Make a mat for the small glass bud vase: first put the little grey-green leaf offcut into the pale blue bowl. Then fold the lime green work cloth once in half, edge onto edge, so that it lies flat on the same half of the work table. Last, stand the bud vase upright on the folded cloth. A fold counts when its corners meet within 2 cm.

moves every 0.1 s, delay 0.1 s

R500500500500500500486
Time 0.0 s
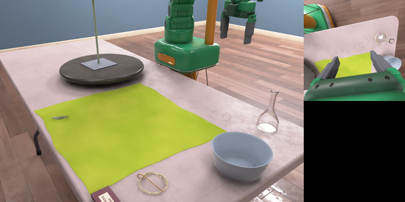C526 R576554483500600500556500417094e566455542

R496501499500499500500
R488504499500497500500
R477508497499495500500
R467511496499493500500
R456515495499491500500
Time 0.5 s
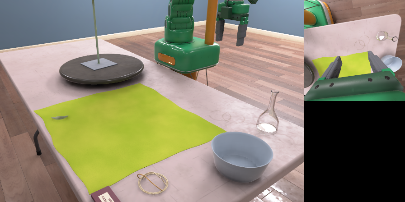C526 R569557482500600499561499421080e562456541

R448519495500490501500
R444520495499489501500
R443520494499488501500
R442520493499488501500
R443519493499488501500
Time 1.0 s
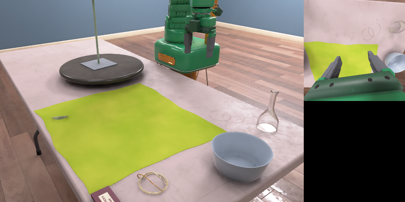C526 R540567479500600498575499434080e542461537

R443519493498488501500
R442519493498488501500
R442520493498488501500
R442520492499488501500
R442520493499488501500
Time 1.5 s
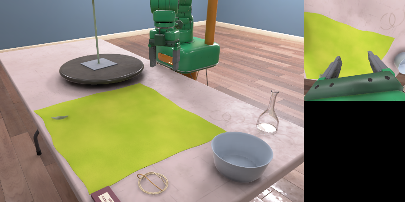C526 R509578475500600496588498453080e518469532

R442520494498488501500
R443521493498488501500
R443521493499488501500
R442520493499488501500
R442520493498489502500
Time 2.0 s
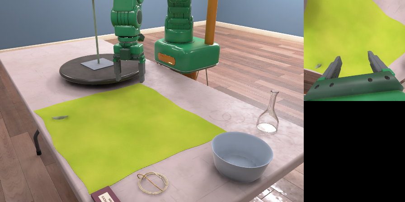C526 R478589472501600495596497474080e496481529

R441521492498489502500
R442521492498488501500
R442521492498488501500
R444520493498489502500e476536491
R447519493498489502500
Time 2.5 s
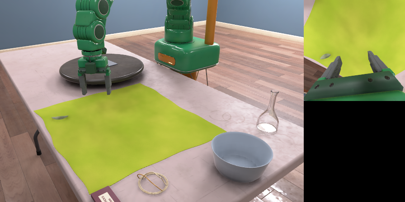C526 R446600469502600493600497495080e477498525

R451517494498490502500
R453517494499491502500
R456515494499492502500
R461514495498492501500
R472511496499494501500
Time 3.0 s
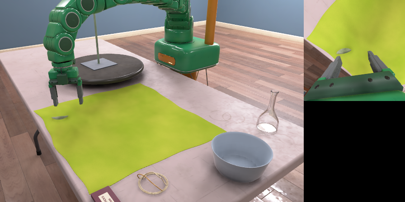C526 R421609467502600492599499513080e465518519

R482506496499496501500
R492504497
hold
R500500500
hold
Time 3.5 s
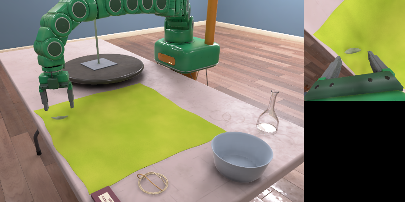C526 R415612466502600491598499518080e459527518

R500500500
R500505499
R499511498
R497517498
R497520498
R499518498
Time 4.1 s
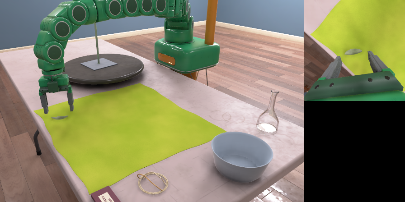C526 R414616465502600491598500518080e458531518

R500512498
R500509499
R500508500e502506500
R500507500e502506500
Re500506500
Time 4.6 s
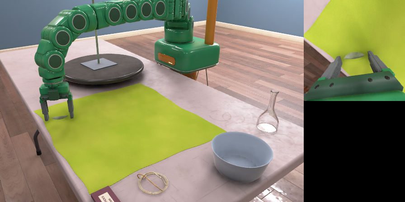C526 R414622464501600491598501518080e459536517

hold
hold
R500502500500500499497
R500499500
R500499500499500499500
R500499500499500499497
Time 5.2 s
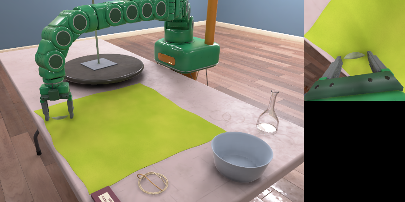C526 R414622464501600492598500518077e459536516

hold
R500499500500500500497
hold
R500499500500500500497
hold
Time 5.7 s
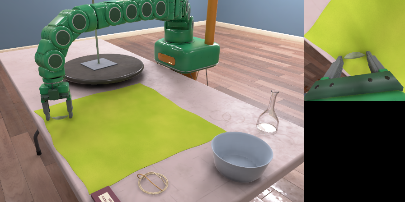C526 R414622464502600491598500518071e458536517

R500500500500500500497
R500500500
R500499500500500500497
hold
R500500500500500500497
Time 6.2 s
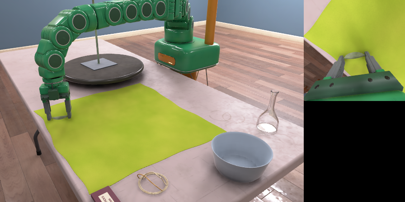C526 R414622464502600491598500518062e458536517

hold
hold
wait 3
R500491500
R500481500
R500468500
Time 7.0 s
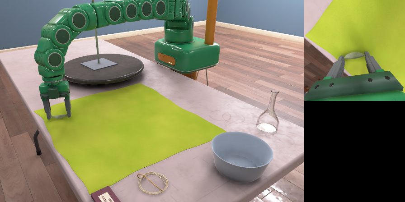C526 R413619464502600491598500518061e458535517

R502459499e504477502
R510455496e510472500
R520456491499500500500e516468498
R535467483498500499500e523466498
R548481477496501499500e529468496
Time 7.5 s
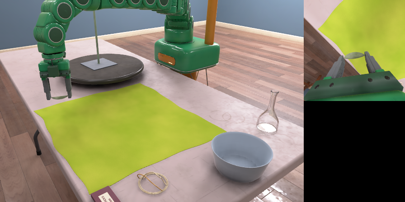C526 R419598461501599489598501518061e463520518

R556493474496501499500
R560497473495501499500
R562500472495501499500
R563500471495501499500
R562501472495501499500
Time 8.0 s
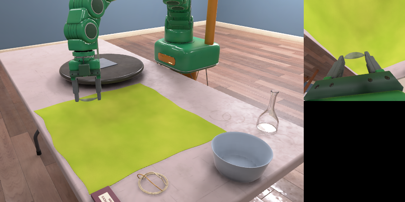C526 R450595447502598481599501515061e480506515

R562500472495501499500
R562500471495501499500
R563501471495501499500
R560500471495501498500
R562501471495501498500
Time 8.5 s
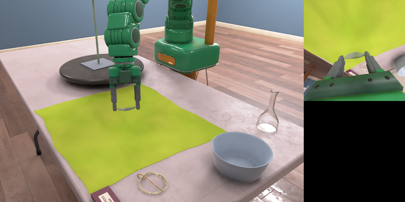C526 R483596431503596472599501513061e499503508

R561502472495501499500
R562501471494501499500
R561501471494501499500
R562501471494501499500
R562500471494501499500e546514488
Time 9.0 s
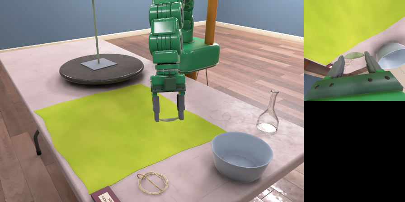C526 R517597415504593464599501511061e521505501

R561500470494502499500
R562502470494502499500
R561503472495501499500
R553499474495501500500
R544501479496501500500
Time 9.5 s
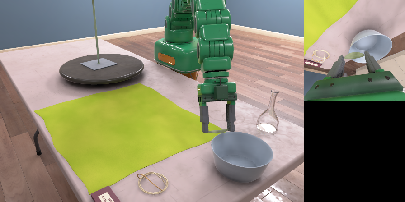C526 R549597399504590456600500509061e545514494

R532501484496500499500
R520500490497500499500
R510500494
hold
hold
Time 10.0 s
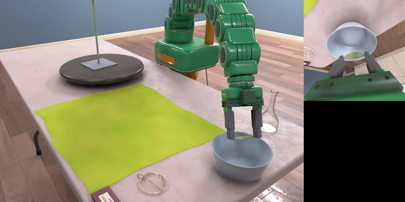C526 R562597393504588452600500508061e555522491

hold
R499506501
R499514501
R499523502
R499528503
R499530503
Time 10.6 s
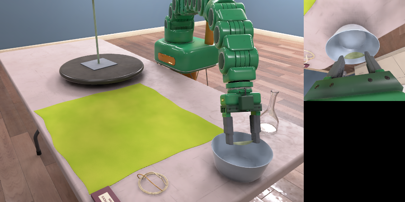C526 R561603393504588452600500508061e555525491

R500529502
R500523502
R500514502500500500510
R500506501
hold
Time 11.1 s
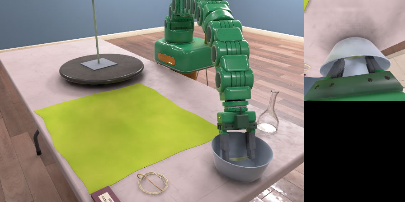C526 R561616394504588452600500508062e555532490

hold
hold
hold
R500500500
hold
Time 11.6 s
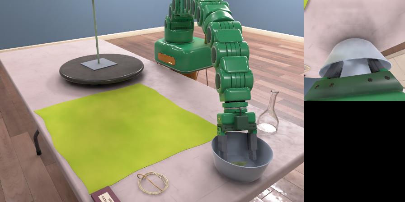C526 R561617394504588452600500508071e555533490

hold
R500494501
R500486502
R499475503
R499463504
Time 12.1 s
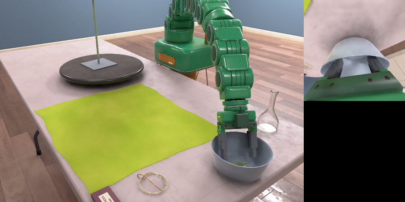C526 R561613395504588452600500508071e555528491

R498455506
R495452508500500500497
R480459512503499501496
R460477518507497503500
R445490521508495503497e467485505
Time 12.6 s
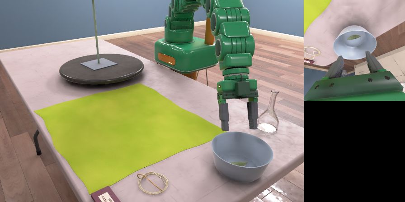C526 R557592399504588452600500509067e552511495

R438498522509495503500
R436503524509495504497
R433503523509495505500
R434504523510494504497
R434504524510494504500
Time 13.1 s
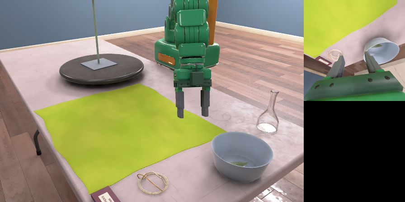C526 R526590411502594465598505518061e532505498

R435504524509495504497
R435505525509495504500
R436507526509495504497
R437506527509495504500
R439506527507495503497
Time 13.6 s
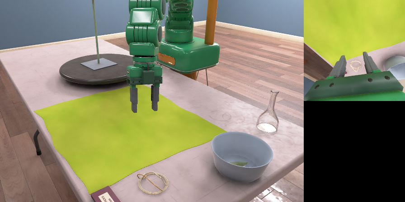C526 R492592424498598481595508529052e511507500

R442508529504495501500e464505511
R445509530503495500497
R446509531503496500500
R446510531503496500497
R447510531503496500500
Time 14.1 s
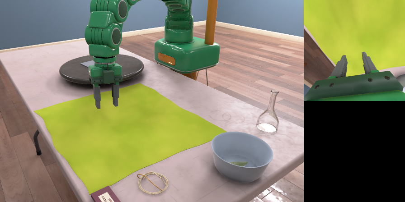C526 R461597440498599489592507538046e491509506

R447510531502496500497
R447510531502496500500
R448510531503495500500
R448511531503495500500e468517513
R448512533503496500500e468520513
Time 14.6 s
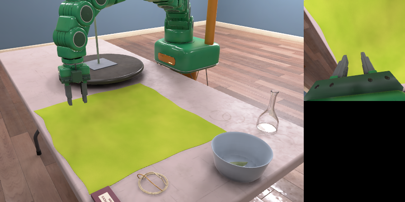C526 R432602457499600493589504546040e471513514

R447511532502496500500e466522514
R447510531502496500497
R449512531503496500500
R452510528502496500500
R460508524502497500500
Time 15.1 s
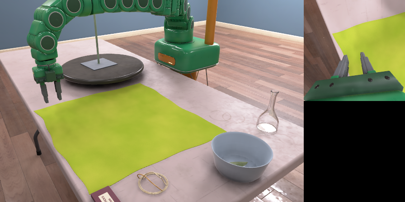C526 R404608475500600498585501553037e453526522

R470508518501498500500
R479505513501498501500e482508510
R488504507e488499507
hold
hold
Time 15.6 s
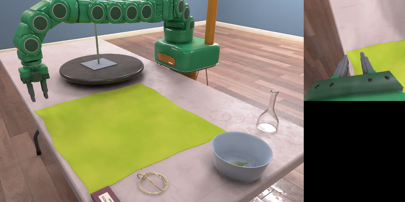C526 R389611484500600500582500557037e441535527

hold
hold
R500505500
R500511500500499500500
R500517500500498499500
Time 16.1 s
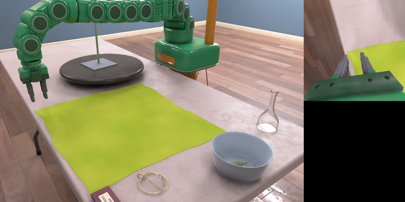C526 R389612484500600500582500557037e441535527

R500519500500498499500
R500517501
R500511500499499501500
R500509500
R499507500
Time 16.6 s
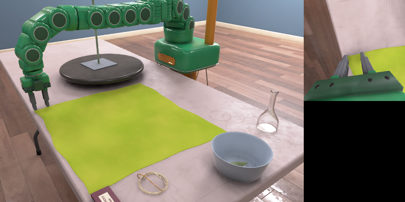C526 R390621484500600500581500559037e440540527

R499504500500500500500
hold
hold
R501501501500500500490
R503501503500500500490
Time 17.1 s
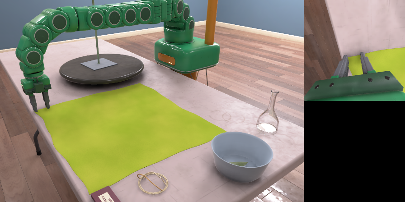C526 R389622484500600500580500559037e440541527

R505501504500500500490
R506502504501500500490
R505501503501500500490
R505501503500500500491
R505501503500500500492
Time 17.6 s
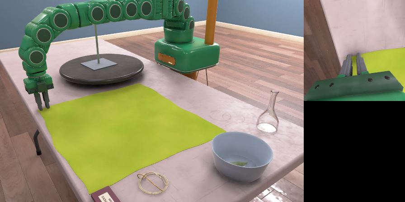C526 R391622485500600500581500559017e441536528

R506501503501500500495
R504501502
hold
hold
hold
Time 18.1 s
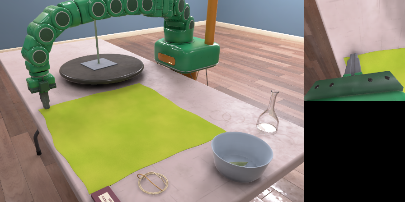C526 R393622487500600500581500559000e442532528

R500496499
R500491499500500500540
R500492500500500500540
R500496501500500500540
R500500501500500500530
R500502500
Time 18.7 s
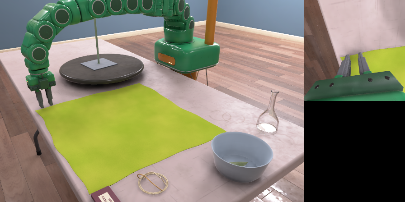C526 R393620487500600500581500559033e442530529

R500505500
R500506500
R500505500
R501504500
R500503500
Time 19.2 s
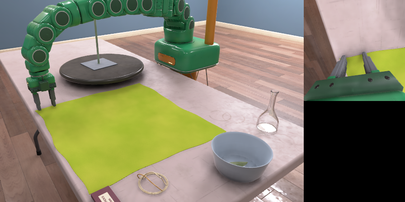C526 R393622487500600500581500559048e442532528

hold
hold
R503502501500500500490
R505502503500500500490
R506502504500500499490
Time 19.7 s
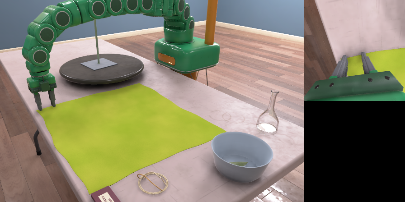C526 R394622487499600500581501559038e442531529

R506502504500500499490
R505502504501500500490
R505502504501500500490
R505502504500500500490
R505502504500500500491
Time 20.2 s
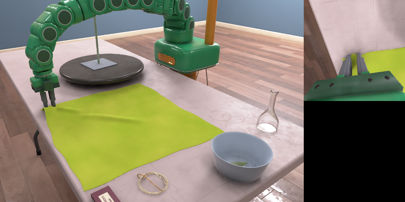C526 R396622489500600500581500559014e443528530

R506502504501499500493
R505502504501499499495
R504502503
hold
R501502501
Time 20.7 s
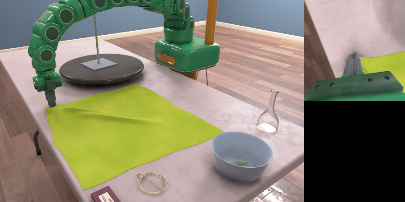C526 R398622490500600500580500560003e444525531

hold
R501501501
R504495503
R507488505501501501500
R511476508502501501500
R515466510502500501500
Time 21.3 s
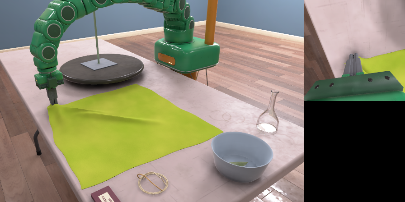C526 R400619492499600501581500559002e445522532

R519460513502500501500
R523458515503500501500
R525460518504500502500
R529463522505500502500
R533467525505501502500
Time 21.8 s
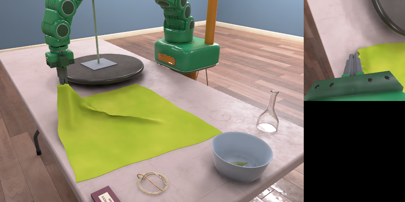C526 R412599499495600505581501559002e453498538

R534472526505501502500
R537477527506501502500
R539484528506501502500e530474512
R539490528506501502500
R540499528506501502500
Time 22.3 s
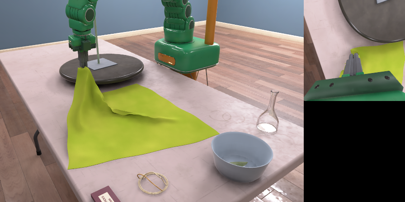C526 R434587515489598514582501558002e472477547

R538505527505501502500
R536510526504501502500
R534512526504501501500
R530511521503500501500
R522509516503500500500
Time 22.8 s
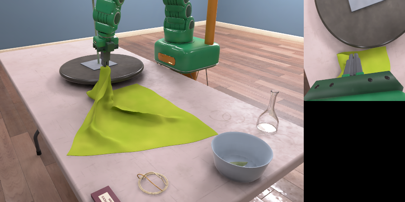C526 R451592527485597520582501557002e485474548

R514506510502500500500
R507503505501501500500
hold
hold
R500500500
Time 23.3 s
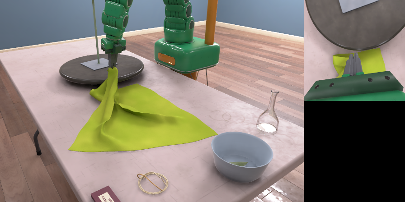C526 R456594530484596523582500557002e491474547

hold
hold
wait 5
R504506501501500500500
R509513502502500501500
R514521504503500502500
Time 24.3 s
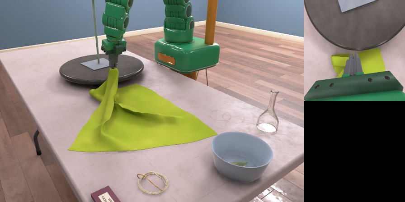C526 R457596531484596524582500557002e491475547

R517526505504500503500
R516528505
R512527505502500501500
R508526504
R506525503
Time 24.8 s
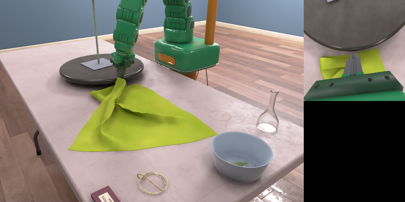C526 R465610533481594529582500557002e498485538

R505521503
R503516502500500500528
R501508501
hold
R500499499
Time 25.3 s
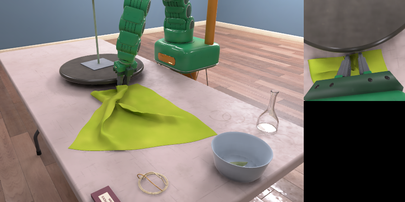C526 R466619534481594529583500556030e499493533

R500499499499500500530
hold
hold
hold
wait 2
R505500504
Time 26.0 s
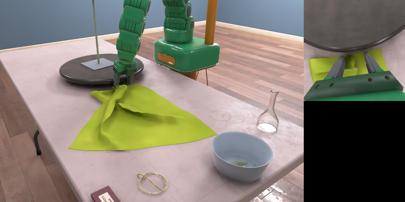C526 R466619533481594528583500556060e498493534

R511501508
R514501511
R515500512
R516500512
R516501512
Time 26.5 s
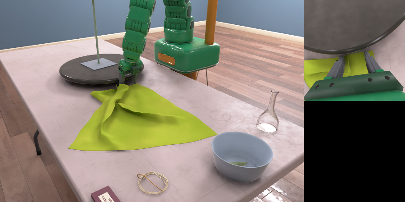C526 R474619539481594528582500557060e505492535

R515501511
R515500511
R515499512501500500500
R515499512
R513500510
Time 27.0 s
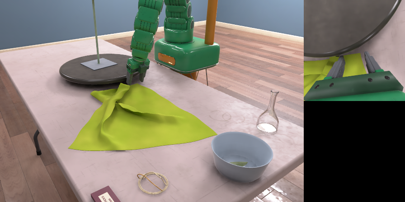C526 R482619545480594528582500557060e512491537

R511500508
R506500504
R502500502
hold
hold
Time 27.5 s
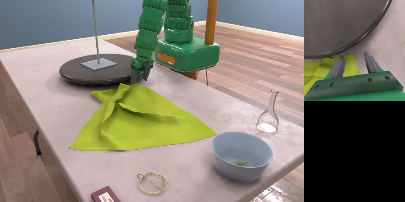C526 R485619547480594528582500557060e514491537

R501491499
R502481497
R503470494
R502463491500500500492
R498464478498501499500
R493471463495503498500
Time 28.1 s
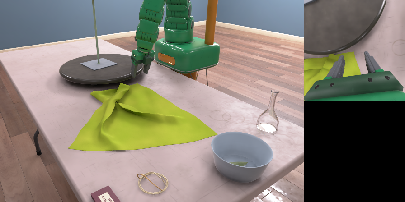C526 R486608545480594528582500557058e516481543

R488486452492506496500
R483499443489507496500
R480505439487507496500
R479506437487507496500
R480507438487507496500
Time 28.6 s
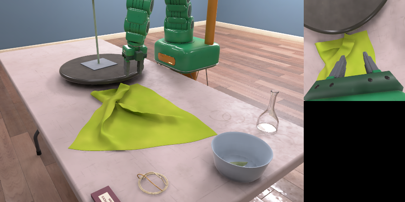C526 R477601515489599512588504547052e500478539

R479507436487507496500
R479506436486507496500
R479507437486507496500
R479506436486507496500
R479506437487507496500
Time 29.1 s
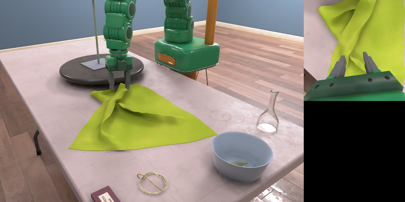C526 R467604485497600494593505535052e487487532

R479505436486507497500
R478506437486507497500
R478506437486507496500
R479506438486507496500
R478505441487507497500
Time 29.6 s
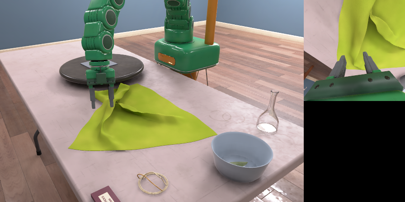C526 R455607452503596472597503522052e478503521

R479506445488507498500e489534479
R482504449488506498500e487532482
R484504451489506497500e489537484
R488504463491505498500
R492502475493503499500
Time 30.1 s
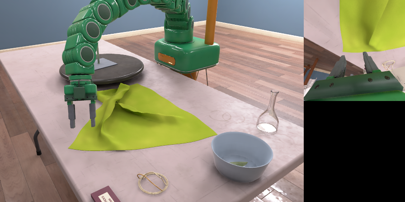C526 R445609424504589455599500511052e473524509

R497502486495501499500
hold
hold
R500499499
hold
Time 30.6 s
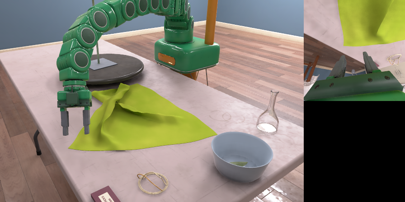C526 R443609417505586449600500508052e472530508

hold
R500505500500500500497
R499511501
R498517502
R498519502
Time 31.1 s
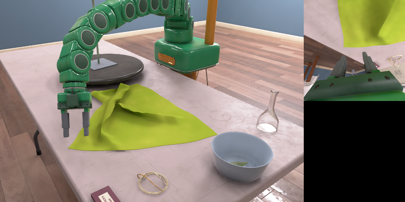C526 R442612417505586449600500508049e472532507

R499518502
R500514501
R500511501
R500509501
R500506501
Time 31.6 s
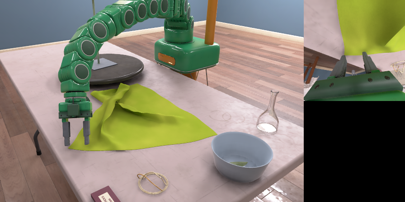C526 R442620418505586449600500508049e471537507

hold
hold
R503502501500500500490
R505502501500500500490
R506502501501500500490
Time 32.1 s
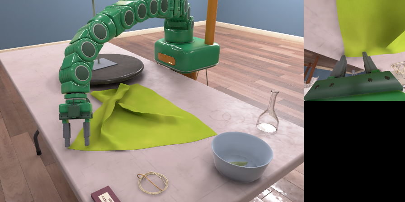C526 R442621418504585448600500508049e471537507

R506502501
R506502501
R506502501500500500490
R506502500500500500490
R505502500500500500490
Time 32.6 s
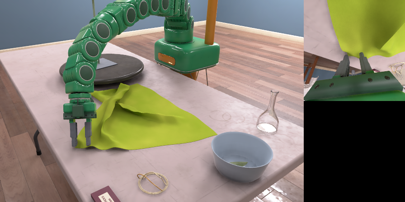C526 R446621418504586448600500508029e473535507

R506502501500500500490
R506502501501500500490
R504502501501500500490
R501502501500500500495
hold
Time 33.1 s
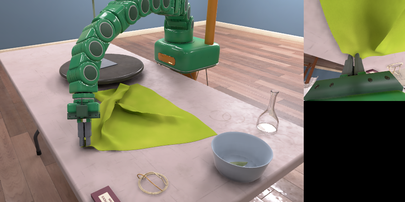C526 R448621418504586449600500508008e474533507

R500502500
hold
hold
R502494503
R505484505501501500500
R508471508501502500500
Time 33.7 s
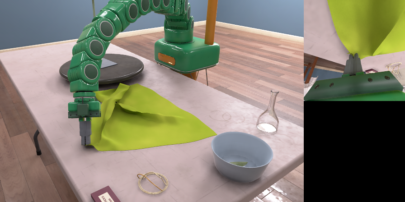C526 R449619419504586449600500508003e474532507

R511461510
R514454512501502500500
R516454513
R521454513501501499500
R526459514502502499500
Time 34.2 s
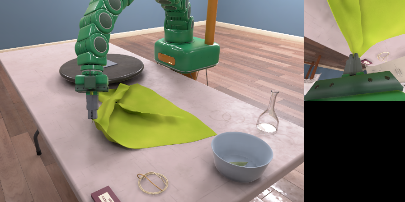C526 R456598425502586449600500504003e479510513

R531460513502503500500
R535466514503503500500
R538469512502503500500
R542476512503504499500
R545478511503504499500
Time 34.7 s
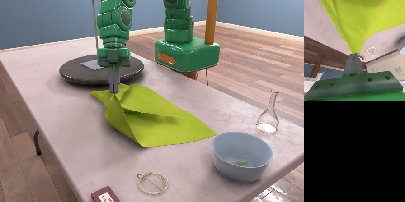C526 R474580432499587451600500499003e493489520

R546483511503504499500
R548487510502504500500
R549490507502504500500
R551497505503504500500
R550503504503504499500
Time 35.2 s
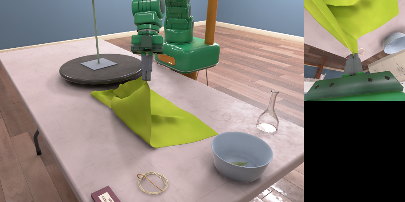C526 R502573437495589455600500490003e520477523

R548510501502504499500
R546515499502504500500
R544517497501503500500
R539516497501503500500
R529513498
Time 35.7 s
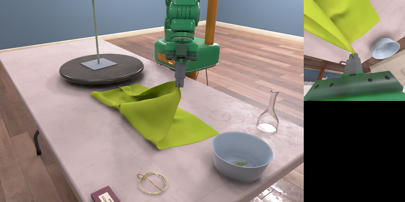C526 R525580436493590457599500484003e537481521

R519508499501501499500
R509504500
hold
hold
R500500500
hold
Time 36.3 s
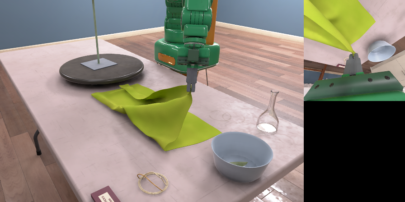C526 R532583435493591459598500482003e544484519

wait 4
R500500500
hold
hold
hold
R499502504505504502500
R499504509510508504500
R499505513515511506500
R499507517520513507500
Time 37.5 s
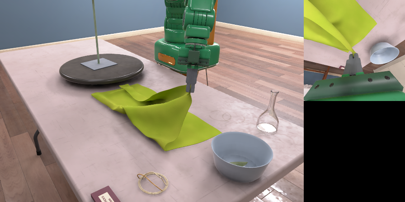C526 R532584437488593466597504477003e546486518

R499506517521514507500e499520473
R499506518521514507500e500521468
R499505518521514508500e503525468
R499505517520513508500e505531469
R499503514517511507500e505530474
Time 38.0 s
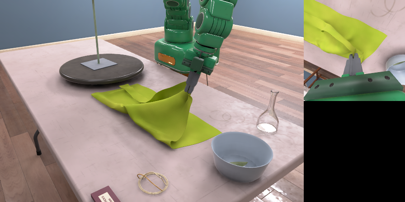C526 R531587447472596507587528460003e547497505

R499503511513509505500e504527480
R499502506507506503500e503517488
R500501502503502501500
hold
R500499500
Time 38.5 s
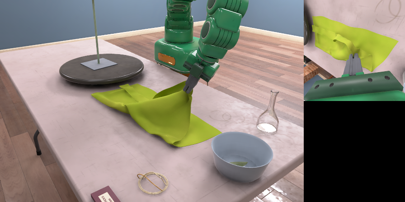C526 R531589452468590528579542455003e549507497

hold
hold
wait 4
R500500500501499500500
R500500498502492499500e505499499
R499501495504485497500e506498499
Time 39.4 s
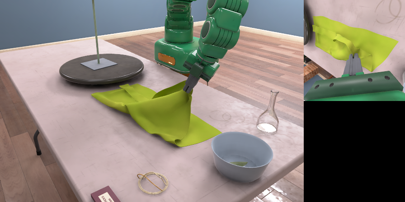C526 R531589452468590529579542456003e549507496

R499501494506477495500
R497501493507473493500
R498501493508470493500
R498502492508470493500
R498502492508470493500
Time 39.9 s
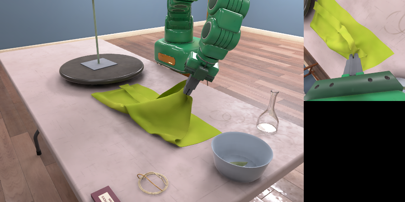C526 R530589449466591525593536498003e550508496

R498502492507471493500
R498503492507470493500
R498503492507470493500
R498502492508470493500
R498502493508470493500
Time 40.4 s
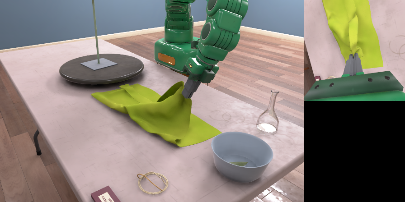C526 R529591444465592518583521552003e547509497

R500503493508470493500
R499503494508470493500
R499503495507471492500
R500502495507470492500e492499501
R501502495508470493500e494501500
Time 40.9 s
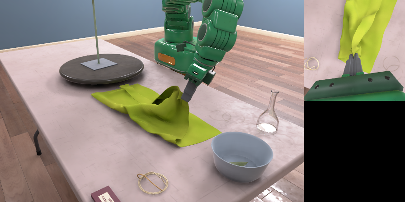C526 R528592440469594513543502590003e543511497

R501502496508470493500e493503499
R502503496507470493500e497498499
R504503497507472493500e499498498
R511509502507484496500e506507495
R518516507507496499500e515513492
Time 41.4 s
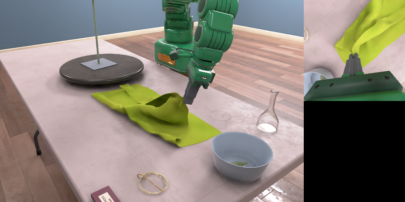C526 R530593438475596511488486598003e541512496

R524518512506502500500e521512493
R525517515505504501500
R520514513504504501500
R515510510503503501500
R507505505
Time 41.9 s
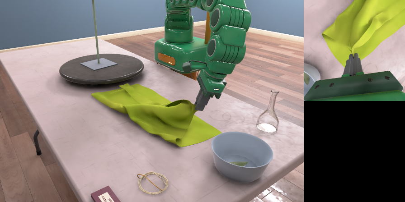C526 R541602444476595521489476596003e549518494

hold
hold
hold
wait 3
R496494500497507499500
R490486499493515499500
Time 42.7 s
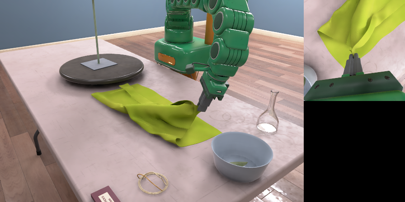C526 R542604445476594523490475596003e550519493

R485479498489521499500
R483475496486525499500
R481475498485527499500
R481473496485527500500
R479475495485528499500
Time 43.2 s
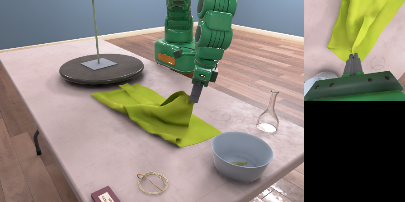C526 R535594444484598510528495596003e544501500

R479476495485528499500
R478477494486528499500
R476479493487528500500
R474482491490529500500
R474482490492529499500
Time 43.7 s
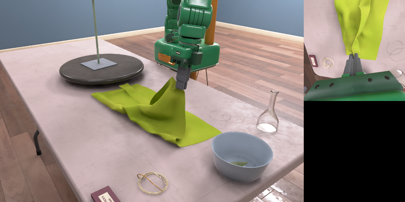C526 R523581441486599491572516567003e537487509

R473484489492530499500
R472486488492530499500
R475490488493530499500
R477495487493530499500
R479500485491530500500
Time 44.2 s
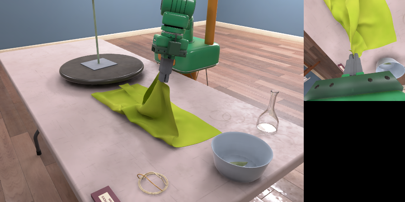C526 R508573435482597486597521516003e529486508

R481506483490529500500
R487515482489528501500
R493522481488526501500
R498521484490521501500
R499516489493515501500
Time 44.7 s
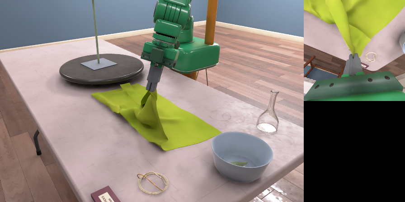C526 R500579426473594481590518461003e527495503

R500508494496507501500
hold
hold
hold
R500500500
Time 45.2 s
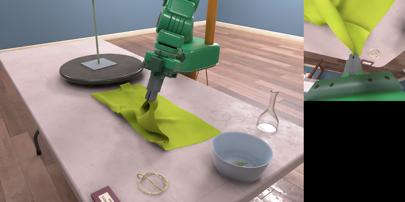C526 R499583423469593479584516448003e528499501

hold
hold
hold
R500499500500501500500
hold
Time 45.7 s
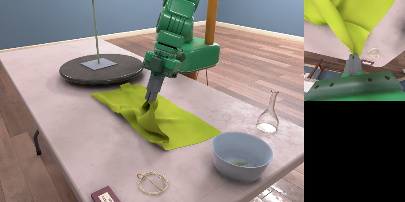C526 R499583423469593479584516448003e528499501

hold
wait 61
R507502503499505500500
R516504507498512500500
R526505512498519500500
R532507516498524499500
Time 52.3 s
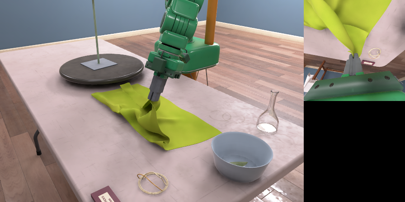C526 R503584424468592480579515441003e531499501

R537510517498528499500
R539512517497529499500
R536513515496527499500
R533514513495524498500
R531516510494521497500
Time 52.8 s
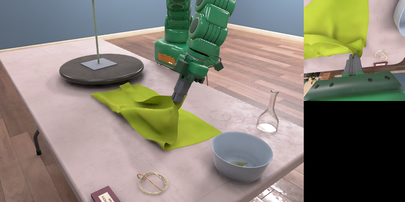C526 R522589432462592492542509410003e547501501

R529518508492519496500
R527519506491518496500
R526519505491518496500
R526519504491518496500
R525519505491517497500
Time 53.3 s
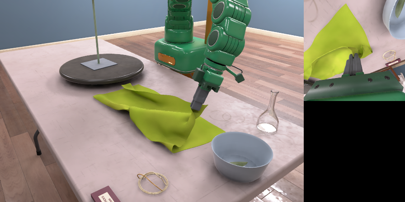C526 R537599436465593491507493401003e556504502

R520516505493514497500
R514510503495509498500
R508504501497505499500
hold
R501500500500500499500
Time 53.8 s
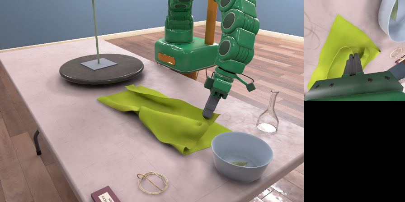C526 R546606438467593488485482403003e562507503

R500500500
hold
hold
hold
hold
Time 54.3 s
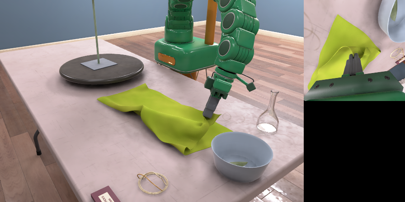C526 R546606438467594488485482403003e562507503

hold
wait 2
R503501500496493501500
R506503501492486501500
R509505503489481502500
R511504502486478502500e513488524
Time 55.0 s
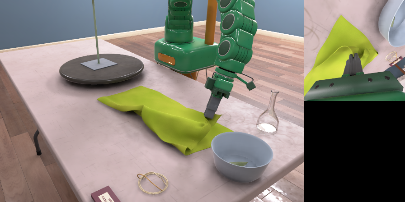C526 R548607438468592476499474403003e564505507

R511502502488480501500
R510503503491484501520
R504500501494491501500
R501501501
hold
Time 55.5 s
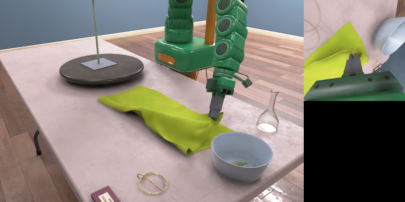C526 R552609438475585453526459412003e570502517

R500500500
hold
R500500500500500500520
hold
hold
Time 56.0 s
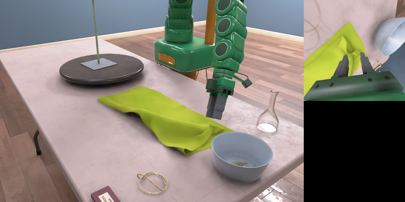C526 R552609438476585453525459412042e570502517

hold
R500500500500500500518
hold
hold
hold
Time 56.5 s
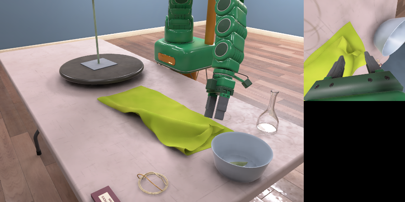C526 R552609438476585453525459412061e570502517

R500499501
R501490503
R503479506
R505466507
R505457507
R504461506
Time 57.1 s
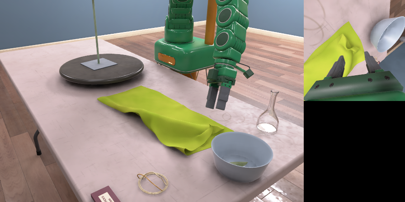C526 R554598441476585453525459413061e571496520

R502475504
R501488502501500500500
hold
hold
hold
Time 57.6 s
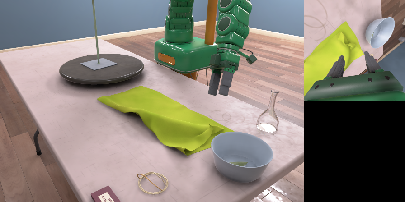C526 R555589442476585453526459412061e571486524

hold
R500499500
R500498500
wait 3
R498508502504494499460
R497517505510486498460
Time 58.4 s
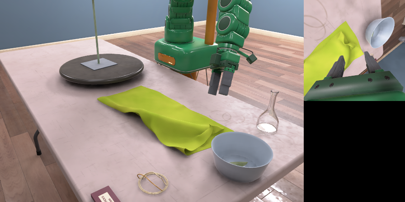C526 R555589443476585454526460412061e568486523

R496524509514481498460
R494528510516478498460e460511481
R493531511517475497500e463518479
R492530511518474496500e466522479
R494529511518474496500e472526479
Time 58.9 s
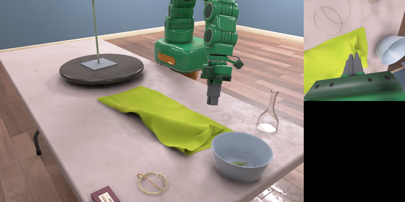C526 R551602447493595471554479419000e552490515

R494529511517475497500e482530479
R495525508512482498500e491527483
R497520503505492499500
R501519501
R504516498
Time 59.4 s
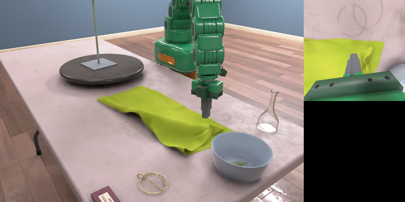C526 R548616451504600494579493439000e543504506

R507510495
R509504491
R511500489
R511500489
R512500490
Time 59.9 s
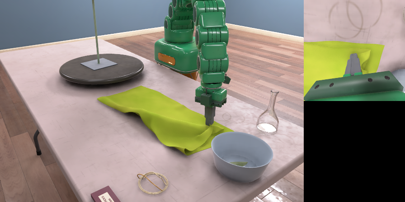C526 R552620448504600494579493439000e547509503

R512500491
R512499490
R512498489
R513498489
R513499491
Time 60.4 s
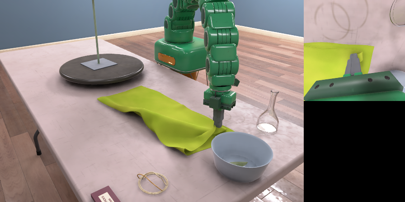C526 R559620442504600494579493439000e553512500

R512500492
R511499492
R507499494500500500500
R503500497
hold
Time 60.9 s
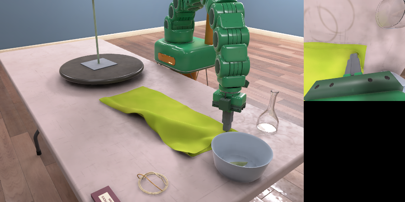C526 R565619438504600494579493439000e558515498

hold
R501499500500499500500
R504500498500494501500
R509501497499488501500
R512501496499485501500
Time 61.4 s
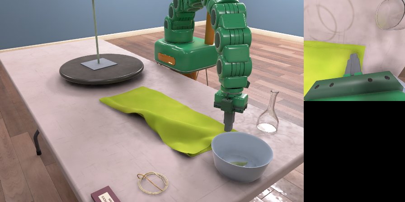C526 R566620437504600495583494444000e558516498

R512499495499485501500
R511497495499484500500
R510493495500484500500
R505484498500488501500
R499475501499492501500
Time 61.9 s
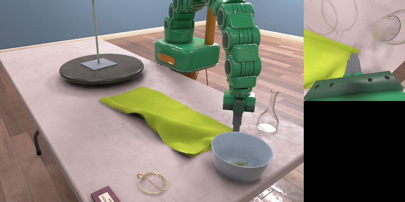C526 R572618435504600495595495470000e562517497

R496475502499495500500
R496480501500497500500
R497491501
hold
R500500500
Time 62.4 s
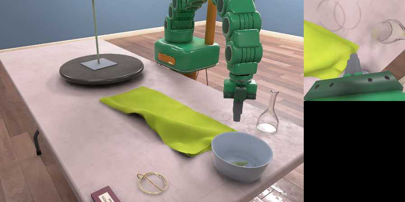C526 R570608435504600494597495477000e561509499

hold
R499499501500500500540
R492497503501502500540
R483494505502504501540
R470491509503507502527
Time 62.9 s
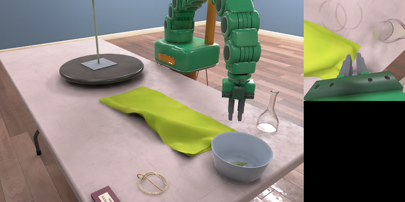C526 R568608436503600495597496475025e560509499

R459490514504509502500
R449492519504511502500
R445496523503511501500
R442499526501512501500
R441502527501512501500
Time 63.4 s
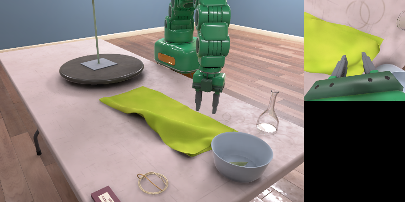C526 R541605447500600500590500455045e541500504

R440502527501511500500
R441503527501511500500
R445504525500511500500
R452504521500510500500
R463507515501507501500
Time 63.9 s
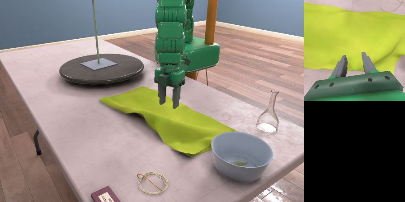C526 R513606459501600499580499440045e522496511

R473509506501504501500
R481512501500502500500
R485514498
R488516496
R490517495
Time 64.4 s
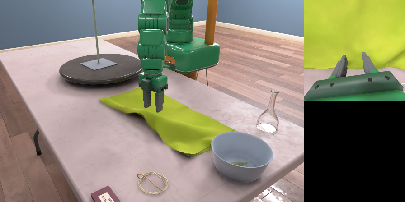C526 R501613462501600500576500435045e511499512

R490517495
R489514494
R489509491e496515496
R489504489
R488503489
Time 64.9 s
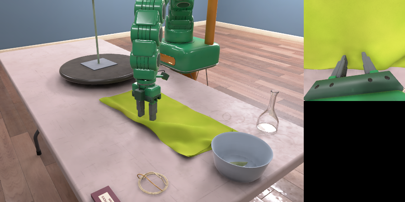C526 R495620458501600500576499435045e508508508

R489501491
R493494491
R499485492
R506476495
R510470498
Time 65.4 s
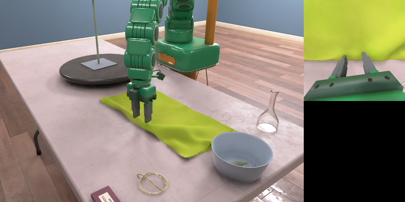C526 R492616453500600500576500435045e507510506

R509474500
R506482500
R503491499
R501497499
hold
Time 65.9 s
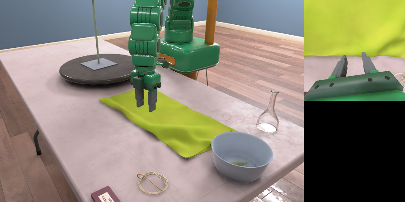C526 R495606453500600500576500435045e510502508

hold
R500500508500500500505
R500500517500501500500
R501500528
R501501538500501500500
R500503549501502500500
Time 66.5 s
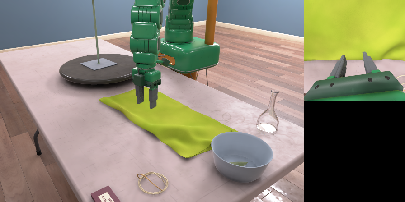C526 R496607462500600499576500435050e508498512

R500502556
R500503559501502499500
R500503560501502499500e484483536
R500504562502502499500e486486535
R500502561501502499500e489486534
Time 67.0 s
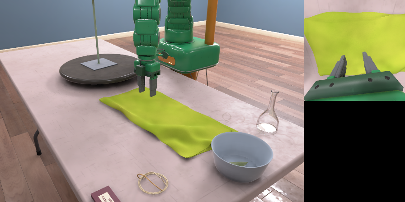C526 R496609491499600499573500432050e502487530

R499503559501502499500e492488531
R499502557501502500500e494490530
R500503550502502500500e495493525
R500503542502502499500e496495520
R499501529
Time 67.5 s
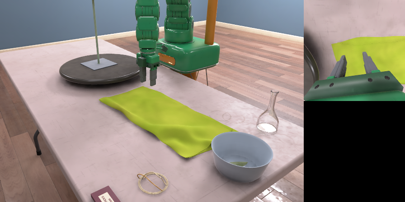C526 R496611520499600499571500429050e499481547

R500501520
R500500509
hold
hold
hold
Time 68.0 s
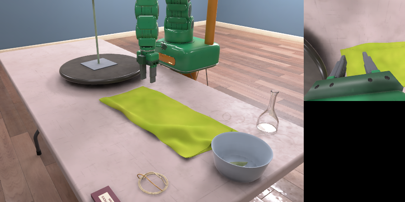C526 R496611528500600500570500429050e498480551

hold
R500506500500504500500
R500513500500509500500
R500517500500512500500
R500517500500512500500
R500514501
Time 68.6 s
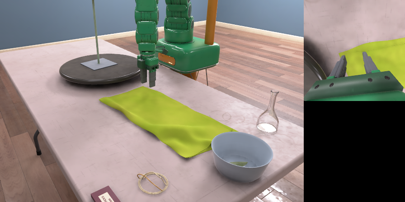C526 R496617528500600500560500420050e498484548

R501511501
R501510500
R500509500
R500506500500501501500
hold
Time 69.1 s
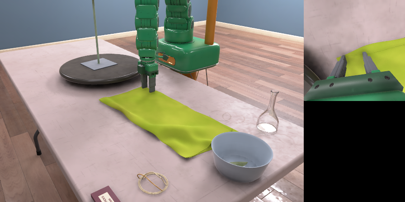C526 R496623528500600500557500418050e498489544

R500500501500500500500
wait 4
R500502500
hold
R500502500
hold
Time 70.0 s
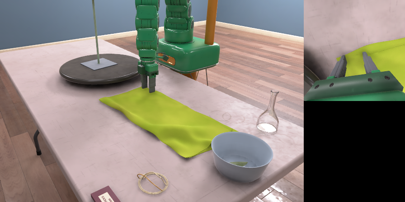C526 R496623528500600500557500418050e499490544

hold
R500502500500500500497
R500501500
R501499499500500500490
R503499497500500500490
R504500495500500500490
R504500494500500500490
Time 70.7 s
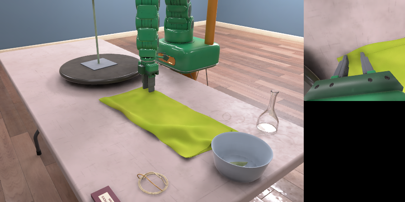C526 R497622527500600500557500418037e499489544

R504499494500500500490
R504500494500500500490
R504500494500500500491
R503499494500500500491
R503500494499500500495
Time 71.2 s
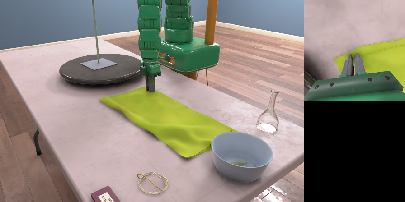C526 R499622524500600501557501418007e502490541

hold
R500499499500500500500
hold
hold
R500500500
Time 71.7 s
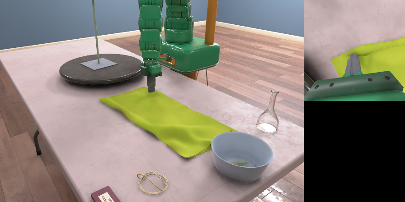C526 R500622523500600500557500418000e502490541

R500499501500500500530
R498495504
R494491508
R490492514498499499500
R488496519497498498500
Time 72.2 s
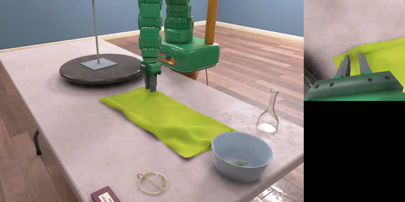C526 R499620524500600500557500418030e502488543

R488500520497498498500
R490502517498498498500
R494505510
R497507504
R499508501
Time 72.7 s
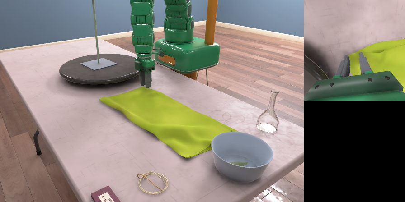C526 R493621533503600496559495420030e492488552

R499507500
R500504500
hold
hold
R500503501500500500497
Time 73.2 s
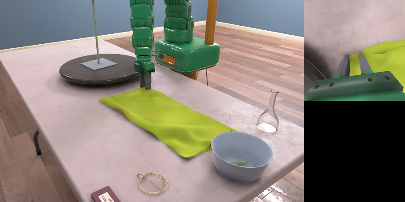C526 R493623533502600496559495420030e492489550

R499503501500500500492
R499503502
R499503503500499499497
R498503504
R498503504499500499497
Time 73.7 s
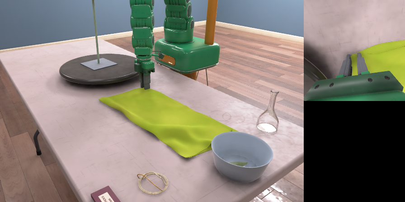C526 R493623534502600496560495420019e492489551

R498503504
R499503504500500499496
R499503504500500498500
R499503503499500498500
R500503503
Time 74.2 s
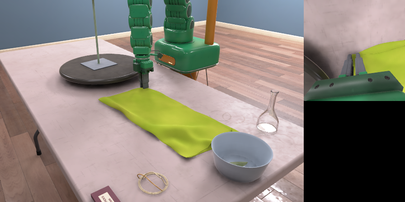C526 R491623535504600494560493420012e489489553

R500502502
R501497501
R501490498
R502486490502497501500
R503484481503494502500
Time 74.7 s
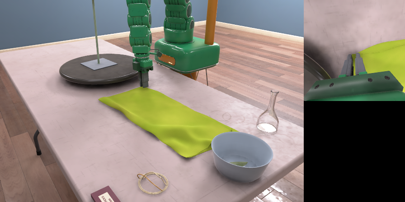C526 R491620535504600494560492420012e489487554

R504484473503493503500
R505485473503492503500
R504489478503494502500
R502492485502496502500
R502496493
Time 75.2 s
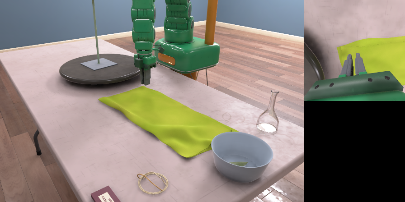C526 R493613523501600500569499428012e495483548

R501499499
hold
hold
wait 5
R504501493500497500533
R509501484500493500500e502504492
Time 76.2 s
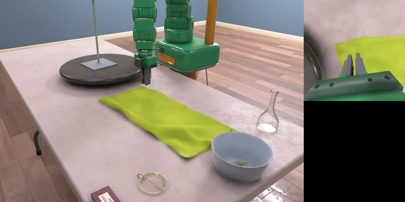C526 R494612520500600500571500430019e498483546

R515500472500489500500e506506485
R520500461499486500500e512508478
R525501452499482500500e518511472
R529503447500479500500e522514468
R530502442499478500500e525516467
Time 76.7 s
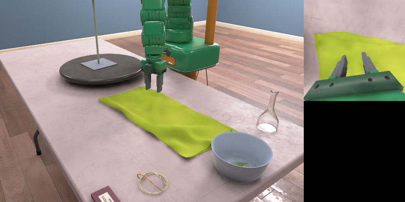C526 R505613499500600501588501453045e504488534

R531501442499477500500e528517467
R531502443499478500500
R530502444499478500500
R529502447499479500500
R525503452498482500500
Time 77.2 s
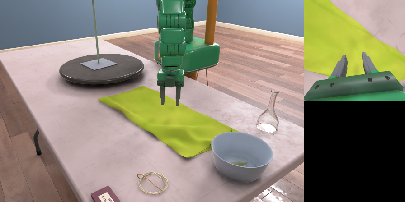C526 R519613472500600502599500488045e517496519

R518506462498487500500
R512511469498493501500
R508514476499497501500
R505516478
R504513477
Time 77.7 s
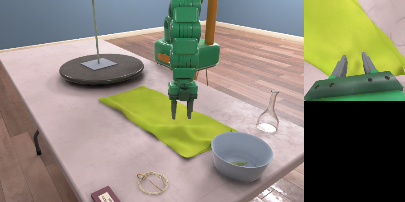C526 R527618454500600502600500504045e531507507

R503508475
R503504476
R503500475
R504501474
R504500474
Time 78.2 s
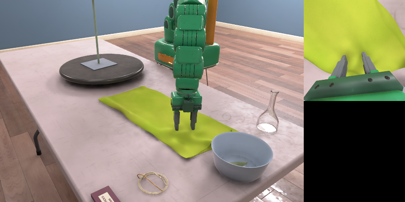C526 R529621441500600501600500505045e537518499

R505501474
R505501475
R508500476e511526489
R510502479e511528490
R512501480e510527491
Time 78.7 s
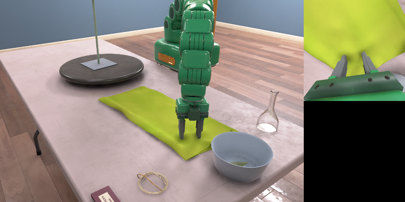C526 R532621428500600501600500505045e542530492

R514502484
R519500490
R523502498
R522500506
R522499511
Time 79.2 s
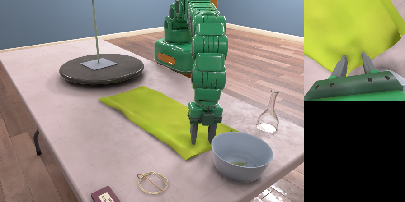C526 R542621423500600501600500505045e548540488

R522500514
R523498513e516482509
R522499514
R522499511
R519499509
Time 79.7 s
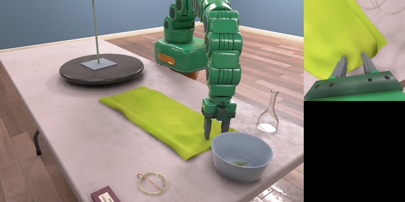C526 R554621430500600500600500505045e556529493

R518499507
R517500506
R518501505
R518501505
R517499505
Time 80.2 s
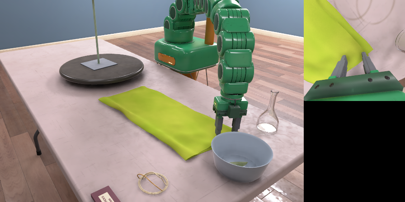C526 R563621433500600500600500505045e562525495

R513495505500502500500
R506490505500506500500
R495481507500510500500
R487475509500514500500e491477510
R487477509500513500500e491481509
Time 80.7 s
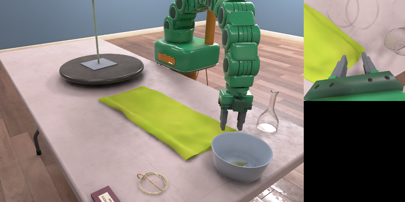C526 R566615436500600499600500494045e565520497

R490485507501509500500
R495491503501505500500
hold
hold
hold
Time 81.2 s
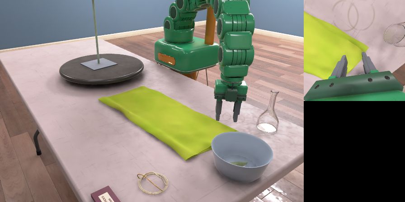C526 R563610438500600500598500482045e562513500

R502502499500492500489
R505505498500484501500
R507507498499477501500
R508508497499472501500
R509509497500470501500
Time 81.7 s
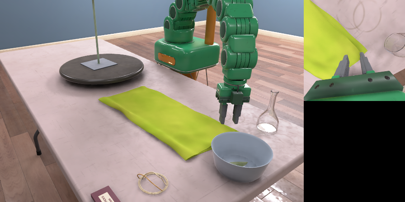C526 R565612438499600499600501508034e563514499

R510509496500470501500
R509509496499470501500
R509509497499471501500
R507509497499475501500
R504509498500482500500
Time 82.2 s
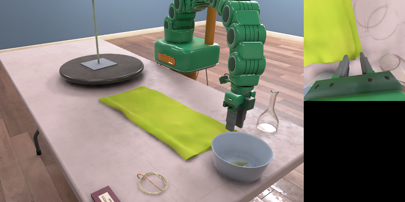C526 R570617436497600498580504559034e566517497

R503509500500490500500
R502510500
R500510500
R499510501
R500506501
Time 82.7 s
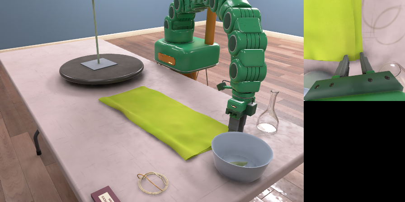C526 R571622435497600497572504569034e567521496

hold
hold
R500504501500500500497
R501504501500500500490
R501504502499501500495
R501503503499501501497
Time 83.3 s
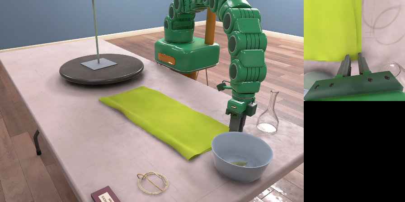C526 R571622435497600497572504569026e567522496

R502504503
R502504503500500501494
R502504503499500501500
R502504502499500501497
R502504502
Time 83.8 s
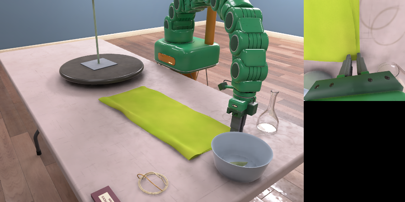C526 R572622436495600496572506569016e568520496

R502504502499500500500
hold
R501503501
R500497501
R500490500500500500540
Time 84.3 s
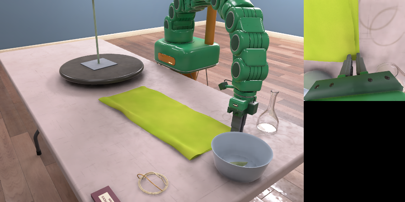C526 R573622437495600495572507569015e568519497

R500482498500500500540
R500476496501500499536
R499471494502501497500
R497470495503501497500e495492499
R498476496503500497500
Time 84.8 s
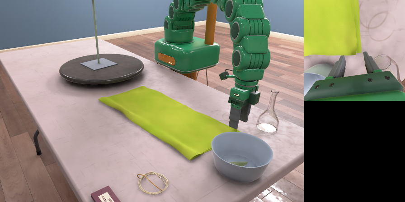C526 R572611435498600497573503569055e567514498

R499484497
R499493498501500499500
hold
hold
hold
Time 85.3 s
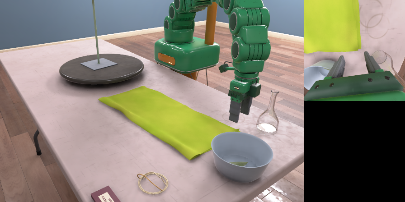C526 R572605434500600500572500569060e566512497

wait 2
R499500500500500500480
R495506498
R490513495
R483522493
R480527491
R485525493
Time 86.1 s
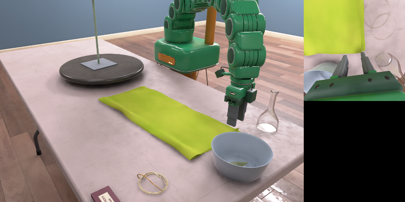C526 R567610432500600500572500569040e563517495

R493520496
R502516500
R508512502
R512507504
R513503504
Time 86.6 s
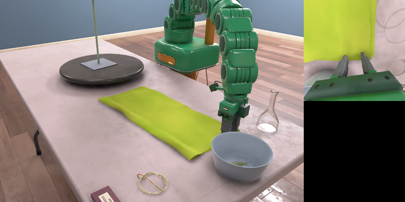C526 R565621431500600500572500569040e562526493

R512500503
R511500503
R509500503
R508500503
R505500502
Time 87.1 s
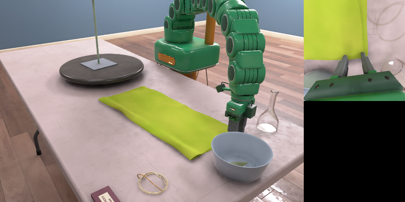C526 R571622432500600500572500569040e565525494

hold
hold
R500493500
R499484500
R498472499
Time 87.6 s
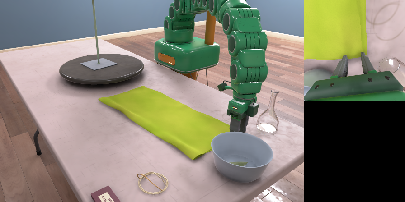C526 R572620433500600500572500569040e566524494

R497462499e500478505
R497453498
R499449499501501500520
R502446500501505501500
R508446501500509501500
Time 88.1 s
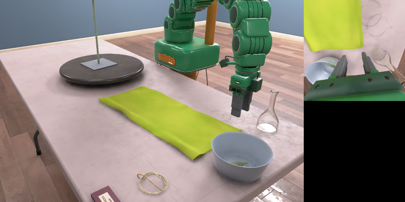C526 R571597432500600500573500568053e565511497

R519451506500512500500
R530459509501513500500
R541475514501512500500
R547491516500511500500
R544500516501509500500e531498511
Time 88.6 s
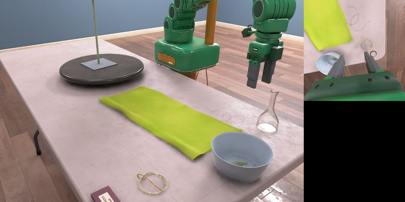C526 R586577437500600500586500551060e573497502

R537501513501507500500
R527502510500505500500
R518501506500503500500
R509500503
hold
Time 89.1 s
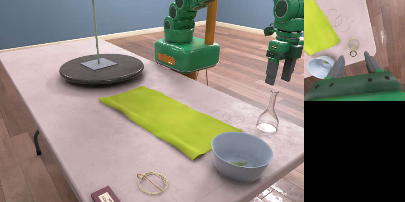C526 R602578442500600500591500542060e585496507

hold
R493499499500503500490
R484499498500507500500
R472498495500512500500
R462498494500517500500
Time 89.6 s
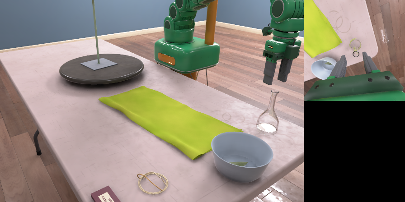C526 R597578442500600500594500535050e583496506

R452499492500522500500
R448504492500524500500
R458520494500520500500e477512495
R471537498500515501500
R485548501500510501500
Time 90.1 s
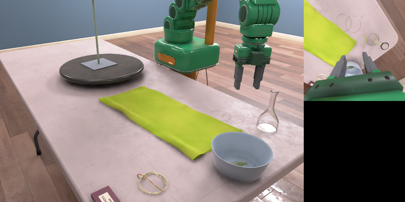C526 R574583438501600500600499498050e569497504

R492551501500507500500
R496550502500506500500
R496549502499506500500
R497541502499505500500e502526497
R499530501499504500500e503522498
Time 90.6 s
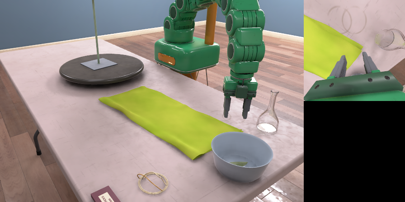C526 R569610439500600501599500485050e566512500

R502521500e503515498
R502518500
R504514500
R505511499500500500500
R504508499
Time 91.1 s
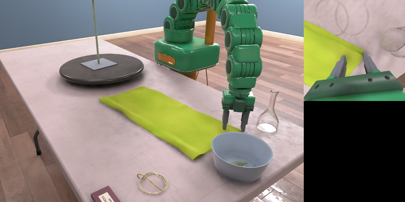C526 R571620439500600500598500482050e567520499

R503507500
R502504500
hold
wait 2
R500502500500500501500
R500503500500500502495
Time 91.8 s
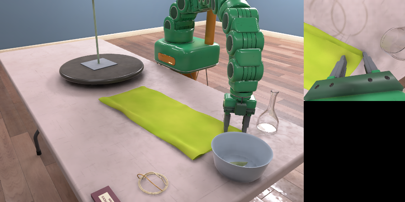C526 R572622439500600500598500482050e569523498

R500503500
R499503500500500501496
R498503501
R497503501500500501496
R497503501
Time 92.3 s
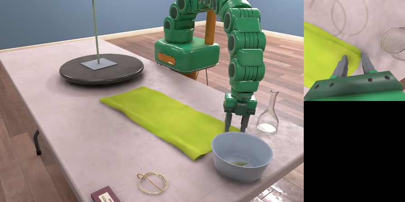C526 R571622439498600500598502482041e570523498

R497503501
hold
hold
hold
R498503500501500501495
R497503500501500500490
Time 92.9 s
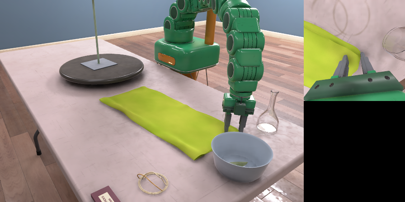C526 R570622439497600500598503482037e569522499

R497503501
R498503501500500501497
R497503501
hold
R498503501
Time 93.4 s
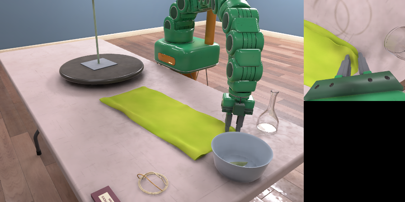C526 R569622439497600500598503482025e569523498

hold
hold
hold
R500503500500500501506
R501503500500500500512
R503502499
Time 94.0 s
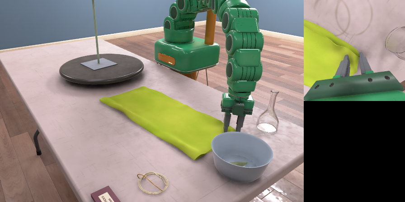C526 R569622439497600500598503482036e568522498

R503503499500500499506
R504503499
R504502500500500500506
R505502500
R504503500
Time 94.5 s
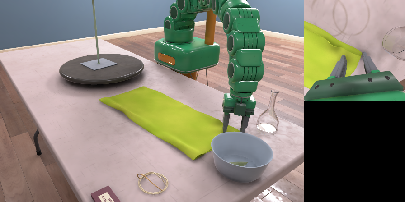C526 R571622439497600501598503482049e569523498

R503503500500500499500
R502501500
R501495500
R501486500500499500511
R501478499500495500500
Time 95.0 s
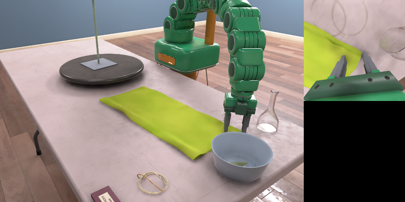C526 R571621439498600501598502482049e569523498

R502474497500489499500
R502472495500480499500
R502472493500474499500
R503477493501476499500
R502483494501483499500
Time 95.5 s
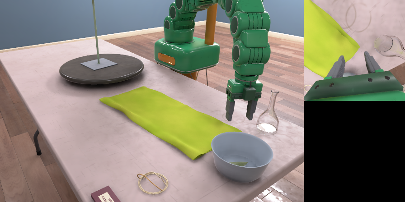C526 R573606436499600500598501517060e568513498

R502491498500491499500
hold
hold
hold
R500491500
R501482500
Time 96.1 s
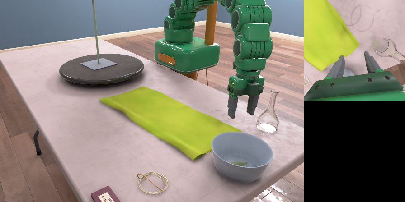C526 R573604435500600500597500525060e567511498

R501470499e503486505
R503460499
R510453501
R520453505
R534468509
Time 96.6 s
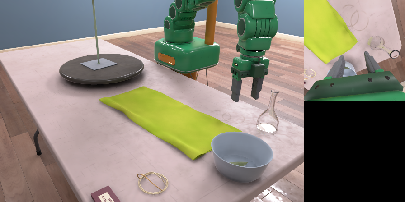C526 R575586435500600499597500525060e569502501

R545486513
R546499512
R539502510
R529503508
R520502506
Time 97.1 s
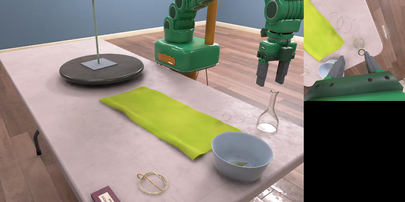C526 R596578440500600500597500525060e581497505

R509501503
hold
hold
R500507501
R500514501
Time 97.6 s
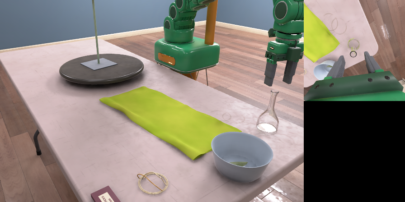C526 R601579442500600500597500525060e584497506

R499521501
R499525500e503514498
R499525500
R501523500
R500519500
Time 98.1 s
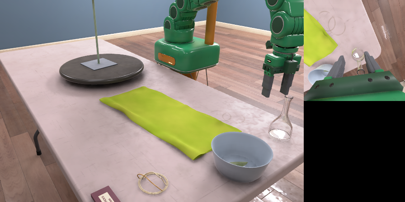C526 R601590442500600500597500525060e585503505

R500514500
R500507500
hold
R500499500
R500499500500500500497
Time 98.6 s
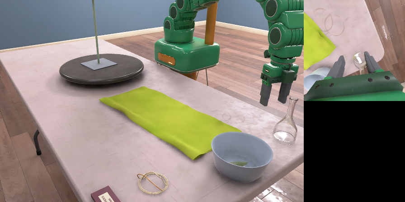C526 R601597442500600500597500525060e585506504

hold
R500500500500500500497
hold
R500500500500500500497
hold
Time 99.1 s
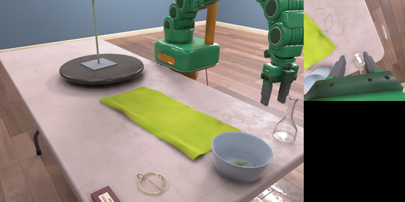C526 R601596442500600500597500525054e585506504

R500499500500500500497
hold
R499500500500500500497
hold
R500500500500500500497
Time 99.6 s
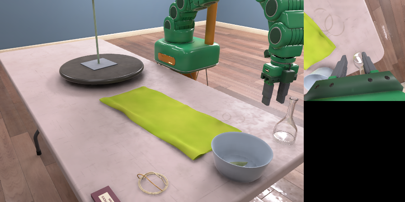C526 R601596442500600500597500525045e585506504

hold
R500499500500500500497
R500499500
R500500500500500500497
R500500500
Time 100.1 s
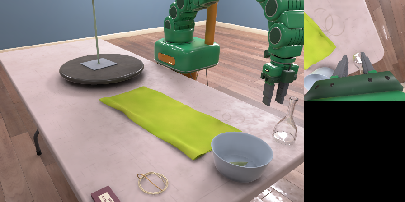C526 R601596442500600500597500525039e585506504

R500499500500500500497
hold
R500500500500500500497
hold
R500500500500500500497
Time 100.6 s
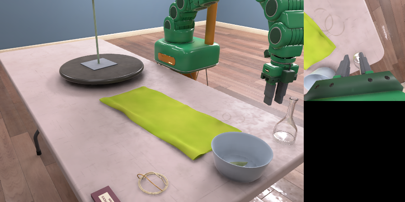C526 R601596442500600500597500525030e585506504

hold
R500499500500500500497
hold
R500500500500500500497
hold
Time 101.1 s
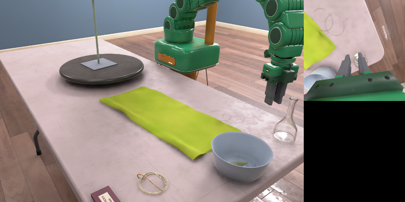C526 R601596442500600500597500525024e585506504

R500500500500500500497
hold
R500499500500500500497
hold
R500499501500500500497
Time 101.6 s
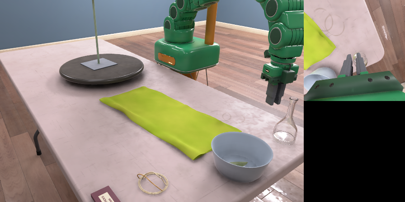C526 R601597442500600500597500525015e585506504

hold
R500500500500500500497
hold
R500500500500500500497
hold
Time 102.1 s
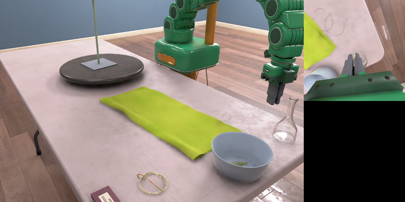C526 R601597442500600500597500525009e585506504

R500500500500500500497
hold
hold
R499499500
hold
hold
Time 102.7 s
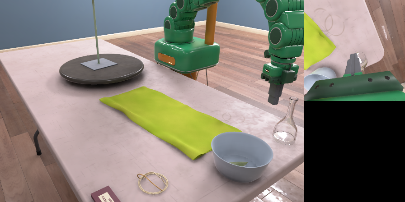C526 R601597442500600500597500525000e585506504

hold
R500493500500500500540
R500484500500500500540
R500474500500500500540
R501468499500500500540
R506468492499500500532
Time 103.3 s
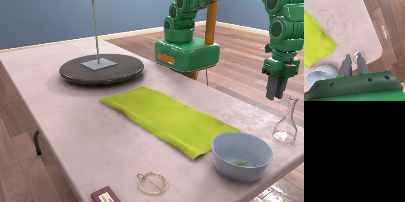C526 R601590442500600500597500525028e585503505

R512474484497500499500
R517486478496500499500
R518495473495500498500
R515500477496500498500
R510502484497500499500e503520492
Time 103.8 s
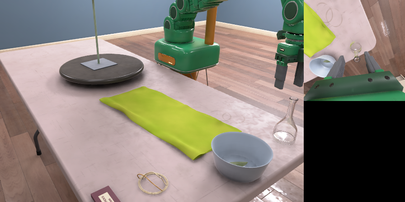C526 R607578433502600495597499525060e589506502

R506502493
R503502498499500500500
hold
hold
R499506500
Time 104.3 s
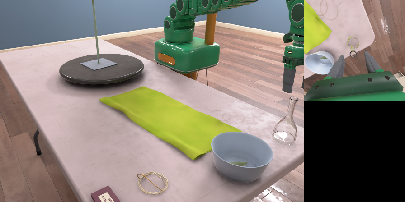C526 R610579429503600492597500525060e590512500

R500514500
R500521499
R500524498
R500525497
R501524498
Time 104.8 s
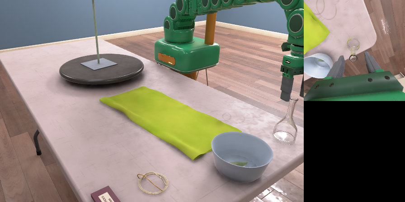C526 R610587428502600492597500525060e590515499

R501519499
R500513499
R500507500
hold
hold
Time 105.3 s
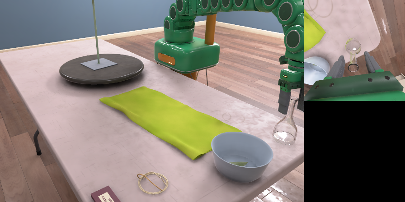C526 R610597428503600492597500525060e590520498

R500499500500500500497
hold
hold
R500499500500500500497
hold
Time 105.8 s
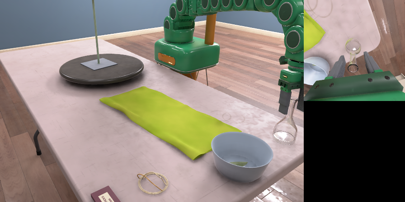C526 R610597428503600492597500525057e590520498

R500500500500500500497
hold
R500500500500500500497
hold
R500499500500500500497
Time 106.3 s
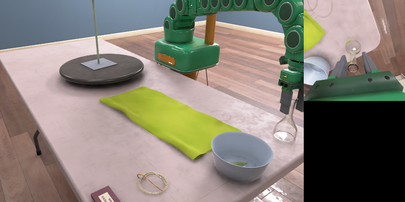C526 R610597428503600492597500525048e590520498

hold
R500500500500500500497
hold
R500500500500500500497
hold
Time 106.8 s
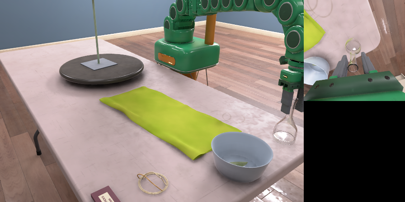C526 R610596428503600492597500525042e590520498

R500499501500500500497
hold
R500500500500500500497
hold
R500500500500500500497
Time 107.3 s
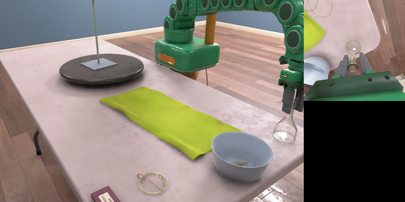C526 R610597428503600492597500525033e590520498

R500499500
R500499500500500500497
hold
R500500500500500500497
hold
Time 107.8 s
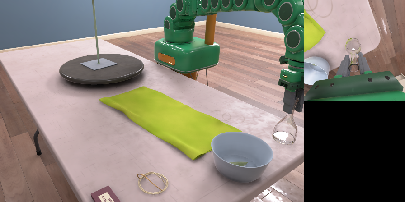C526 R610596428503600492597500525027e590520498

R500500500500500500497
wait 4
R500492501
R499482502
R495470503
R490465505e495472508
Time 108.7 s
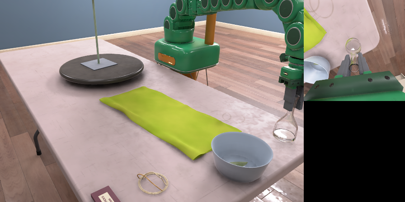C526 R610593428503600492597499525025e589518498

R479473509500502500500e490467512
R470485513500504500500e482465513
R463491517500504500500
R458495519501505500500
R454497520501505500500
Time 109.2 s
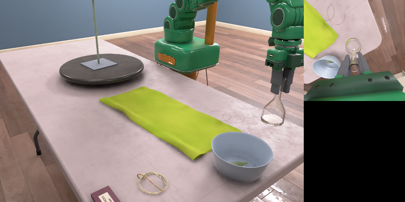C526 R597582434503600491598499521025e581500504

R450497520501506500500
R447499522501506500500
R446498523501506501500
R445499523501507501500
R445498522501507500500
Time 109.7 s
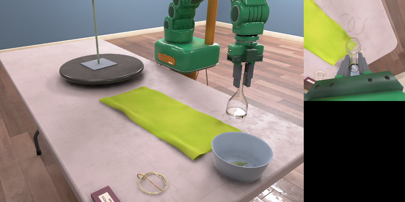C526 R571582445502600491599499510025e560486512

R445499521501506500500
R446499522501506500500
R445498522501507500500
R446500522501507500500e456494516
R446499521500506501500
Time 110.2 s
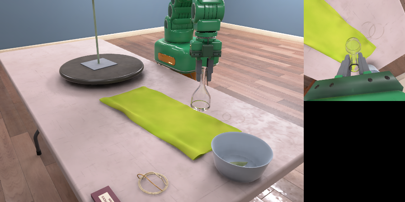C526 R542582458501600491600499498025e537478521

R450501521501506501500
R454504519502506500500
R467511512501504500500
R481519507500502500500
R492521503
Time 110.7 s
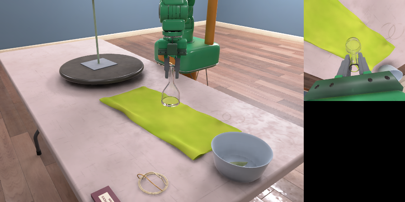C526 R517584468500600491599499488025e518477528

R497517501
R499509501
hold
hold
R500504500
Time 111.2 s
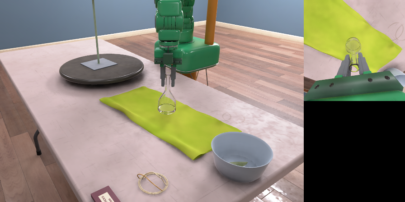C526 R515592469500600491599499487025e516481527

R500508500
R500509501
R500508500
hold
hold
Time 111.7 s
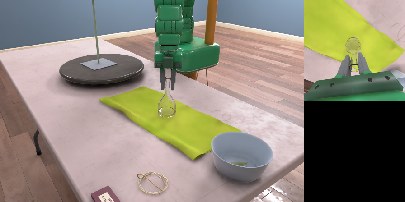C526 R515596469500600492599499487025e516483525

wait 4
R501499500
hold
hold
hold
R500500500
hold
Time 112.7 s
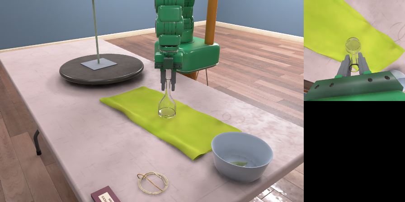C526 R515596469500600491599499487025e516483525

hold
hold
R500500500500500500535
hold
hold
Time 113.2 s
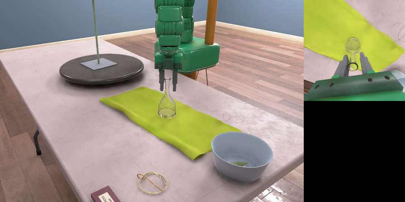C526 R515596469500600491599499487042e516484525

hold
hold
hold
R500496500
R500488501
R500480502
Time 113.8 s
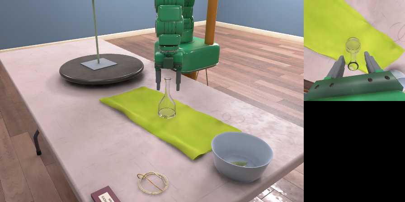C526 R515595469500600491599499487060e516483525

R500472502
R500468504
R501467505
R505466509501500500534
R510465515
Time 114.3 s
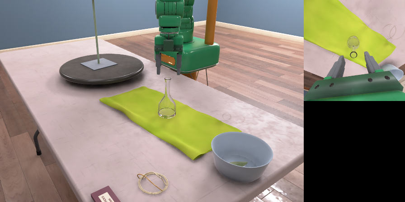C526 R516579471500600491599499487062e517473531

R512467520
R513469521e505477524
R511473518e503481521
R508481512
R505490506
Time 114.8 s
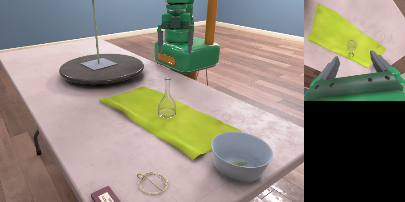C526 R522563480499600491599499487094e520460543

R502495503500500500500
hold
hold
hold
hold
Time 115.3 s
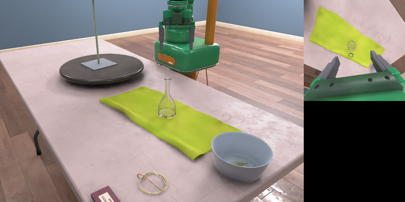C526 R523561481499600491599499487094e520458545

hold
hold
hold
hold
hold
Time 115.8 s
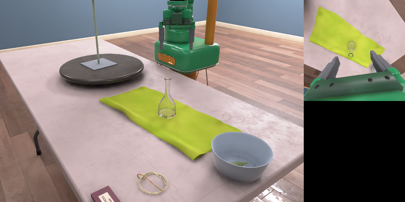C526 R523561481499600491599499487094e520458545

done
